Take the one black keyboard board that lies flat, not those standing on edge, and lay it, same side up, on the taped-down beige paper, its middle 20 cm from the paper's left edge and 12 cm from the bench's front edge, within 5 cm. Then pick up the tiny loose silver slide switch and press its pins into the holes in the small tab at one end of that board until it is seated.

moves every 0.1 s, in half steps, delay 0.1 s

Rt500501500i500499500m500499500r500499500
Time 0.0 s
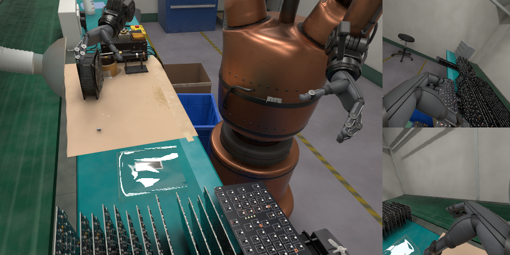C538 R444582424536550421412490453081t513490603i518589604m503590605r489590602e470493491 L566573356419531450443478580081t513510603i518411604m503411605r489410602e598480401

R511504491498506492500t500511501i500488501m500488500r500488500 L509498495
R529512478494516478500i500486501 L519494486
R545518466491522466500t500514501i500487501m500488500r500489500 L533492473
R552522459489524462500t500512500i500489500m500488500r500489500 L545490466
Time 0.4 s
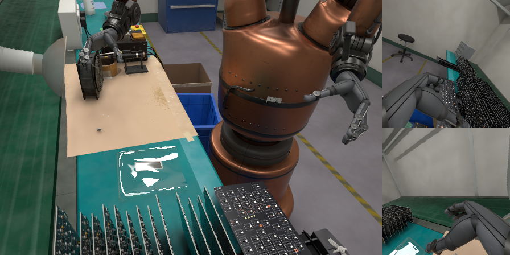C538 R448584421535543417408498460066t513499604i518577605m503579605r489579602e469494490 L568572354419531451443478580081t513510603i518411604m503411605r489410602e600480401

R553522456488526461500i500495500m500492500r500492500 L549488461
R554524458488528461500t500509500i500495500m500497500r500493500 L552488459
R554524458489528460500t500504500i500496500m500495500r500496500 L552488459
R556522458488526458500t501511499i500493499m500496499r500496500 L554486458
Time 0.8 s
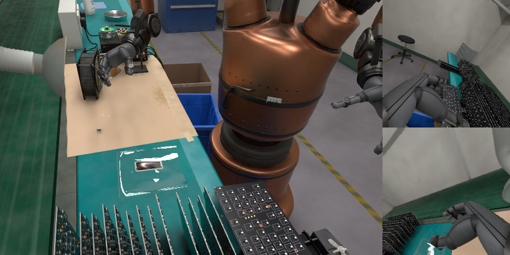C538 R459588411528526407405523478047t513511605i518569606m503571605r490570602e467499484 L579570345419531451443478580081t513510603i518411604m503411605r489410602e609478401

R559522459486526459500t502523495i500486498m500491499 L552486459
R561524458488528461500t500506499i500496499m500498499 L552488459e528496504
R564526458488528461500t499493501i500504501m500500501 L550488460e523498502
R565524460488526461500i500508501 L543488464
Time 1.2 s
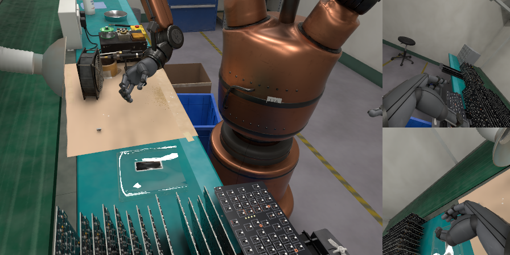C538 R470592403516512402412546491023t514526602i518559604m503564604r490567602e465508475 L589567337419531451443478580081t513510603i518411604m503411605r489410602e617477401

R569524460488526461500 L538490470
R572526460489526460500t500496500 L530492477
R575526461489526460500e516566443 L519496486
R577526462486528459500
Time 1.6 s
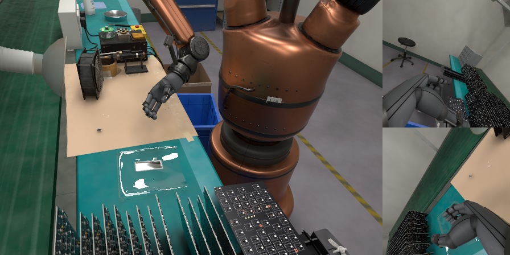C538 R484597394498501400429570502041t512513605i518566605m503566606r490567602e466522465 L597565330419531451444478580081t513510603i518411604m503411605r489410602e621477402

R580526462486528459500
R583528463488526461500
R586528464488526461500
R586528464488526461500 L500498500
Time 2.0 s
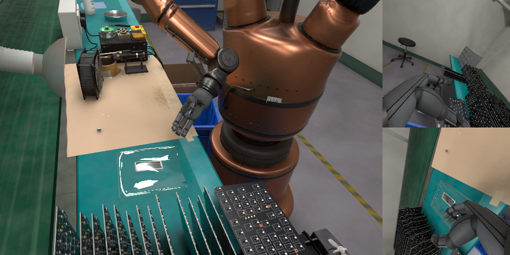C538 R502604385474495404457590507042t512512604i518567605m503566606r490567602e471538453 L598565329419531451443478580081t513510603i518411604m503411605r489410602e622477402

R584526465488526461500
R587526465488526458500
R581524467489524462500
R568520472490520469500
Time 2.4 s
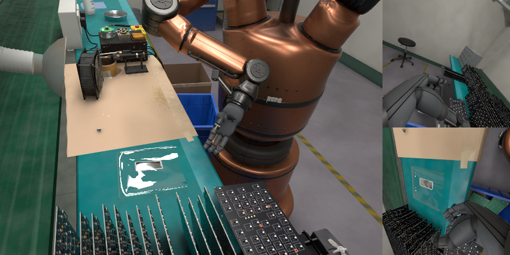C538 R520609377453497412488599504042t512512604i518567605m503566606r490567602e482555444 L598565329419531451443478580081t513510603i518411604m503411605r489410602e622477402

R545514482494514478500
R519506493
hold
hold
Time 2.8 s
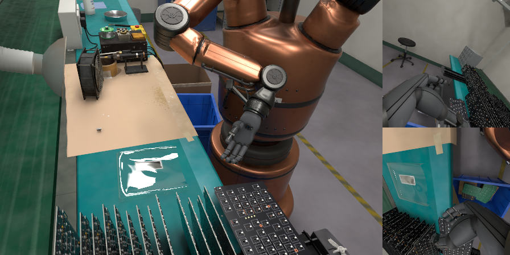C538 R528612374446500416500600500042t512512604i518567605m503566606r490567602e489564440 L598565329419531451443478580081t513510603i518411604m503411605r489410602e622477402

hold
R502502499
R515516493
R529534487
R546552479500498500500e552516470
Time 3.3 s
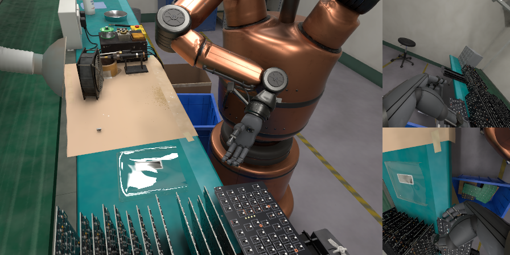C538 R529613373446500416500600500042t512512604i518567605m503566606r490567602e491564439 L598565329419531451443478580081t513510603i518411604m503411605r489410602e622477402

R556560468500496500500e566506459
R557548448e578492452
R553530430e584480450
R547510420499500498500e581474457
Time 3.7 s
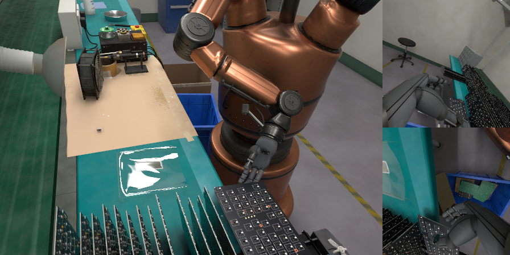C538 R541626363447500415499600500042t512512604i518567605m503566606r490567602e505566431 L598565329419531451443478580081t513510603i518411604m503411605r489410602e622477402

R541502421e577476464
R532498431e567480475
R525496445e553488484
R519496458e541496491
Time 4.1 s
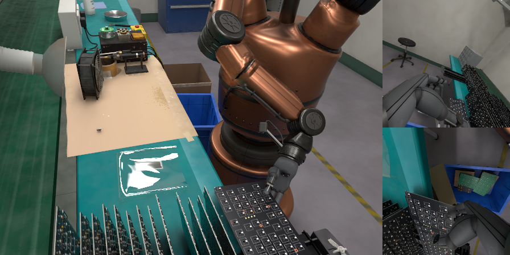C538 R548627349447500415500600500042t512512604i518567605m503566606r490567602e521562423 L598565329419531451443478580081t513510603i518411604m503411605r489410602e622477402

R514500470e534496493
R509498485e520494495
hold
hold
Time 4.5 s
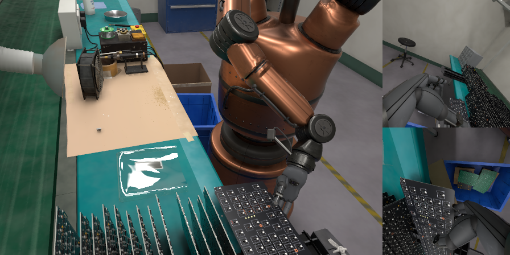C538 R551626342447500415500600500042t512512604i518567605m503566606r490567602e529560421 L598565329419531451443478580081t513510603i518411604m503411605r489410602e622477402

R498500501
hold
R500500500
Rt500505500i500495500m500494500r500495500
hold
Rt500505500i500495500m500494500r500495500
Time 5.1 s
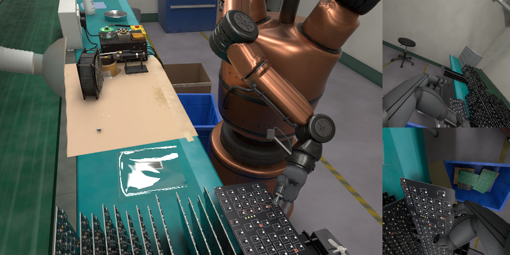C538 R551626342447500415500600500040t512513604i518566605m503565606r490566602e529560421 L598565329419531451443478580081t513510603i518411604m503411605r489410602e622477402

Rt500504500i500495500m500494500r500495500
Rt500504500i500495500m500494500r500495500
Rt500504500i500495500m500494500r500495500
Rt500504500i500495500m500494499r500495500
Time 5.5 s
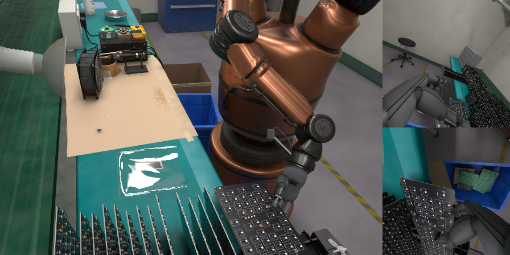C538 R551626342447500415500600500029t513518604i518560605m503558606r490560602e529560421 L598565329419531451443478580081t513510603i518411604m503411605r489410602e622477402

Rt500504500i500495500m500494500r500494500
Rt500504500i500495500m500496500r500494500
Rt500504500i500495500m500500499r500494500
Rt500504500i500495500m500502499r500494500
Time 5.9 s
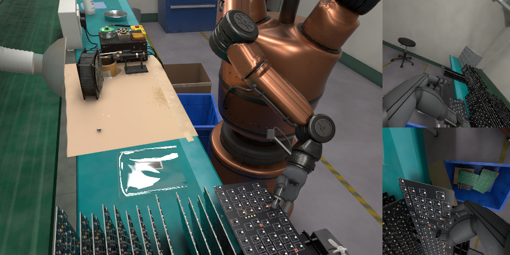C538 R551626342447500415500600500017t513523605i518553605m503551606r490553602e529560421 L598565329419531451443478580081t513510603i518411604m503411605r489410602e622477402

Rt500505500i500494500r500494500
Rt500505500i500499500m500501500r500494500
Rt500505500r500494499
Rt500505500r500499499
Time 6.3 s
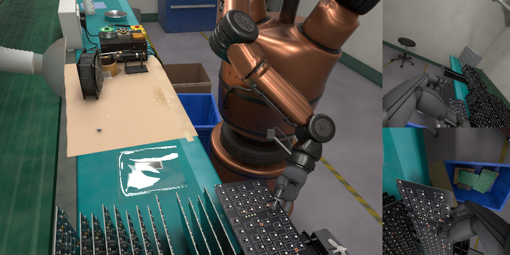C538 R551626342447500415500600500010t513528605i518548606m503553605r489546603e529560421 L598565329419531451443478580081t513510603i518411604m503411605r489410602e622477402

Rt500505500
Rt500505500
Rt500505500
Rt501512495i500491497m500496499r500498499
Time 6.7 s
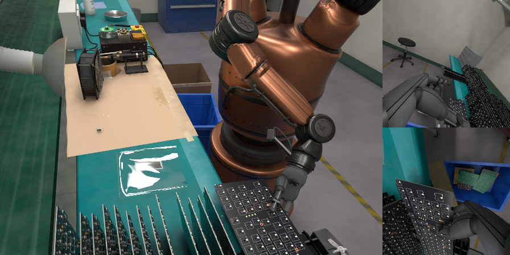C538 R551626342447500415500600500006t513533605i518550606m503553605r489546602e529560421 L598565329419531451443478580081t513510603i518411604m503411605r489410602e622477402

Rt503524488i499484494m500492498r501496499
R500496500t504531480i499479490m500490496r501495498
R499484503496500505500t504529482r501494498
R499470506494500509500i499479490r501494497
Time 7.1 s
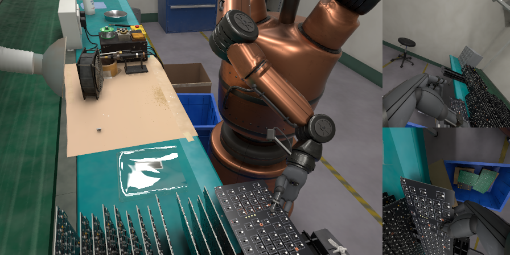C538 R551626342447500415500600500000t513538603i517548605m503549604r490546602e529560421 L598565329419531451443478580081t513510603i518411604m503411605r489410602e622477402

R493452511487500513500
R485440521484498517500
R467448549488492512500m501495498r500496498
R449462574494488506500
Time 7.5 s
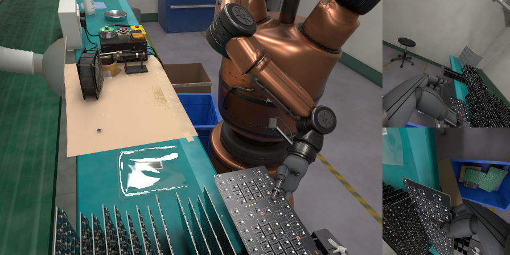C538 R549617345448489415491599493000t513537604i517547605m503548603r490545602e526555420 L598565329419531451443478580081t513510603i518411604m503411605r489410602e622477402

R439476587497486502500
R437482588498486501500
R438488590498486501500
R439492592498488501500
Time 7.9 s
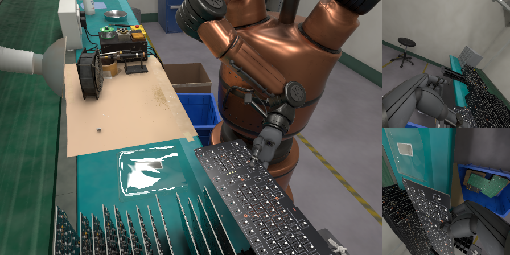C538 R538610362458486410490599489000t513537604i517547605m504548603r489545602e506547424 L598565329419531451444478580081t513510603i518411604m503411605r489410602e622477402

R442494592
R443496591
R445500590
R444502593e452492537
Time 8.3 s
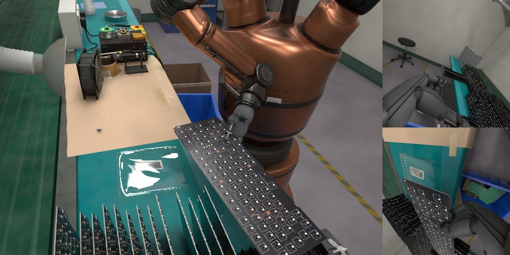C538 R528609379463486408490599489000t513537604i517547605m504548603r489545602e491543432 L598565329419531451444478580081t513510603i518411604m503411605r489410602e622477402

R446504592e457494536
R446504592498502501500e458498538
R446504592500504500500
R446504592
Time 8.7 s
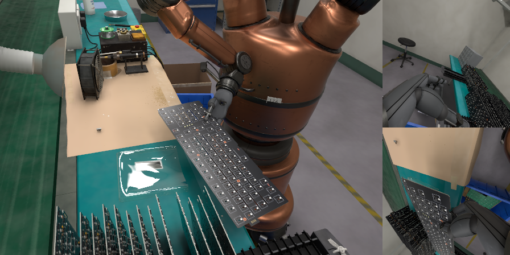C538 R515610401463485408490599489000t513537604i517547605m504548603r489545602e481542441 L598565329419531451443478580081t513510603i518411604m503411605r489410602e622477402

R449506593497502499500
R451506596498502501500
R455510598e455526575
R462512599498504501500e445538602
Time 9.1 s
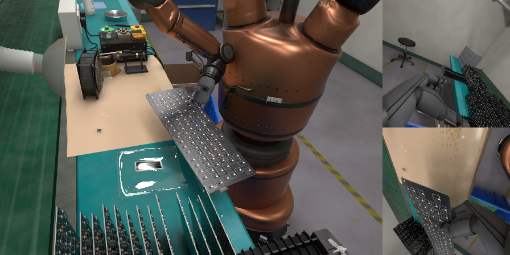C538 R504611422461486409490599489000t513537604i517547605m504548603r489545602e472543452 L598565329419531451444478580081t513510603i518411604m503411605r489410602e622477402

R470514603499508498500e449548628
R477514604500510500500e459548640
R486516603498512501500e472548649
R493518603498512501500e489544654
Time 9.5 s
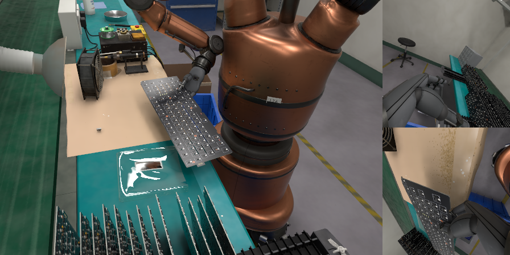C538 R497614444457486411489599490000t513537604i517547605m504548603r489545602e462552478 L598565329419531451444478580081t513510603i518411604m503411605r489410602e622477402

R497522605498512501500e503534661
R500522606500514500500e518522663
R501522605499514498500e531510650
R502522602498512501500e539502631
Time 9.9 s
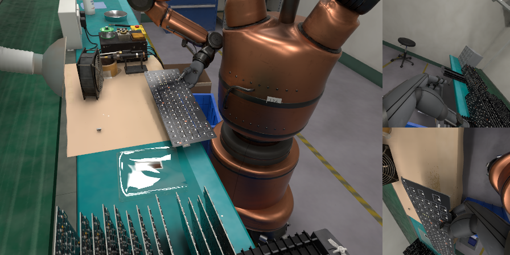C538 R496618463449485415488599490000t513537604i517547605m504548603r489545602e462559511 L598565329419531451444478580081t513510603i518411604m503411605r489410602e622477402

R502524591498510501500e539498605
R501526574500510500500e533502569
R499534545
R499540517
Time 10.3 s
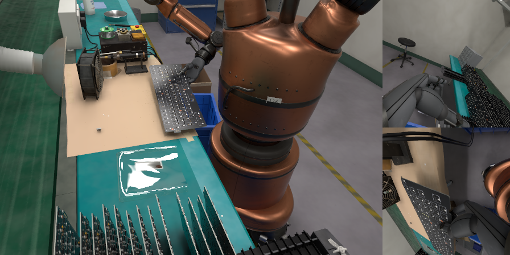C538 R496624486441485420487599491000t513537604i517547605m504548603r489545602e470559534 L598565329419531451444478580081t513510603i518411604m503411605r489410602e622477402

R499536503
R500526500t503529483
R500514500
R500504500
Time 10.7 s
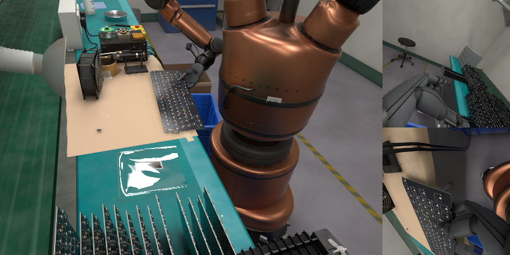C538 R496631488441485421487599491000t513537604i517547605m504548603r489545601e473564535 L598565329419531451443478580081t513510603i518411604m503411605r489410602e622477402

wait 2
Rt501515493i500489496m500498499r501498499
Rt500499500i500499500m500499500r500499500
Rt500498500i500502500m500502500r500502500
Rt500496500i499504500m500504500r500504500
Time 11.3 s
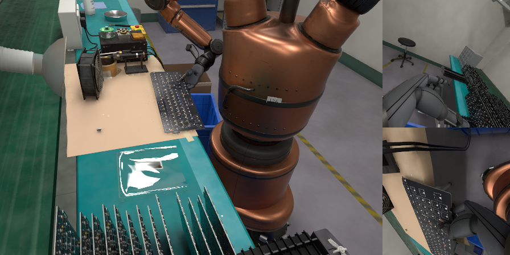C538 R496632488441485421487599491000t513535604i518548606m504548604r489545602e473564535 L598565329419531451443478580081t513510603i518411604m503411605r489410602e622477402

Rt500488500i500511500m500512501r500508500
Rt499480500i500517499m500515501r500517501
Rt499484500i500517498m500514501
Ri500507499m500506500
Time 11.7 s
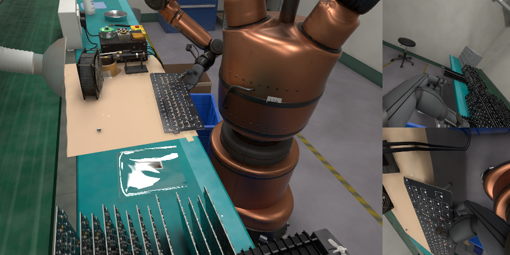C538 R496632488441485421487599491027t513522604i517561605m504560605r489557602e473564535 L598565329419531451443478580081t513510603i518411604m503411605r489410602e622477402

Ri500500501m500501500r500504500
Ri500496501
R504500502
R510500505
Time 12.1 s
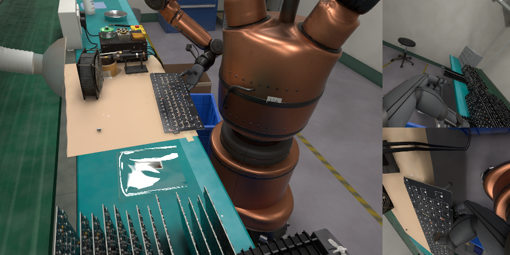C538 R496632488441485421487599491036t512516604i517564605m504564605r489563602e473564535 L598565329419531451443478580081t513510603i518411604m503411605r489410602e622477402

R518500510
R524500516
R531500521
R541500524
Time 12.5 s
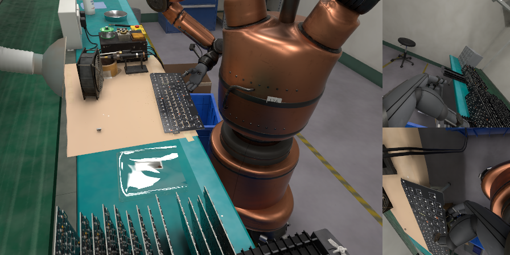C538 R501632491441485421487599491035t512516604i517563605m504564605r489563602e475566537 L598565329419531451443478580081t513510603i518411604m503411605r489410602e622477402

R536498520
R518498510
R504500502
hold
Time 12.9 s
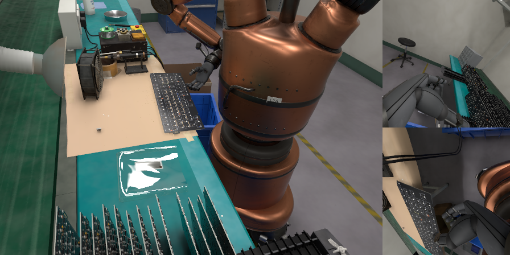C538 R506632494441485421487599491035t512516604i517563605m504564605r489563602e479569540 L598565329419531451443478580081t513510603i518411604m503411605r489410602e622477402

hold
hold
R500496500 L500496500
R500484500e497488495 L500484500e498486501
R500468500e497470495 L500468500e497470499
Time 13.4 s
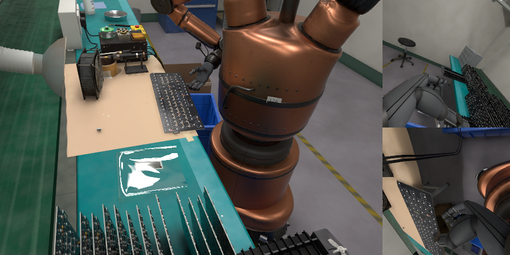C538 R506631494441485421487599491035t512516604i517563605m504564605r489563602e479569540 L598565329419531451443478580081t513510603i518411604m503411605r489410602e622477402

R500456500e499456498 L500454500e501456502
R500446500e499450503 L501448502e504450507
R500448500e498452501 L501448502e504452507
R501456502e500458500 L500456500e500458500
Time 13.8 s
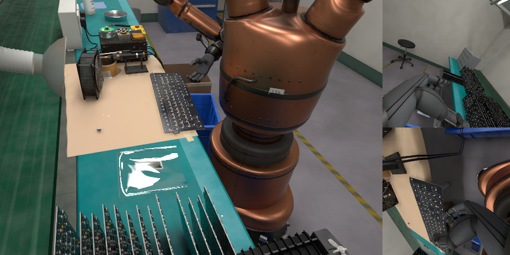C538 R506623494441485421487599491035t512516604i517563605m504564605r489563602e478561540 L598556329419531451443478580081t513510603i518411604m503411605r489410602e622468403

R500460500e500460500 L500460500e499460498
R500458500e500460500 L500460500e499460498
R500458500e500458500 L500458500e500458500
R500460500e500458500 L500458500e499460498
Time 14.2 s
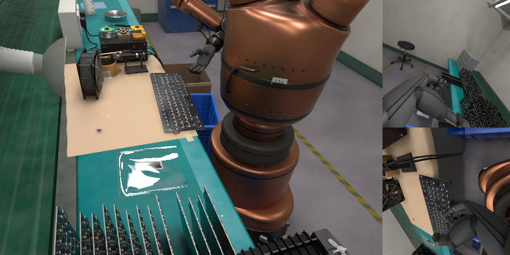C538 R506612494441485421487599491035t512516604i517563605m504564605r489563602e478552540 L598545329419531451443478580081t513510603i518411604m503411605r489410602e622459403

R500470500e504466500 L500468500e496466490
R500484500e503480498 L500484500e496482490
hold
hold
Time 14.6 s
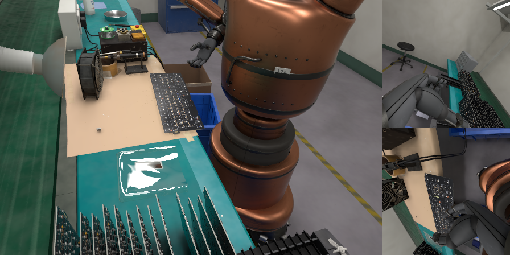C538 R506607494441485421487599491035t512516604i517563605m504564605r489563602e479545540 L598540329419531451443478580081t513510603i518411604m503411605r489410602e622452402

hold
hold
hold
Rt500498501i500503501m500498500
Rt500491502i499510502m500488493r500494498
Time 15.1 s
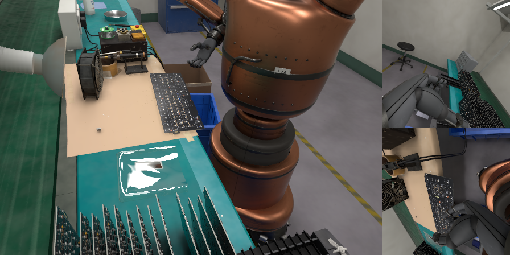C538 R506607494441485421487599491035t512516604i517563605m504564605r489563602e479545540 L598540329419531451443478580081t513510603i518411604m503411605r489410602e622452402

Rt500482501i497518500m501475477r501479485
Rt501478499i496520498m501476467r502470465
Rt501482498i497516497m501487469r502478459
Ri498509498r501491469
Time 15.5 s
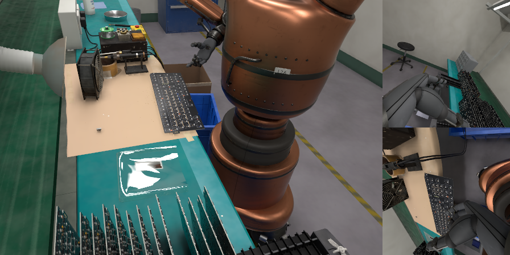C538 R506607494441485421487599491048t512500606i515580606m504541584r490543588e479545540 L598540329419531451443478580081t513510603i518411604m503411605r489410602e622452402

Rm501499492
Rm501499495r500500494
hold
R501512494517494497500
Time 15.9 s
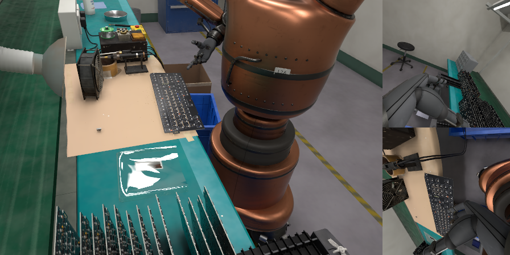C538 R506607494441485421487599491060t513490603i513589604m505537564r491534556e479545540 L598540329419531451443478580081t513510603i518411604m503411605r489410602e622452402

R503528489536488494500
R501534486548484494500
R499536484551484492500
R501536483551484492500
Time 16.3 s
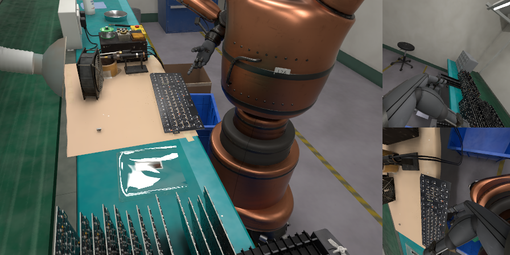C538 R507614491448510415491598517060t513490603i513589604m506537563r491534555e475543535 L598540329419531451443478580081t513510603i518411604m503411605r489410602e622452402

R503536482551482492500e469494435
R504532479551482492500e469496423
R501528476552484494500
R502524473552484494500
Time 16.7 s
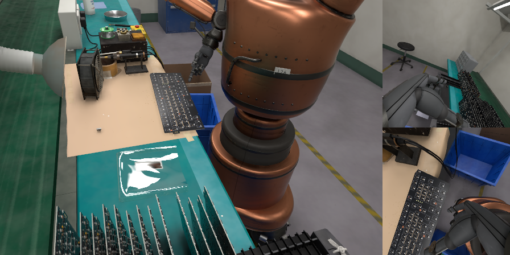C538 R508622487461544419492586551060t513490603i513589604m506537563r491534555e468541522 L598540329419531451443478580081t513510603i518411604m503411605r489410602e622452402

R504520472551484492500
R504514469551484492500
R505510466552482494500
R506506464552482494500
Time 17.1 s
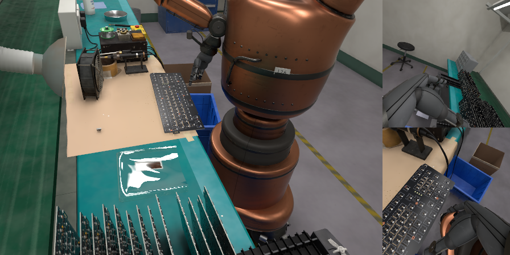C538 R509627481474574438488562578060t513490603i513589604m506537563r491534555e463540503 L598540329419531451443478580081t513510603i518411604m503411605r489410602e622452402

R506504461552484494500
R507500458552486494500
R507498458552484494500
R509498457553484491500
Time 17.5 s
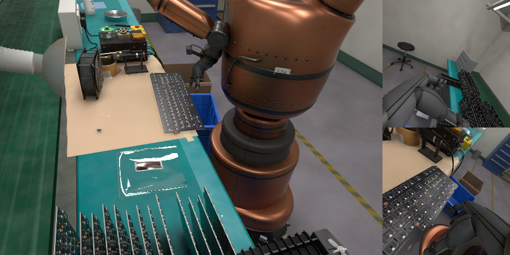C538 R510629473484593467479529593060t513490603i513589604m506537563r491534555e464537480 L598540329419531451443478580081t513510603i518411604m503411605r489410602e622452402

R508500460551486492500
R507508472536490494500
R505518485520494497500
R502514496
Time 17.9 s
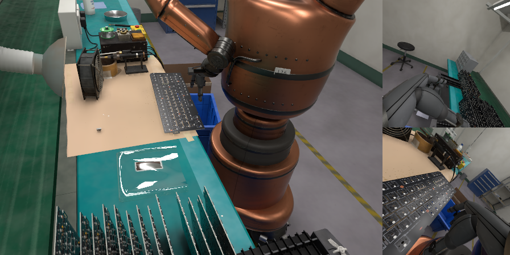C538 R512629467491599494471503596060t513490603i513589604m506537563r491534555e470536462 L598540329419531451443478580081t513510603i518411604m503411605r489410602e622452402

R500506500
hold
hold
R486498497
R469498491
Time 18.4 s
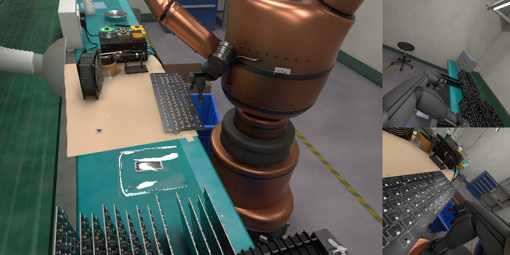C538 R512632466492600497470500595060t513490603i513589604m506537563r491534555e472537461 L598540329419531451443478580081t513510603i518411604m503411605r489410602e622452402

R457498487
R452498483
R449498482
R449500482e486480516
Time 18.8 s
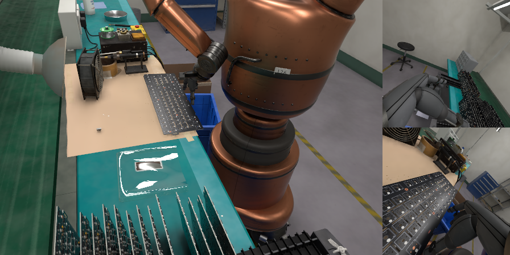C538 R505631464491600497470500595061t513490603i513589604m506537563r491534555e469533463 L598540329419531451443478580081t513510603i518411604m503411605r489410602e622452402

R450500484e487484517
R450498484
R453498484
R457500484
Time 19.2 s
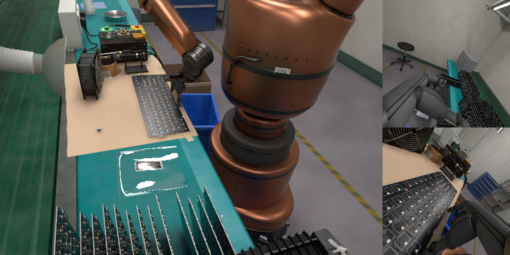C538 R493631460492600497470500595061t513490603i513589604m506537563r491534555e466528466 L598540329419531451443478580081t513510603i518411604m503411605r489410602e622452402

R466500486
R472498489
R485500495
R494500499
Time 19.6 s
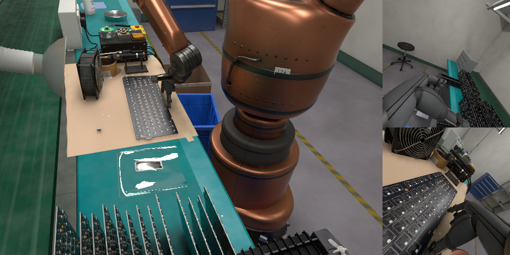C538 R486631457492600497470500595061t513490603i513589604m506537563r491534555e465526466 L598540329419531451443478580081t513510603i518411604m503411605r489410602e622452402

hold
hold
hold
R503484501502488499500t500508500i500492500
R503466501502474499500t500514496i500488497
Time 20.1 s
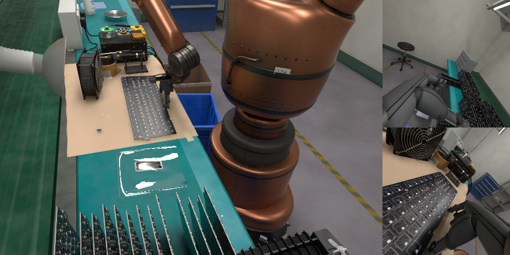C538 R484631457491600497470500595061t513490603i513589604m506537563r491534555e465526467 L598540329419531451443478580081t513510603i518411604m503411605r489410602e622452402

R495460491504460500500t500516490i500488494
R481464481504452500500t500513487i500488487e502464485
R467476466503448498500t500510490i500490490
R456490459503446498500t501510495i501490493
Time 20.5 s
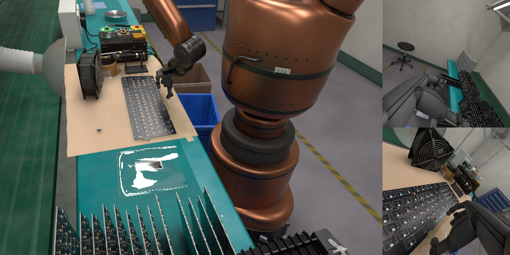C538 R483624455493600497446499584036t513507596i513573598m506537563r491534555e465518463 L598540329419531451443478580081t513510603i518411604m503411605r489410602e622452402

R448498454503446498500t501510498i501491498
R446500451503446498500t500505499i501495499m500500499
R445500449503448501500t500511497i501489496m500500497r500501498
R447500448503448501500t499500500i500497500m499500500r501500500e502484496
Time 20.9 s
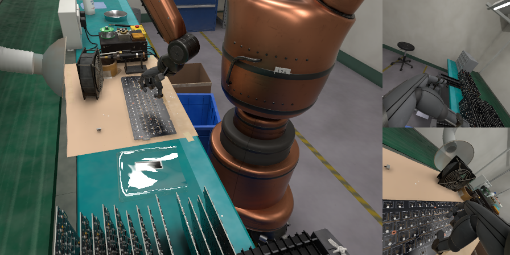C538 R472623446496600497417498555019t514517591i514562592m506537563r491534555e467513460 L598540329419531451443478580081t513510603i518411604m503411605r489410602e622452402

R445500449503446498500t500499500m500500501r500500501
R446500451503446498500t500498501
R446500451502448499500t501504499i501494498m500500499r500500499
R447500448502448499500t501501500i500501500m499500500r501500500
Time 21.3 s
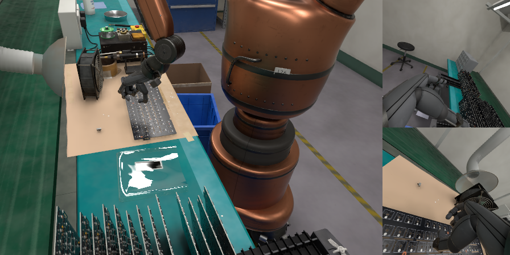C538 R462623436498600498403498523016t513519590i514558591m505537562r492534555e467509459 L598540329419531451443478580081t513510603i518411604m503411605r489410602e622452402

R448502450503446498500m499500500r501500500
R447502453503448498500t500498501m500500501r500500501
R448504454502466499500e498506504
R451506455500482500500
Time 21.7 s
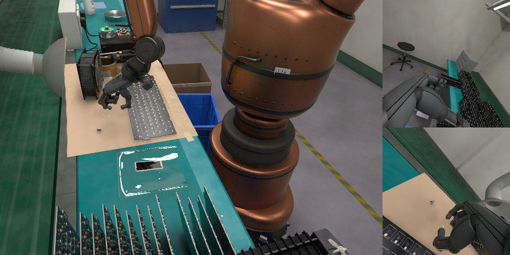C538 R449624424500600500402500479015t514520590i514559591m505537562r492534555e467507459 L598540329419531451443478580081t513510603i518411604m503411605r489410602e622452402

R460508461
R469506469
R484504482
R494500494
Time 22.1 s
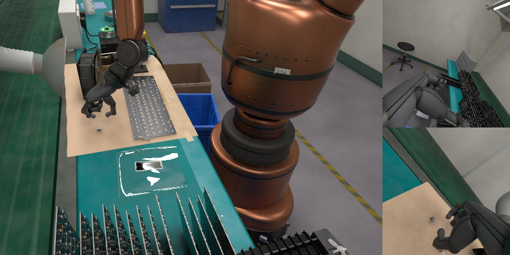C538 R440626416500600500404500471016t514520591i514559591m505537563r492534556e468510457 L598540329419531451443478580081t513510603i518411604m503411605r489410602e622452402

hold
hold
hold
R505510490500496500500
R509518480500494500500
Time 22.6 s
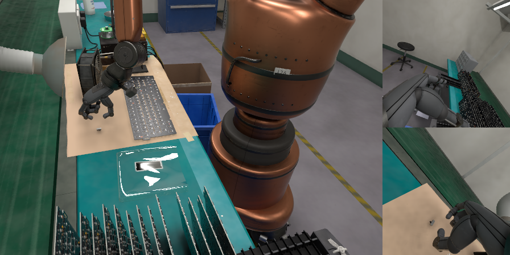C538 R439626415500600500404500472016t514520591i514559591m505537563r492534556e468510457 L598540329419531451443478580081t513510603i518411604m503411605r489410602e622452402

R507522484500496500500
R502524492500498500500
R501522497
R500516500
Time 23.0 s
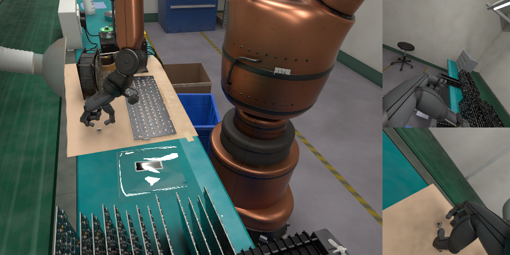C538 R440630412500600500405500469016t514520591i514559591m505537563r492534556e470515455 L598540329419531451443478580081t513510603i518411604m503411605r489410602e622452402

hold
R500502500
hold
hold
hold
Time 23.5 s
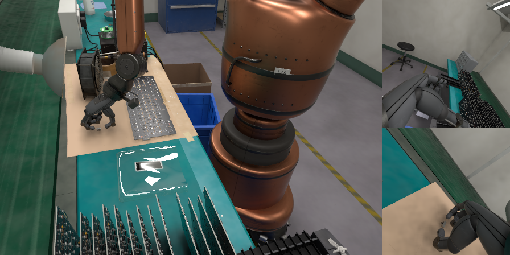C538 R440633412500600500405500469016t514520591i514559591m505537563r492534556e470517454 L598540329419531451443478580081t513510603i518411604m503411605r489410602e622452402

R500502500
R500504500
R501506502
R501506502
R500506500
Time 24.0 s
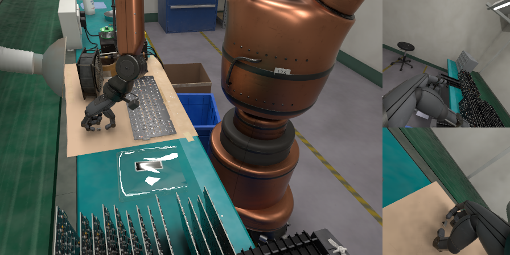C538 R440634412500600500405500469016t514520591i514559591m505537563r492534556e470518454 L598540329419531451443478580081t513510603i518411604m503411605r489410602e622452402

R500506500
R500506500
R500506500
R500498500
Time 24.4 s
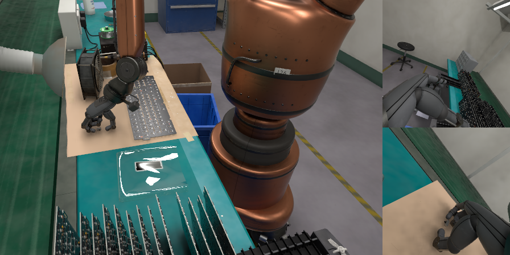C538 R440635412500600500405500469016t514520590i514559591m505537563r492534556e470519454 L598540329419531451443478580081t513510603i518411604m503411605r489410602e622452402

hold
R500500500
hold
hold
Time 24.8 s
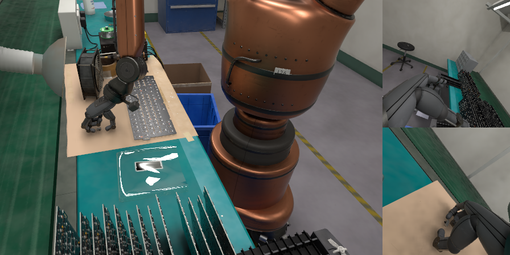C538 R440635412500600500405500469016t514520591i514559591m505537563r492534556e471519454 L598540329419531451443478580081t513510603i518411604m503411605r489410602e622452402

hold
R491496501t500505500i500495500
R485492502
R488494503
R494496501i501495500
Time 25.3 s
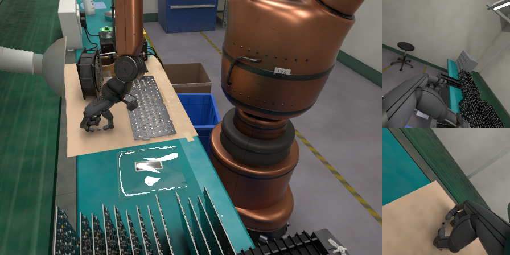C538 R439634412500600500405500469013t514522591i514557591m505537563r492534556e470519455 L598540329419531451443478580081t513510603i518411604m503411605r489410602e622452402

R498498501i500495500
Rt500501500
Rt500502500i500495500
Rt501503500i501495500
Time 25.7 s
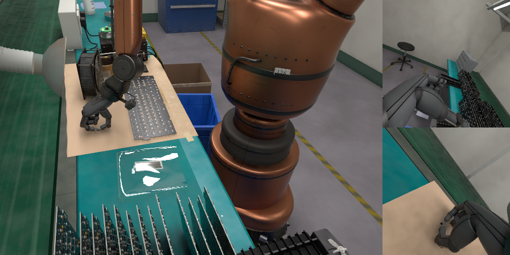C538 R438634412500600500405500469006t514525591i515551592m505537563r492534556e470519455 L598540329419531451443478580081t513510603i518411604m503411605r489410602e622452402

Rt501503500i501495500
Rt500499499i500499499
Rt500501498i500498498m500500498r500500498
Rm500500497
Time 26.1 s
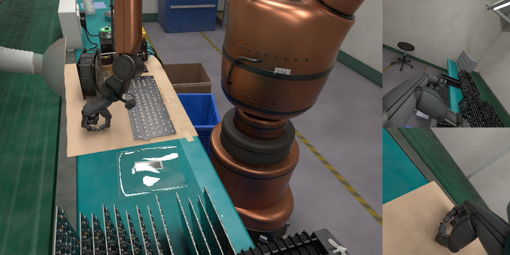C538 R438634412500600500405500469004t515526591i516548592m505537563r492534556e470518455 L598540329419531451443478580081t513510603i518411604m503411605r489410602e622452402

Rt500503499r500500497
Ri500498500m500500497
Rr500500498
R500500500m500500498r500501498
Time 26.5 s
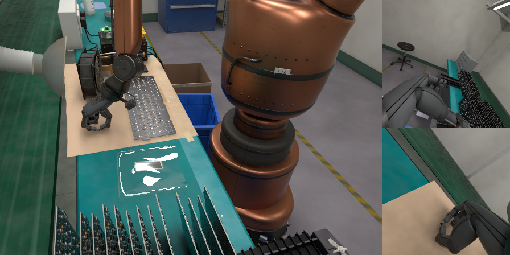C538 R438634412500600500405500469004t514526590i515548591m505537560r492534553e470518455 L598540329419531451443478580081t513510603i518411604m503411605r489410602e622452402

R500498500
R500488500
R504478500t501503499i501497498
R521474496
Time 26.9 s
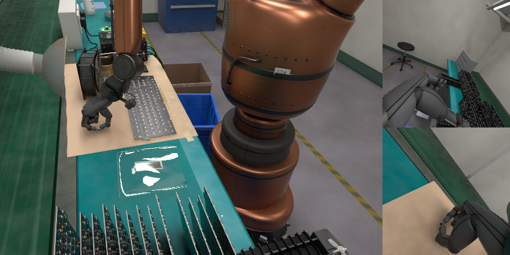C538 R438633412500600500405500469003t514526590i515548592m505537558r492535551e470517455 L598540329419531451443478580081t513510603i518411604m503411605r489410602e622452402

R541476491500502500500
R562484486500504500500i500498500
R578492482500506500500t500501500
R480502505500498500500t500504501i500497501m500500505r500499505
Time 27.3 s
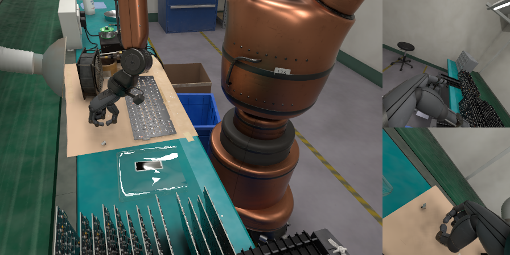C538 R446628410500600500405500470000t515529589i516545590m505537558r492535551e471512452 L598540329419531451443478580081t513510603i518411604m503411605r489410602e622452402

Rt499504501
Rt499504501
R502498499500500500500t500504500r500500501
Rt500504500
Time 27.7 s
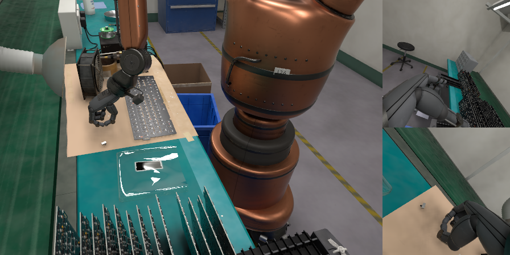C538 R444629411500600500405500469000t514532590i516543592m505536562r492534556e471513453 L597540330419531451443479580081t513510603i518411604m503411605r489410602e622452402

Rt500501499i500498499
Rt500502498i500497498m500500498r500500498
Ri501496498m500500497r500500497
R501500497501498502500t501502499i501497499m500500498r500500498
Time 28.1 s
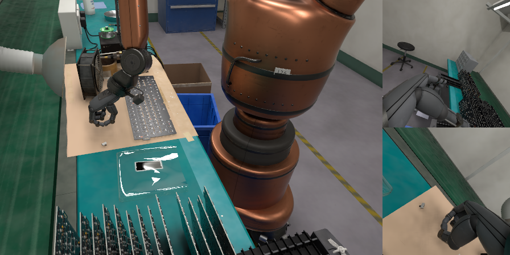C538 R444628411500600500405500469000t514534591i516543592m505537562r492534556e471512453 L598540329419531451443478580081t513510603i518411604m503411605r489410602e622452402

R503500486508488505500t500498500i499503500
R506502475514478508500t500491501i498511500m500500502r500500502
R506502468518474510500t500488501i498516500
R508502467519474512500t500488501r500500502
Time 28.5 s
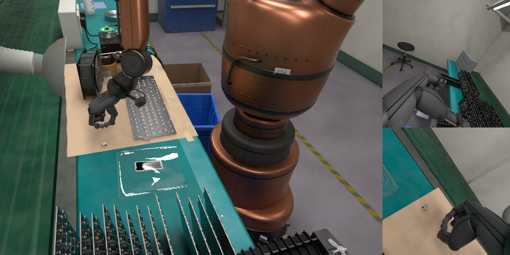C538 R444629408496600505408499461000t514531590i516546591m505537560r492534553e473513449 L598540329419531451443478580081t513510603i518411604m503411605r489410602e622452402

R508500467519472512500i499508500m500500501
R508500467519472512500t500497500
R508502467519472512500e528510473
R507504470517474513500t500500499
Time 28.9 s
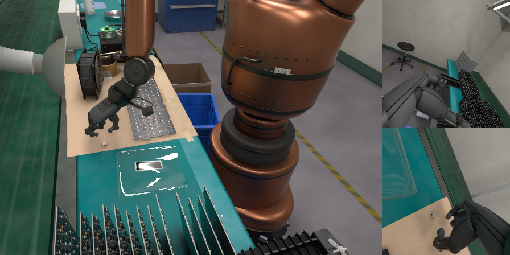C538 R445629403487598516416498445015t514520591i514558592m505537562r492534555e480514441 L598540329419531451443478580081t513510603i518411604m503411605r489410602e622452402

R505510478512480509500
R505516485508488505500
R501518494504494502500
R502516499
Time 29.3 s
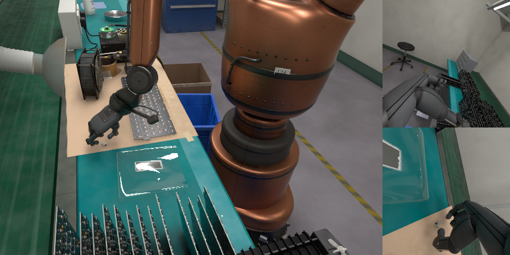C538 R446631397477594524427499432015t514520590i514559592m505537562r492534555e485518437 L598540329419531451443478580081t513510603i518411604m503411605r489410602e622452402

hold
R500502500
hold
hold
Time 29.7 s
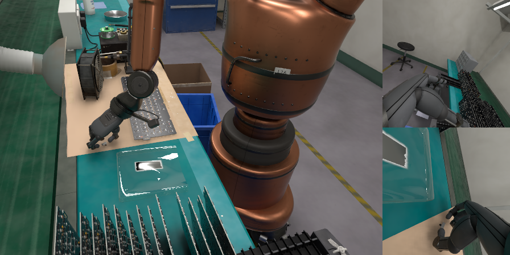C538 R446633396476594524428500430015t514520590i514559592m505537562r492534555e485520437 L598540329419531451443478580081t513510603i518411604m503411605r489410602e622452402

hold
R500502500
R500506500
R501508502
R499506503
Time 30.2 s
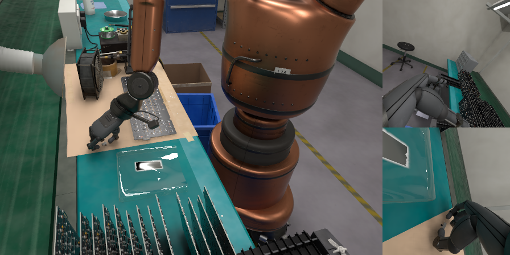C538 R446634396476594524428500430015t514520590i514559592m505537562r492534555e485521437 L598540329419531451443478580081t513510603i518411604m503411605r489410602e622452402

R500500500
hold
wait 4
R499498503t500501500i500499500
R498498504t500505500i500495500
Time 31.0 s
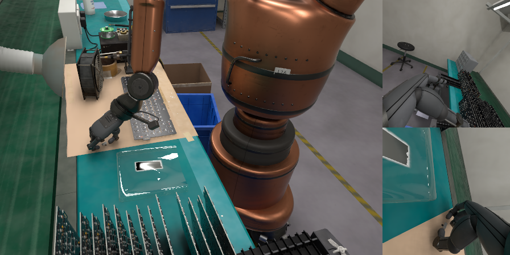C538 R446635396476594524428499430015t514520590i514559591m505537562r492534555e486522437 L598540329419531451443478580081t513510603i518411604m503411605r489410602e622452402

R496498505
R495498503i500495500
Ri500495500
R500498500i500495500
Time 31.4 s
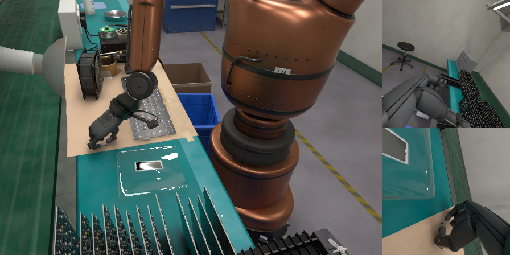C538 R446635397476594524428500430009t514524590i515554591m505536562r492534555e485521438 L598540329419531451443478580081t513510603i518411604m503411605r489410602e622452402

Rt500496500i501495500
Ri501495500
Ri501495500
Ri500495500
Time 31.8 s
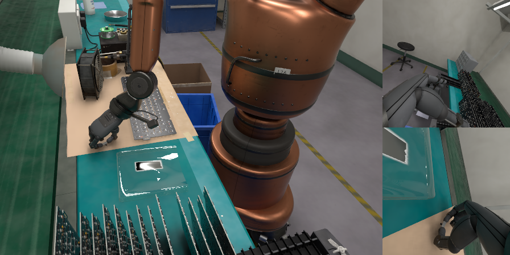C538 R446634397476594524428500430008t514522590i516548592m505536562r492534555e485521437 L598540329419531451443478580081t513510603i518411604m503411605r489410602e622452402

Ri500495500
Rt500502500i500499499
Rt500503500i500499499m500500498r500500498
Rt500504499i500499498m500500497
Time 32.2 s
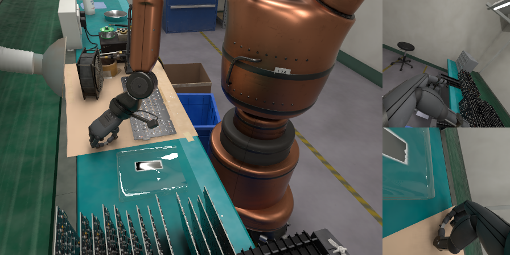C538 R446634397476594524428500430007t514522590i516545592m505536562r492534555e485521437 L598540329419531451443478580081t513510603i518411604m503411605r489410602e622452402

Rr500500497
Ri500497499m500500497
Rr500500498
Rt500501500r500501498
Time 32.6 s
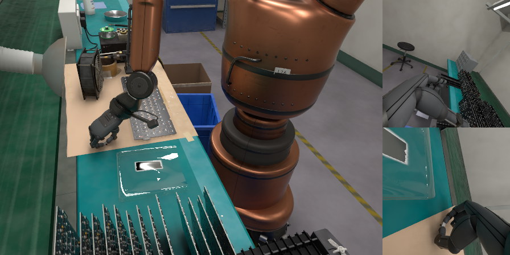C538 R446634397476594524428500430005t514524590i516545591m506537559r492534553e485521437 L598540329419531451443478580081t513510603i518411604m503411605r489410602e622452402

R498496501
R499494503500502500500
R502494503491508494500
R502494503483516487500
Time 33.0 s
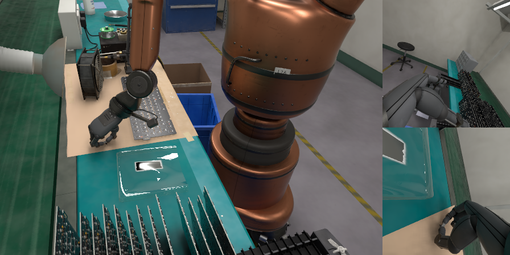C538 R446634397477594524427499431004t514524591i516544592m506537558r492535551e485521438 L598540329419531451443478580081t513510603i518411604m503411605r489410602e622452402

R501496506477520486500
R501496506476520484500t500502499m500500499
R502498508476520484500
R501498506476520484500
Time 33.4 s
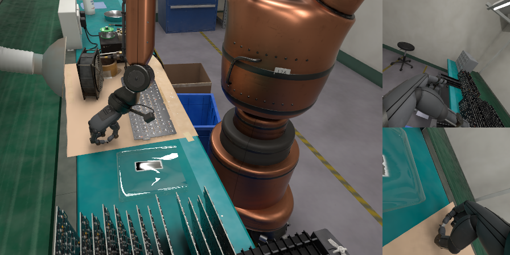C538 R447633398490599510418498443004t514524591i516544592m506537557r492535551e480519442 L598540329419531451443478580081t513510603i518411604m503411605r489410602e622452402

R502498508476520484500
R502500508478520483500
R504502507478520483500
R504502507476520484500
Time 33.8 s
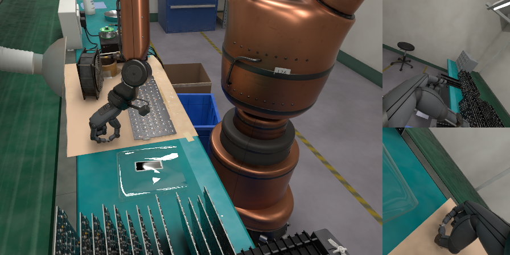C538 R448633399502600494410499457004t514524591i516544592m506537557r492535551e474519449 L598540329419531451443478580081t513510603i518411604m503411605r489410602e622452402

R502502508476520484500
R502502508476520484500
R504504507477520486500
R504504507479518485500
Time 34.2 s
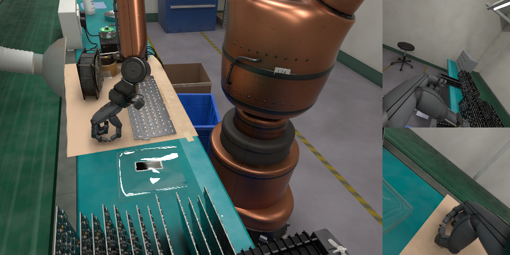C538 R448633400510597478405503469004t514524591i516544592m506537557r492535551e469522458 L598540329419531451443478580081t513510603i518411604m503411605r489410602e622452402

R503502505487512490500
hold
hold
hold
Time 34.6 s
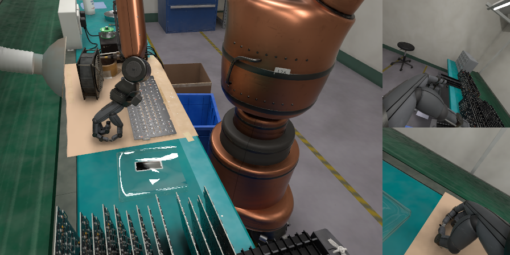C538 R449634400514593467403507478004t515524591i516544592m506537557r492535551e466525464 L598540329419531451443478580081t513510603i518411604m503411605r489410602e622452402

R500500500511500495500
R497500499523502488500e518476453
R498500497528504488500
R499500498526504489500
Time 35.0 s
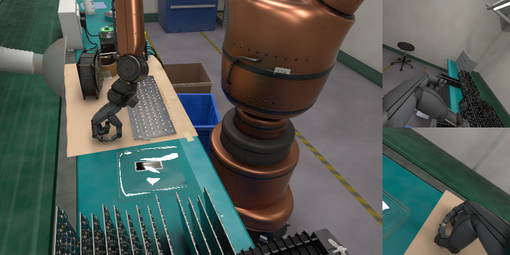C538 R449634400519595477403515480004t515524591i516544591m506537557r492535551e468522459 L598540329419531451443478580081t513510603i518411604m503411605r489410602e622452402

R501498497516502492500
hold
hold
R498500501
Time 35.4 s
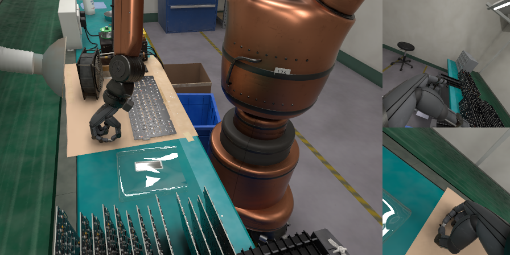C538 R449634400523596485404521483004t515524591i516544591m506537557r492535551e473518451 L598540329419531451443478580081t513510603i518411604m503411605r489410602e622452402

hold
hold
hold
R501502502
R500504500
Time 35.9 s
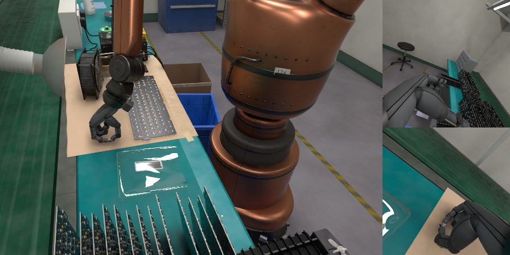C538 R449634400523596485404521483004t515524591i516544591m506537557r492535551e473518451 L598540329419531451443478580081t513510603i518411604m503411605r489410602e622452402

R500500500
hold
hold
hold
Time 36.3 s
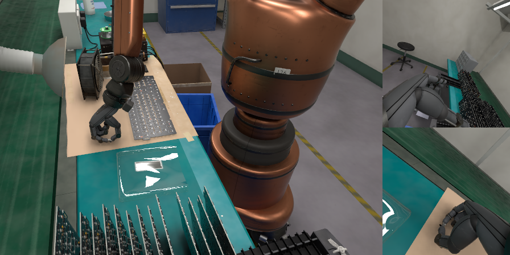C538 R449634400523596485404521483004t515524591i516544591m506537557r492535551e473518451 L598540329419531451443478580081t513510603i518411604m503411605r489410602e622452402

hold
hold
Ri500499500
Rt500501500
Rt500499500i500501500
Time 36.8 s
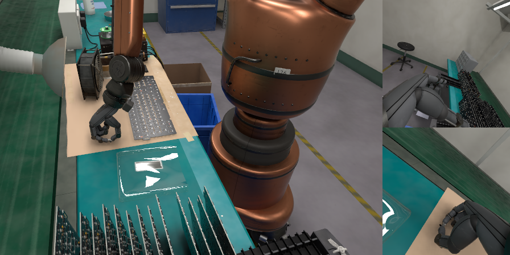C538 R449634400523596485404521483004t515524591i516544592m506537557r492535551e473518451 L598540329419531451443478580081t513510603i518411604m503411605r489410602e622452402

Rt500496501i500503500
Rt499494501i499505500
Rt499491500i498514500m500500502r500499502
R500498500t499497499m500501503r500499503
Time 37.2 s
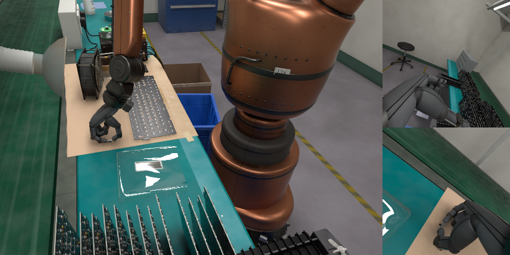C538 R449634400523596485404521483010t514520592i515548592m506537557r492535551e473518451 L598540329419531451443478580081t513510603i518411604m503411605r489410602e622452402

Rt500501499m500500504r500499504
Rm500500503
Rt500502499m500500503
Rr500500501
hold
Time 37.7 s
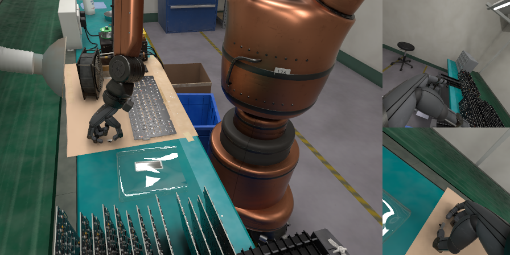C538 R449634400523596485404521483016t514519591i514559592m506537561r492534555e473518451 L598540329419531451443478580081t513510603i518411604m503411605r489410602e622452402

hold
R503498501505500509500
R506496501510500517500
R507498500513498520500
R506500499513498520500
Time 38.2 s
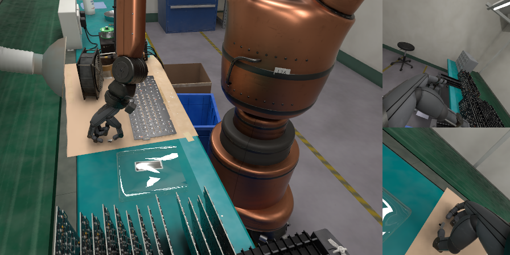C538 R449634400517598489403515483016t514519590i514559592m506537563r492534555e474518448 L598540329419531451443478580081t513510603i518411604m503411605r489410602e622452402

R505500497512500523500
R503500498511500521500
R503502501507500512500
hold
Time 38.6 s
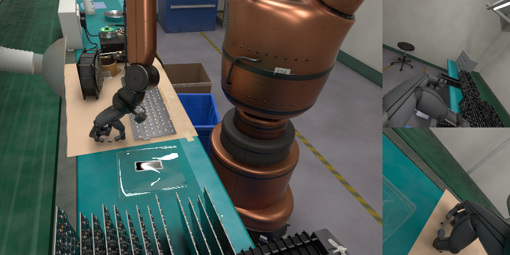C538 R450634400502600498401502483016t514519590i514559592m506537563r492534555e479520443 L598540329419531451443478580081t513510603i518411604m503411605r489410602e622452402

R499500503501500502500
R500498500
hold
R500500500
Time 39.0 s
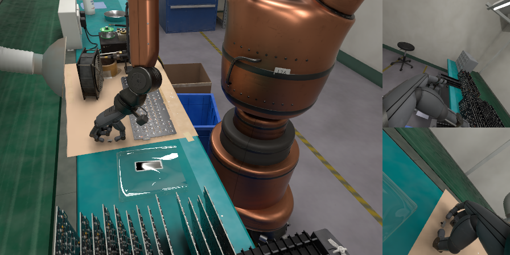C538 R450634400500600500401500483016t514519590i514559592m506537563r492534555e480520442 L598540329419531451443478580081t513510603i518411604m503411605r489410602e622452402

R500502500
R500506500
R500506500
R501506502
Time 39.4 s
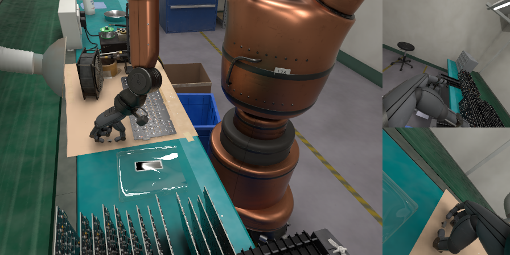C538 R450635400500600500401500483016t514519590i514559592m506537563r492534555e480521442 L598540329419531451443478580081t513510603i518411604m503411605r489410602e622452402

R500498500
hold
hold
R501500502
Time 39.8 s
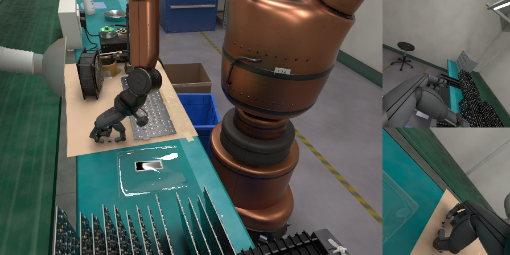C538 R450635400500600500401500483016t514519590i514559591m506537563r492534555e480521442 L598540329419531451443478580081t513510603i518411604m503411605r489410602e622452402

hold
hold
R498496501
R496494500
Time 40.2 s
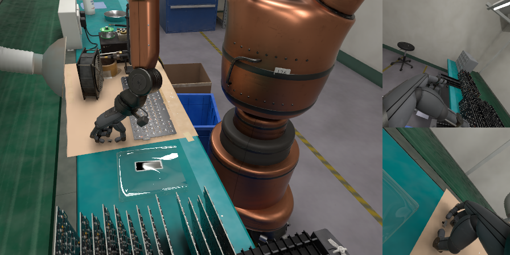C538 R450635400500600500401500483016t514519590i514559591m506537563r492534555e480521442 L598540329419531451443478580081t513510603i518411604m503411605r489410602e622452402

R497494499
hold
hold
hold
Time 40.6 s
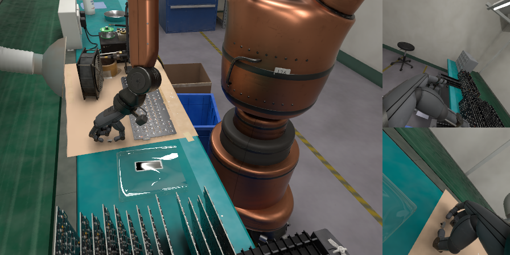C538 R449634400500600500401500483016t514519590i514559591m506537563r492534555e480520442 L598540329419531451443478580081t513510603i518411604m503411605r489410602e622452402

Rt501505500i501495500
hold
Ri501495500
Ri500495500
Rt500501500i500495500
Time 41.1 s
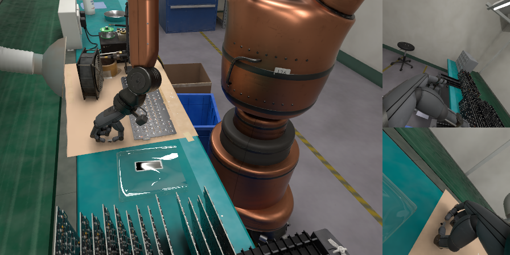C538 R449634400500600500401500483009t515524590i515554592m506537563r492534555e480520442 L598540329419531451443478580081t513510603i518411604m503411605r489410602e622452402

Rt499497500i500495500
Ri501495500
Ri501495500
Rt500498500i501495500
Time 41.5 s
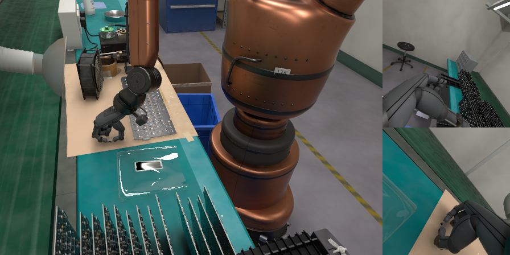C538 R449634400500600500401500483008t514522590i515548592m506537563r492534555e480520442 L598540329419531451443478580081t513510603i518411604m503411605r489410602e622452402

Ri500495500
Rt501502500i500499499
Rt500504500i500499499m500500498r500500498
Ri500499499m500500497
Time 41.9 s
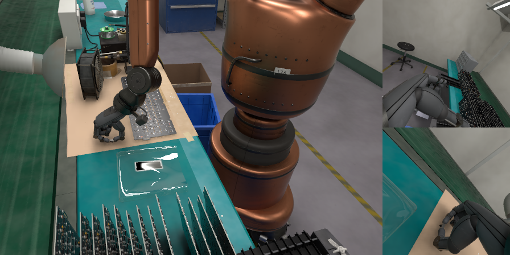C538 R449634400500600500401500483007t514522590i516545592m506537563r492534555e480520442 L598540329419531451443478580081t513510603i518411604m503411605r489410602e622452402

Rr500500497
Rm500500497
Rt500501499
Rm500500498r500501499
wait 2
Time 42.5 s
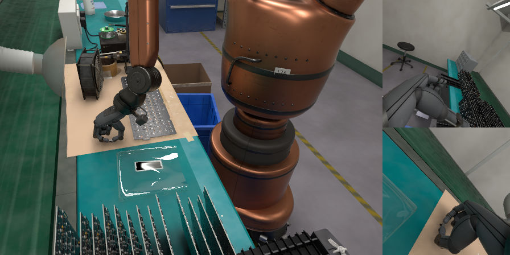C538 R449634400500600500401500483005t514524591i516546592m506537558r492534552e480520442 L598540329419531451443478580081t513510603i518411604m503411605r489410602e622452402

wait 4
R500498500
hold
R500496500
hold
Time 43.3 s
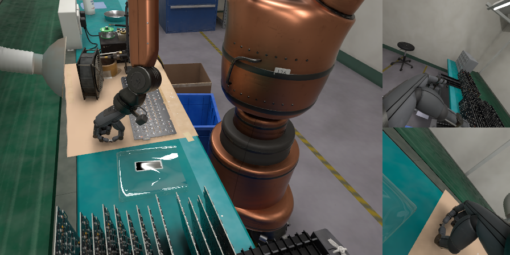C538 R449634400500600500401500483005t514524590i516546592m506537558r492535552e480520442 L598540329419531451443478580081t513510603i518411604m503411605r489410602e622452402

R500496500
R501496502
hold
hold
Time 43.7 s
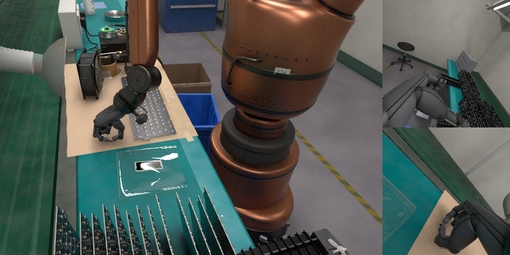C538 R450633400500600500401500483005t514524590i516546592m506537558r492535552e480519442 L598540329419531451443478580081t513510603i518411604m503411605r489410602e622452402

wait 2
R503494501
R510490501
R518488503
R526488505500498500500
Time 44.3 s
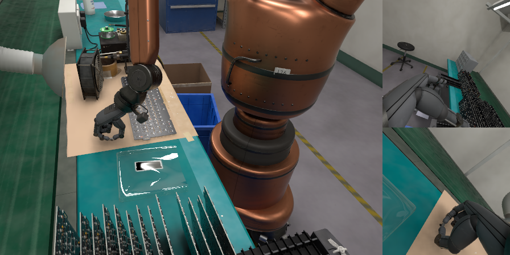C538 R450632400500600500401500483005t514524590i516546592m506537558r492535552e480518442 L598540329419531451443478580081t513510603i518411604m503411605r489410602e622452402

R536492506500494500500
R547496508500492500500
R553498510500492500500
R555500509500492500500
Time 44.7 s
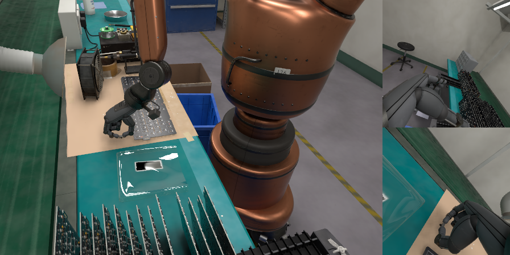C538 R458630402500600500402500480005t514524590i516546592m506537558r492535552e481514441 L598540329419531451443478580081t513510603i518411604m503411605r489410602e622452402

R549500507500494500500
R542500507499494498500
R534502505
R526502505502498499500
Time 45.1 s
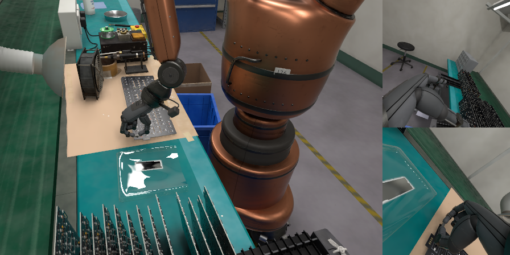C538 R469630403500600499403500475005t514524590i516546592m506537558r492535552e483513439 L598540329419531451443478580081t513510603i518411604m503411605r489410602e622452402

R521504504
R515504505
R508502502
hold
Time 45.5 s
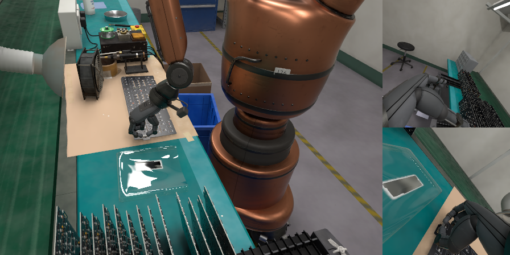C538 R473631404501600500403501474005t514524590i516546592m506537558r492535552e484514438 L598540329419531451443478580081t513510603i518411604m503411605r489410602e622452402

hold
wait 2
R500500504
R502502508
R501506506
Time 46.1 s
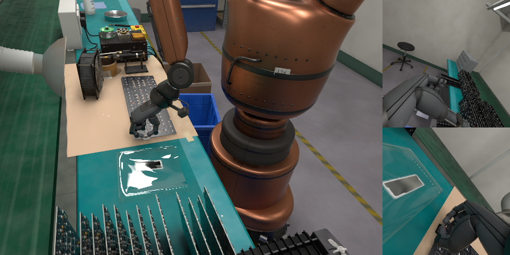C538 R474631404501600500403501474005t514524590i516546592m506537558r492535552e484514437 L598540329419531451443478580081t513510603i518411604m503411605r489410602e622452402

R499508503
R498506501
R501506502
hold
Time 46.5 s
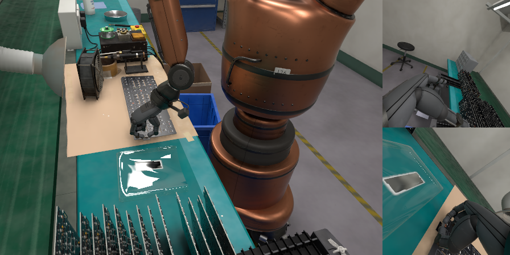C538 R474633405500600500403501474005t514524590i516546592m506537558r492535552e484515438 L598540329419531451443478580081t513510603i518411604m503411605r489410602e622452402

hold
hold
hold
hold
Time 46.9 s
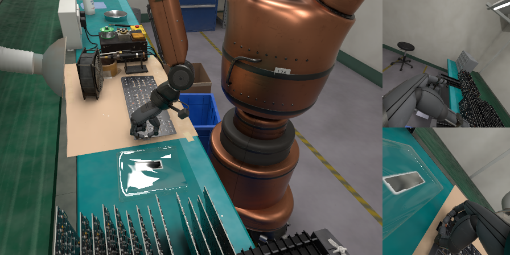C538 R474633405500600500403500474005t514524590i516546592m506537558r492535552e484515438 L598540329419531451443478580081t513510603i518411604m503411605r489410602e622452402

hold
R503500501
hold
R504500500
hold
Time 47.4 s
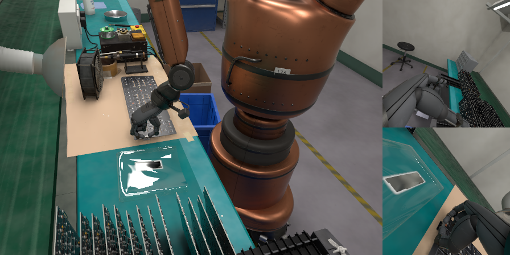C538 R474633405501600500403501474005t514524590i516546592m506537558r492535552e484515438 L598540329419531451443478580081t513510603i518411604m503411605r489410602e622452402

R503502501
hold
R500502500
hold
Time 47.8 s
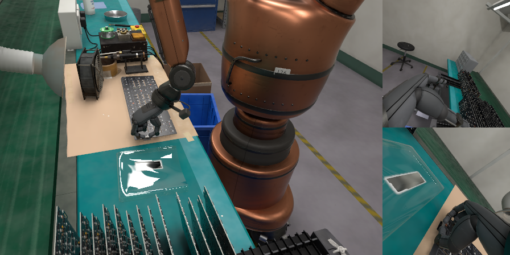C538 R474633405500600500403501474005t514524590i516546592m506537558r492535552e484515437 L598540329419531451443478580081t513510603i518411604m503411605r489410602e622452402

hold
hold
R500500500
hold
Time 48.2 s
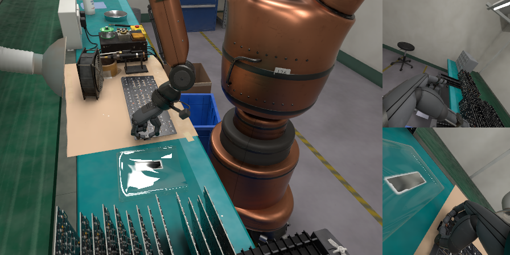C538 R474633405501600500403501474005t514524590i516546592m506537558r492535552e484515437 L598540329419531451443478580081t513510603i518411604m503411605r489410602e622452402

hold
R500500500
hold
R502502499
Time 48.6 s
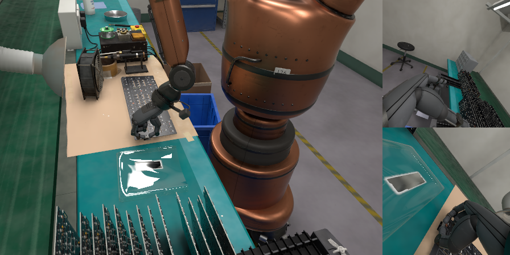C538 R474633405501600500403501474005t514524590i516546592m506537558r492535552e484515437 L598540329419531451443478580081t513510603i518411604m503411605r489410602e622452402

hold
R500500500
Rt499501500i501496498r500500499
hold
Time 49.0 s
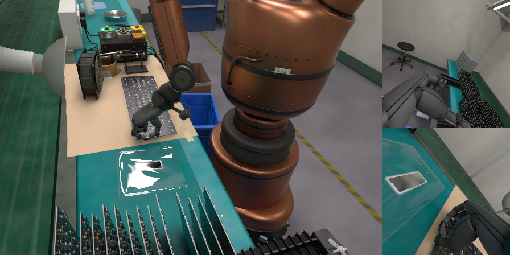C538 R475633405501600500403501474005t514524590i516546592m506537558r492535552e485516437 L598540329419531451443478580081t513510603i518411604m503411605r489410602e622452402

hold
R498500501487500498500e479506520
R499502503477500493500
R498502504473500491500
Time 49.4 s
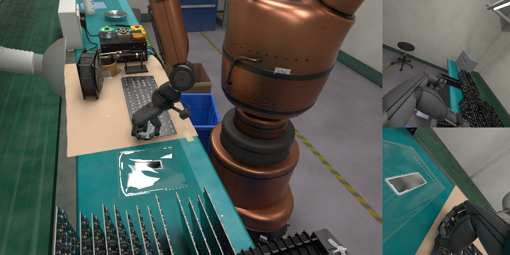C538 R475633404501600497403500474005t514524591i516545592m506537558r492535551e483516439 L598540329419531451443478580081t513510603i518411604m503411605r489410602e622452402

R499504503473498491500
R499504503482498494500
R501506502
R500508500
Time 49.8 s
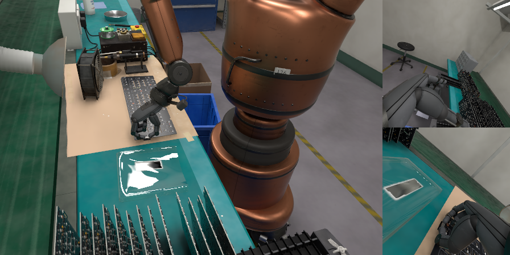C538 R474633404507598480404501473005t514524591i516545592m506537558r492535551e477518445 L598540329419531451443478580081t513510603i518411604m503411605r489410602e622452402

hold
R501508502
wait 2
R500502500
R500496500
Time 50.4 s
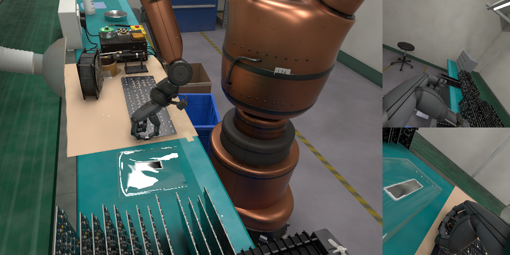C538 R474634404507598479404501473005t514524590i516546592m506537558r492535551e477519446 L598540329419531451443478580081t513510603i518411604m503411605r489410602e622452402

hold
hold
hold
R500498500
hold
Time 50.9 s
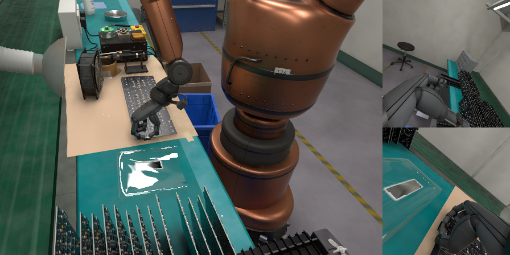C538 R475633404507598480404501473005t514524591i516545592m506537558r492535551e477518446 L598540329419531451443478580081t513510603i518411604m503411605r489410602e622452402

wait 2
R500500500t500501499i500498499
Ri500499500
Rt500499500i500501500
Rt500496500i500503500
R501492502t500494500i500506499
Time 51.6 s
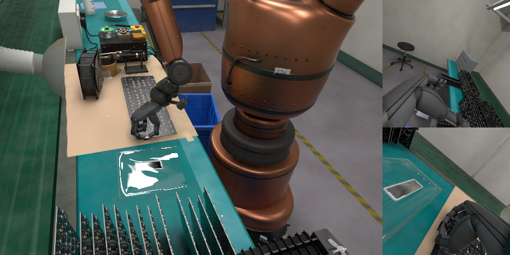C538 R474633404507598480404501473005t514524591i516546592m506537558r492535551e477518446 L598540329419531451443478580081t513510603i518411604m503411605r489410602e622452402

R501484502t499493500i498513499m500500502r500500502
R500472500t500498500m500500503r500499503
R503462501t500501500m500500504r500499504
R508448502499500506500
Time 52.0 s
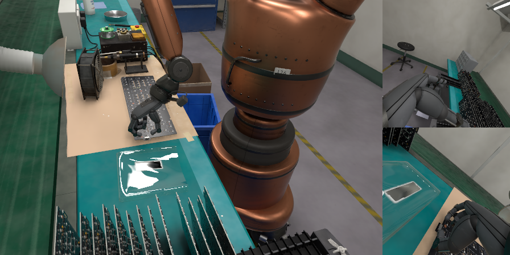C538 R474630404507598480404501473017t513518591i515556591m506537559r492534552e476515446 L598540329419531451443478580081t513510603i518411604m503411605r489410602e622452402

R515436505497500511500r500500502
R524426509494500518500
R532426511492500521500
R530436510492500521500
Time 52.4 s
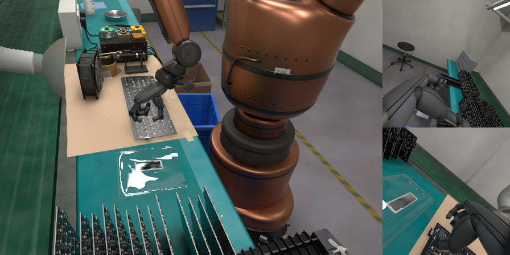C538 R476619405501598478404495473016t513520591i514559591m506537562r492534555e477505444 L598540329419531451443478580081t513510603i518411604m503411605r489410602e622452402

R523450507494502518500
R513472506
R504490502499500503500
hold
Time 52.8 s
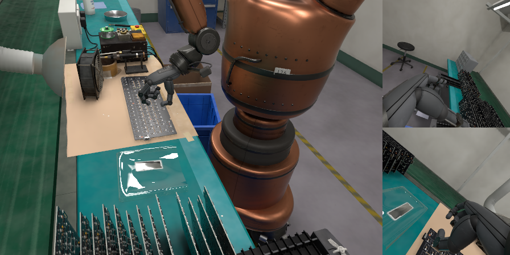C538 R482606407488596474405481474016t513520591i514559591m506537562r492534555e481499442 L598540329419531451443478580081t513510603i518411604m503411605r489410602e622452402

hold
hold
hold
hold
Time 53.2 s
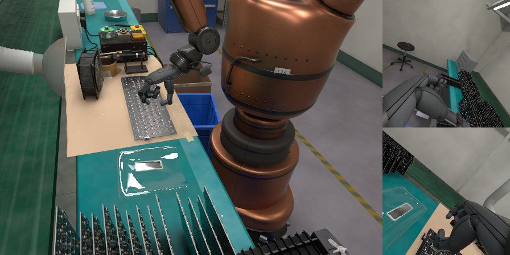C538 R482606407487596473405480474016t513520591i514559591m506537562r492534555e481499442 L598540329419531451443478580081t513510603i518411604m503411605r489410602e622452402

hold
hold
hold
hold
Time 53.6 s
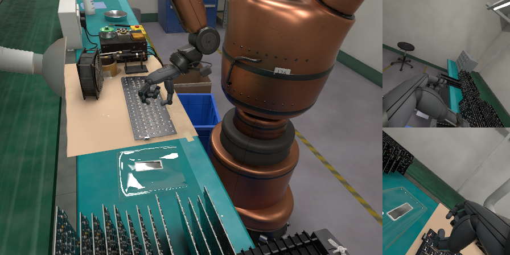C538 R482606407487596474405480474016t513520591i514559591m506537562r492534555e481499442 L598540329419531451443478580081t513510603i518411604m503411605r489410602e622452402

done
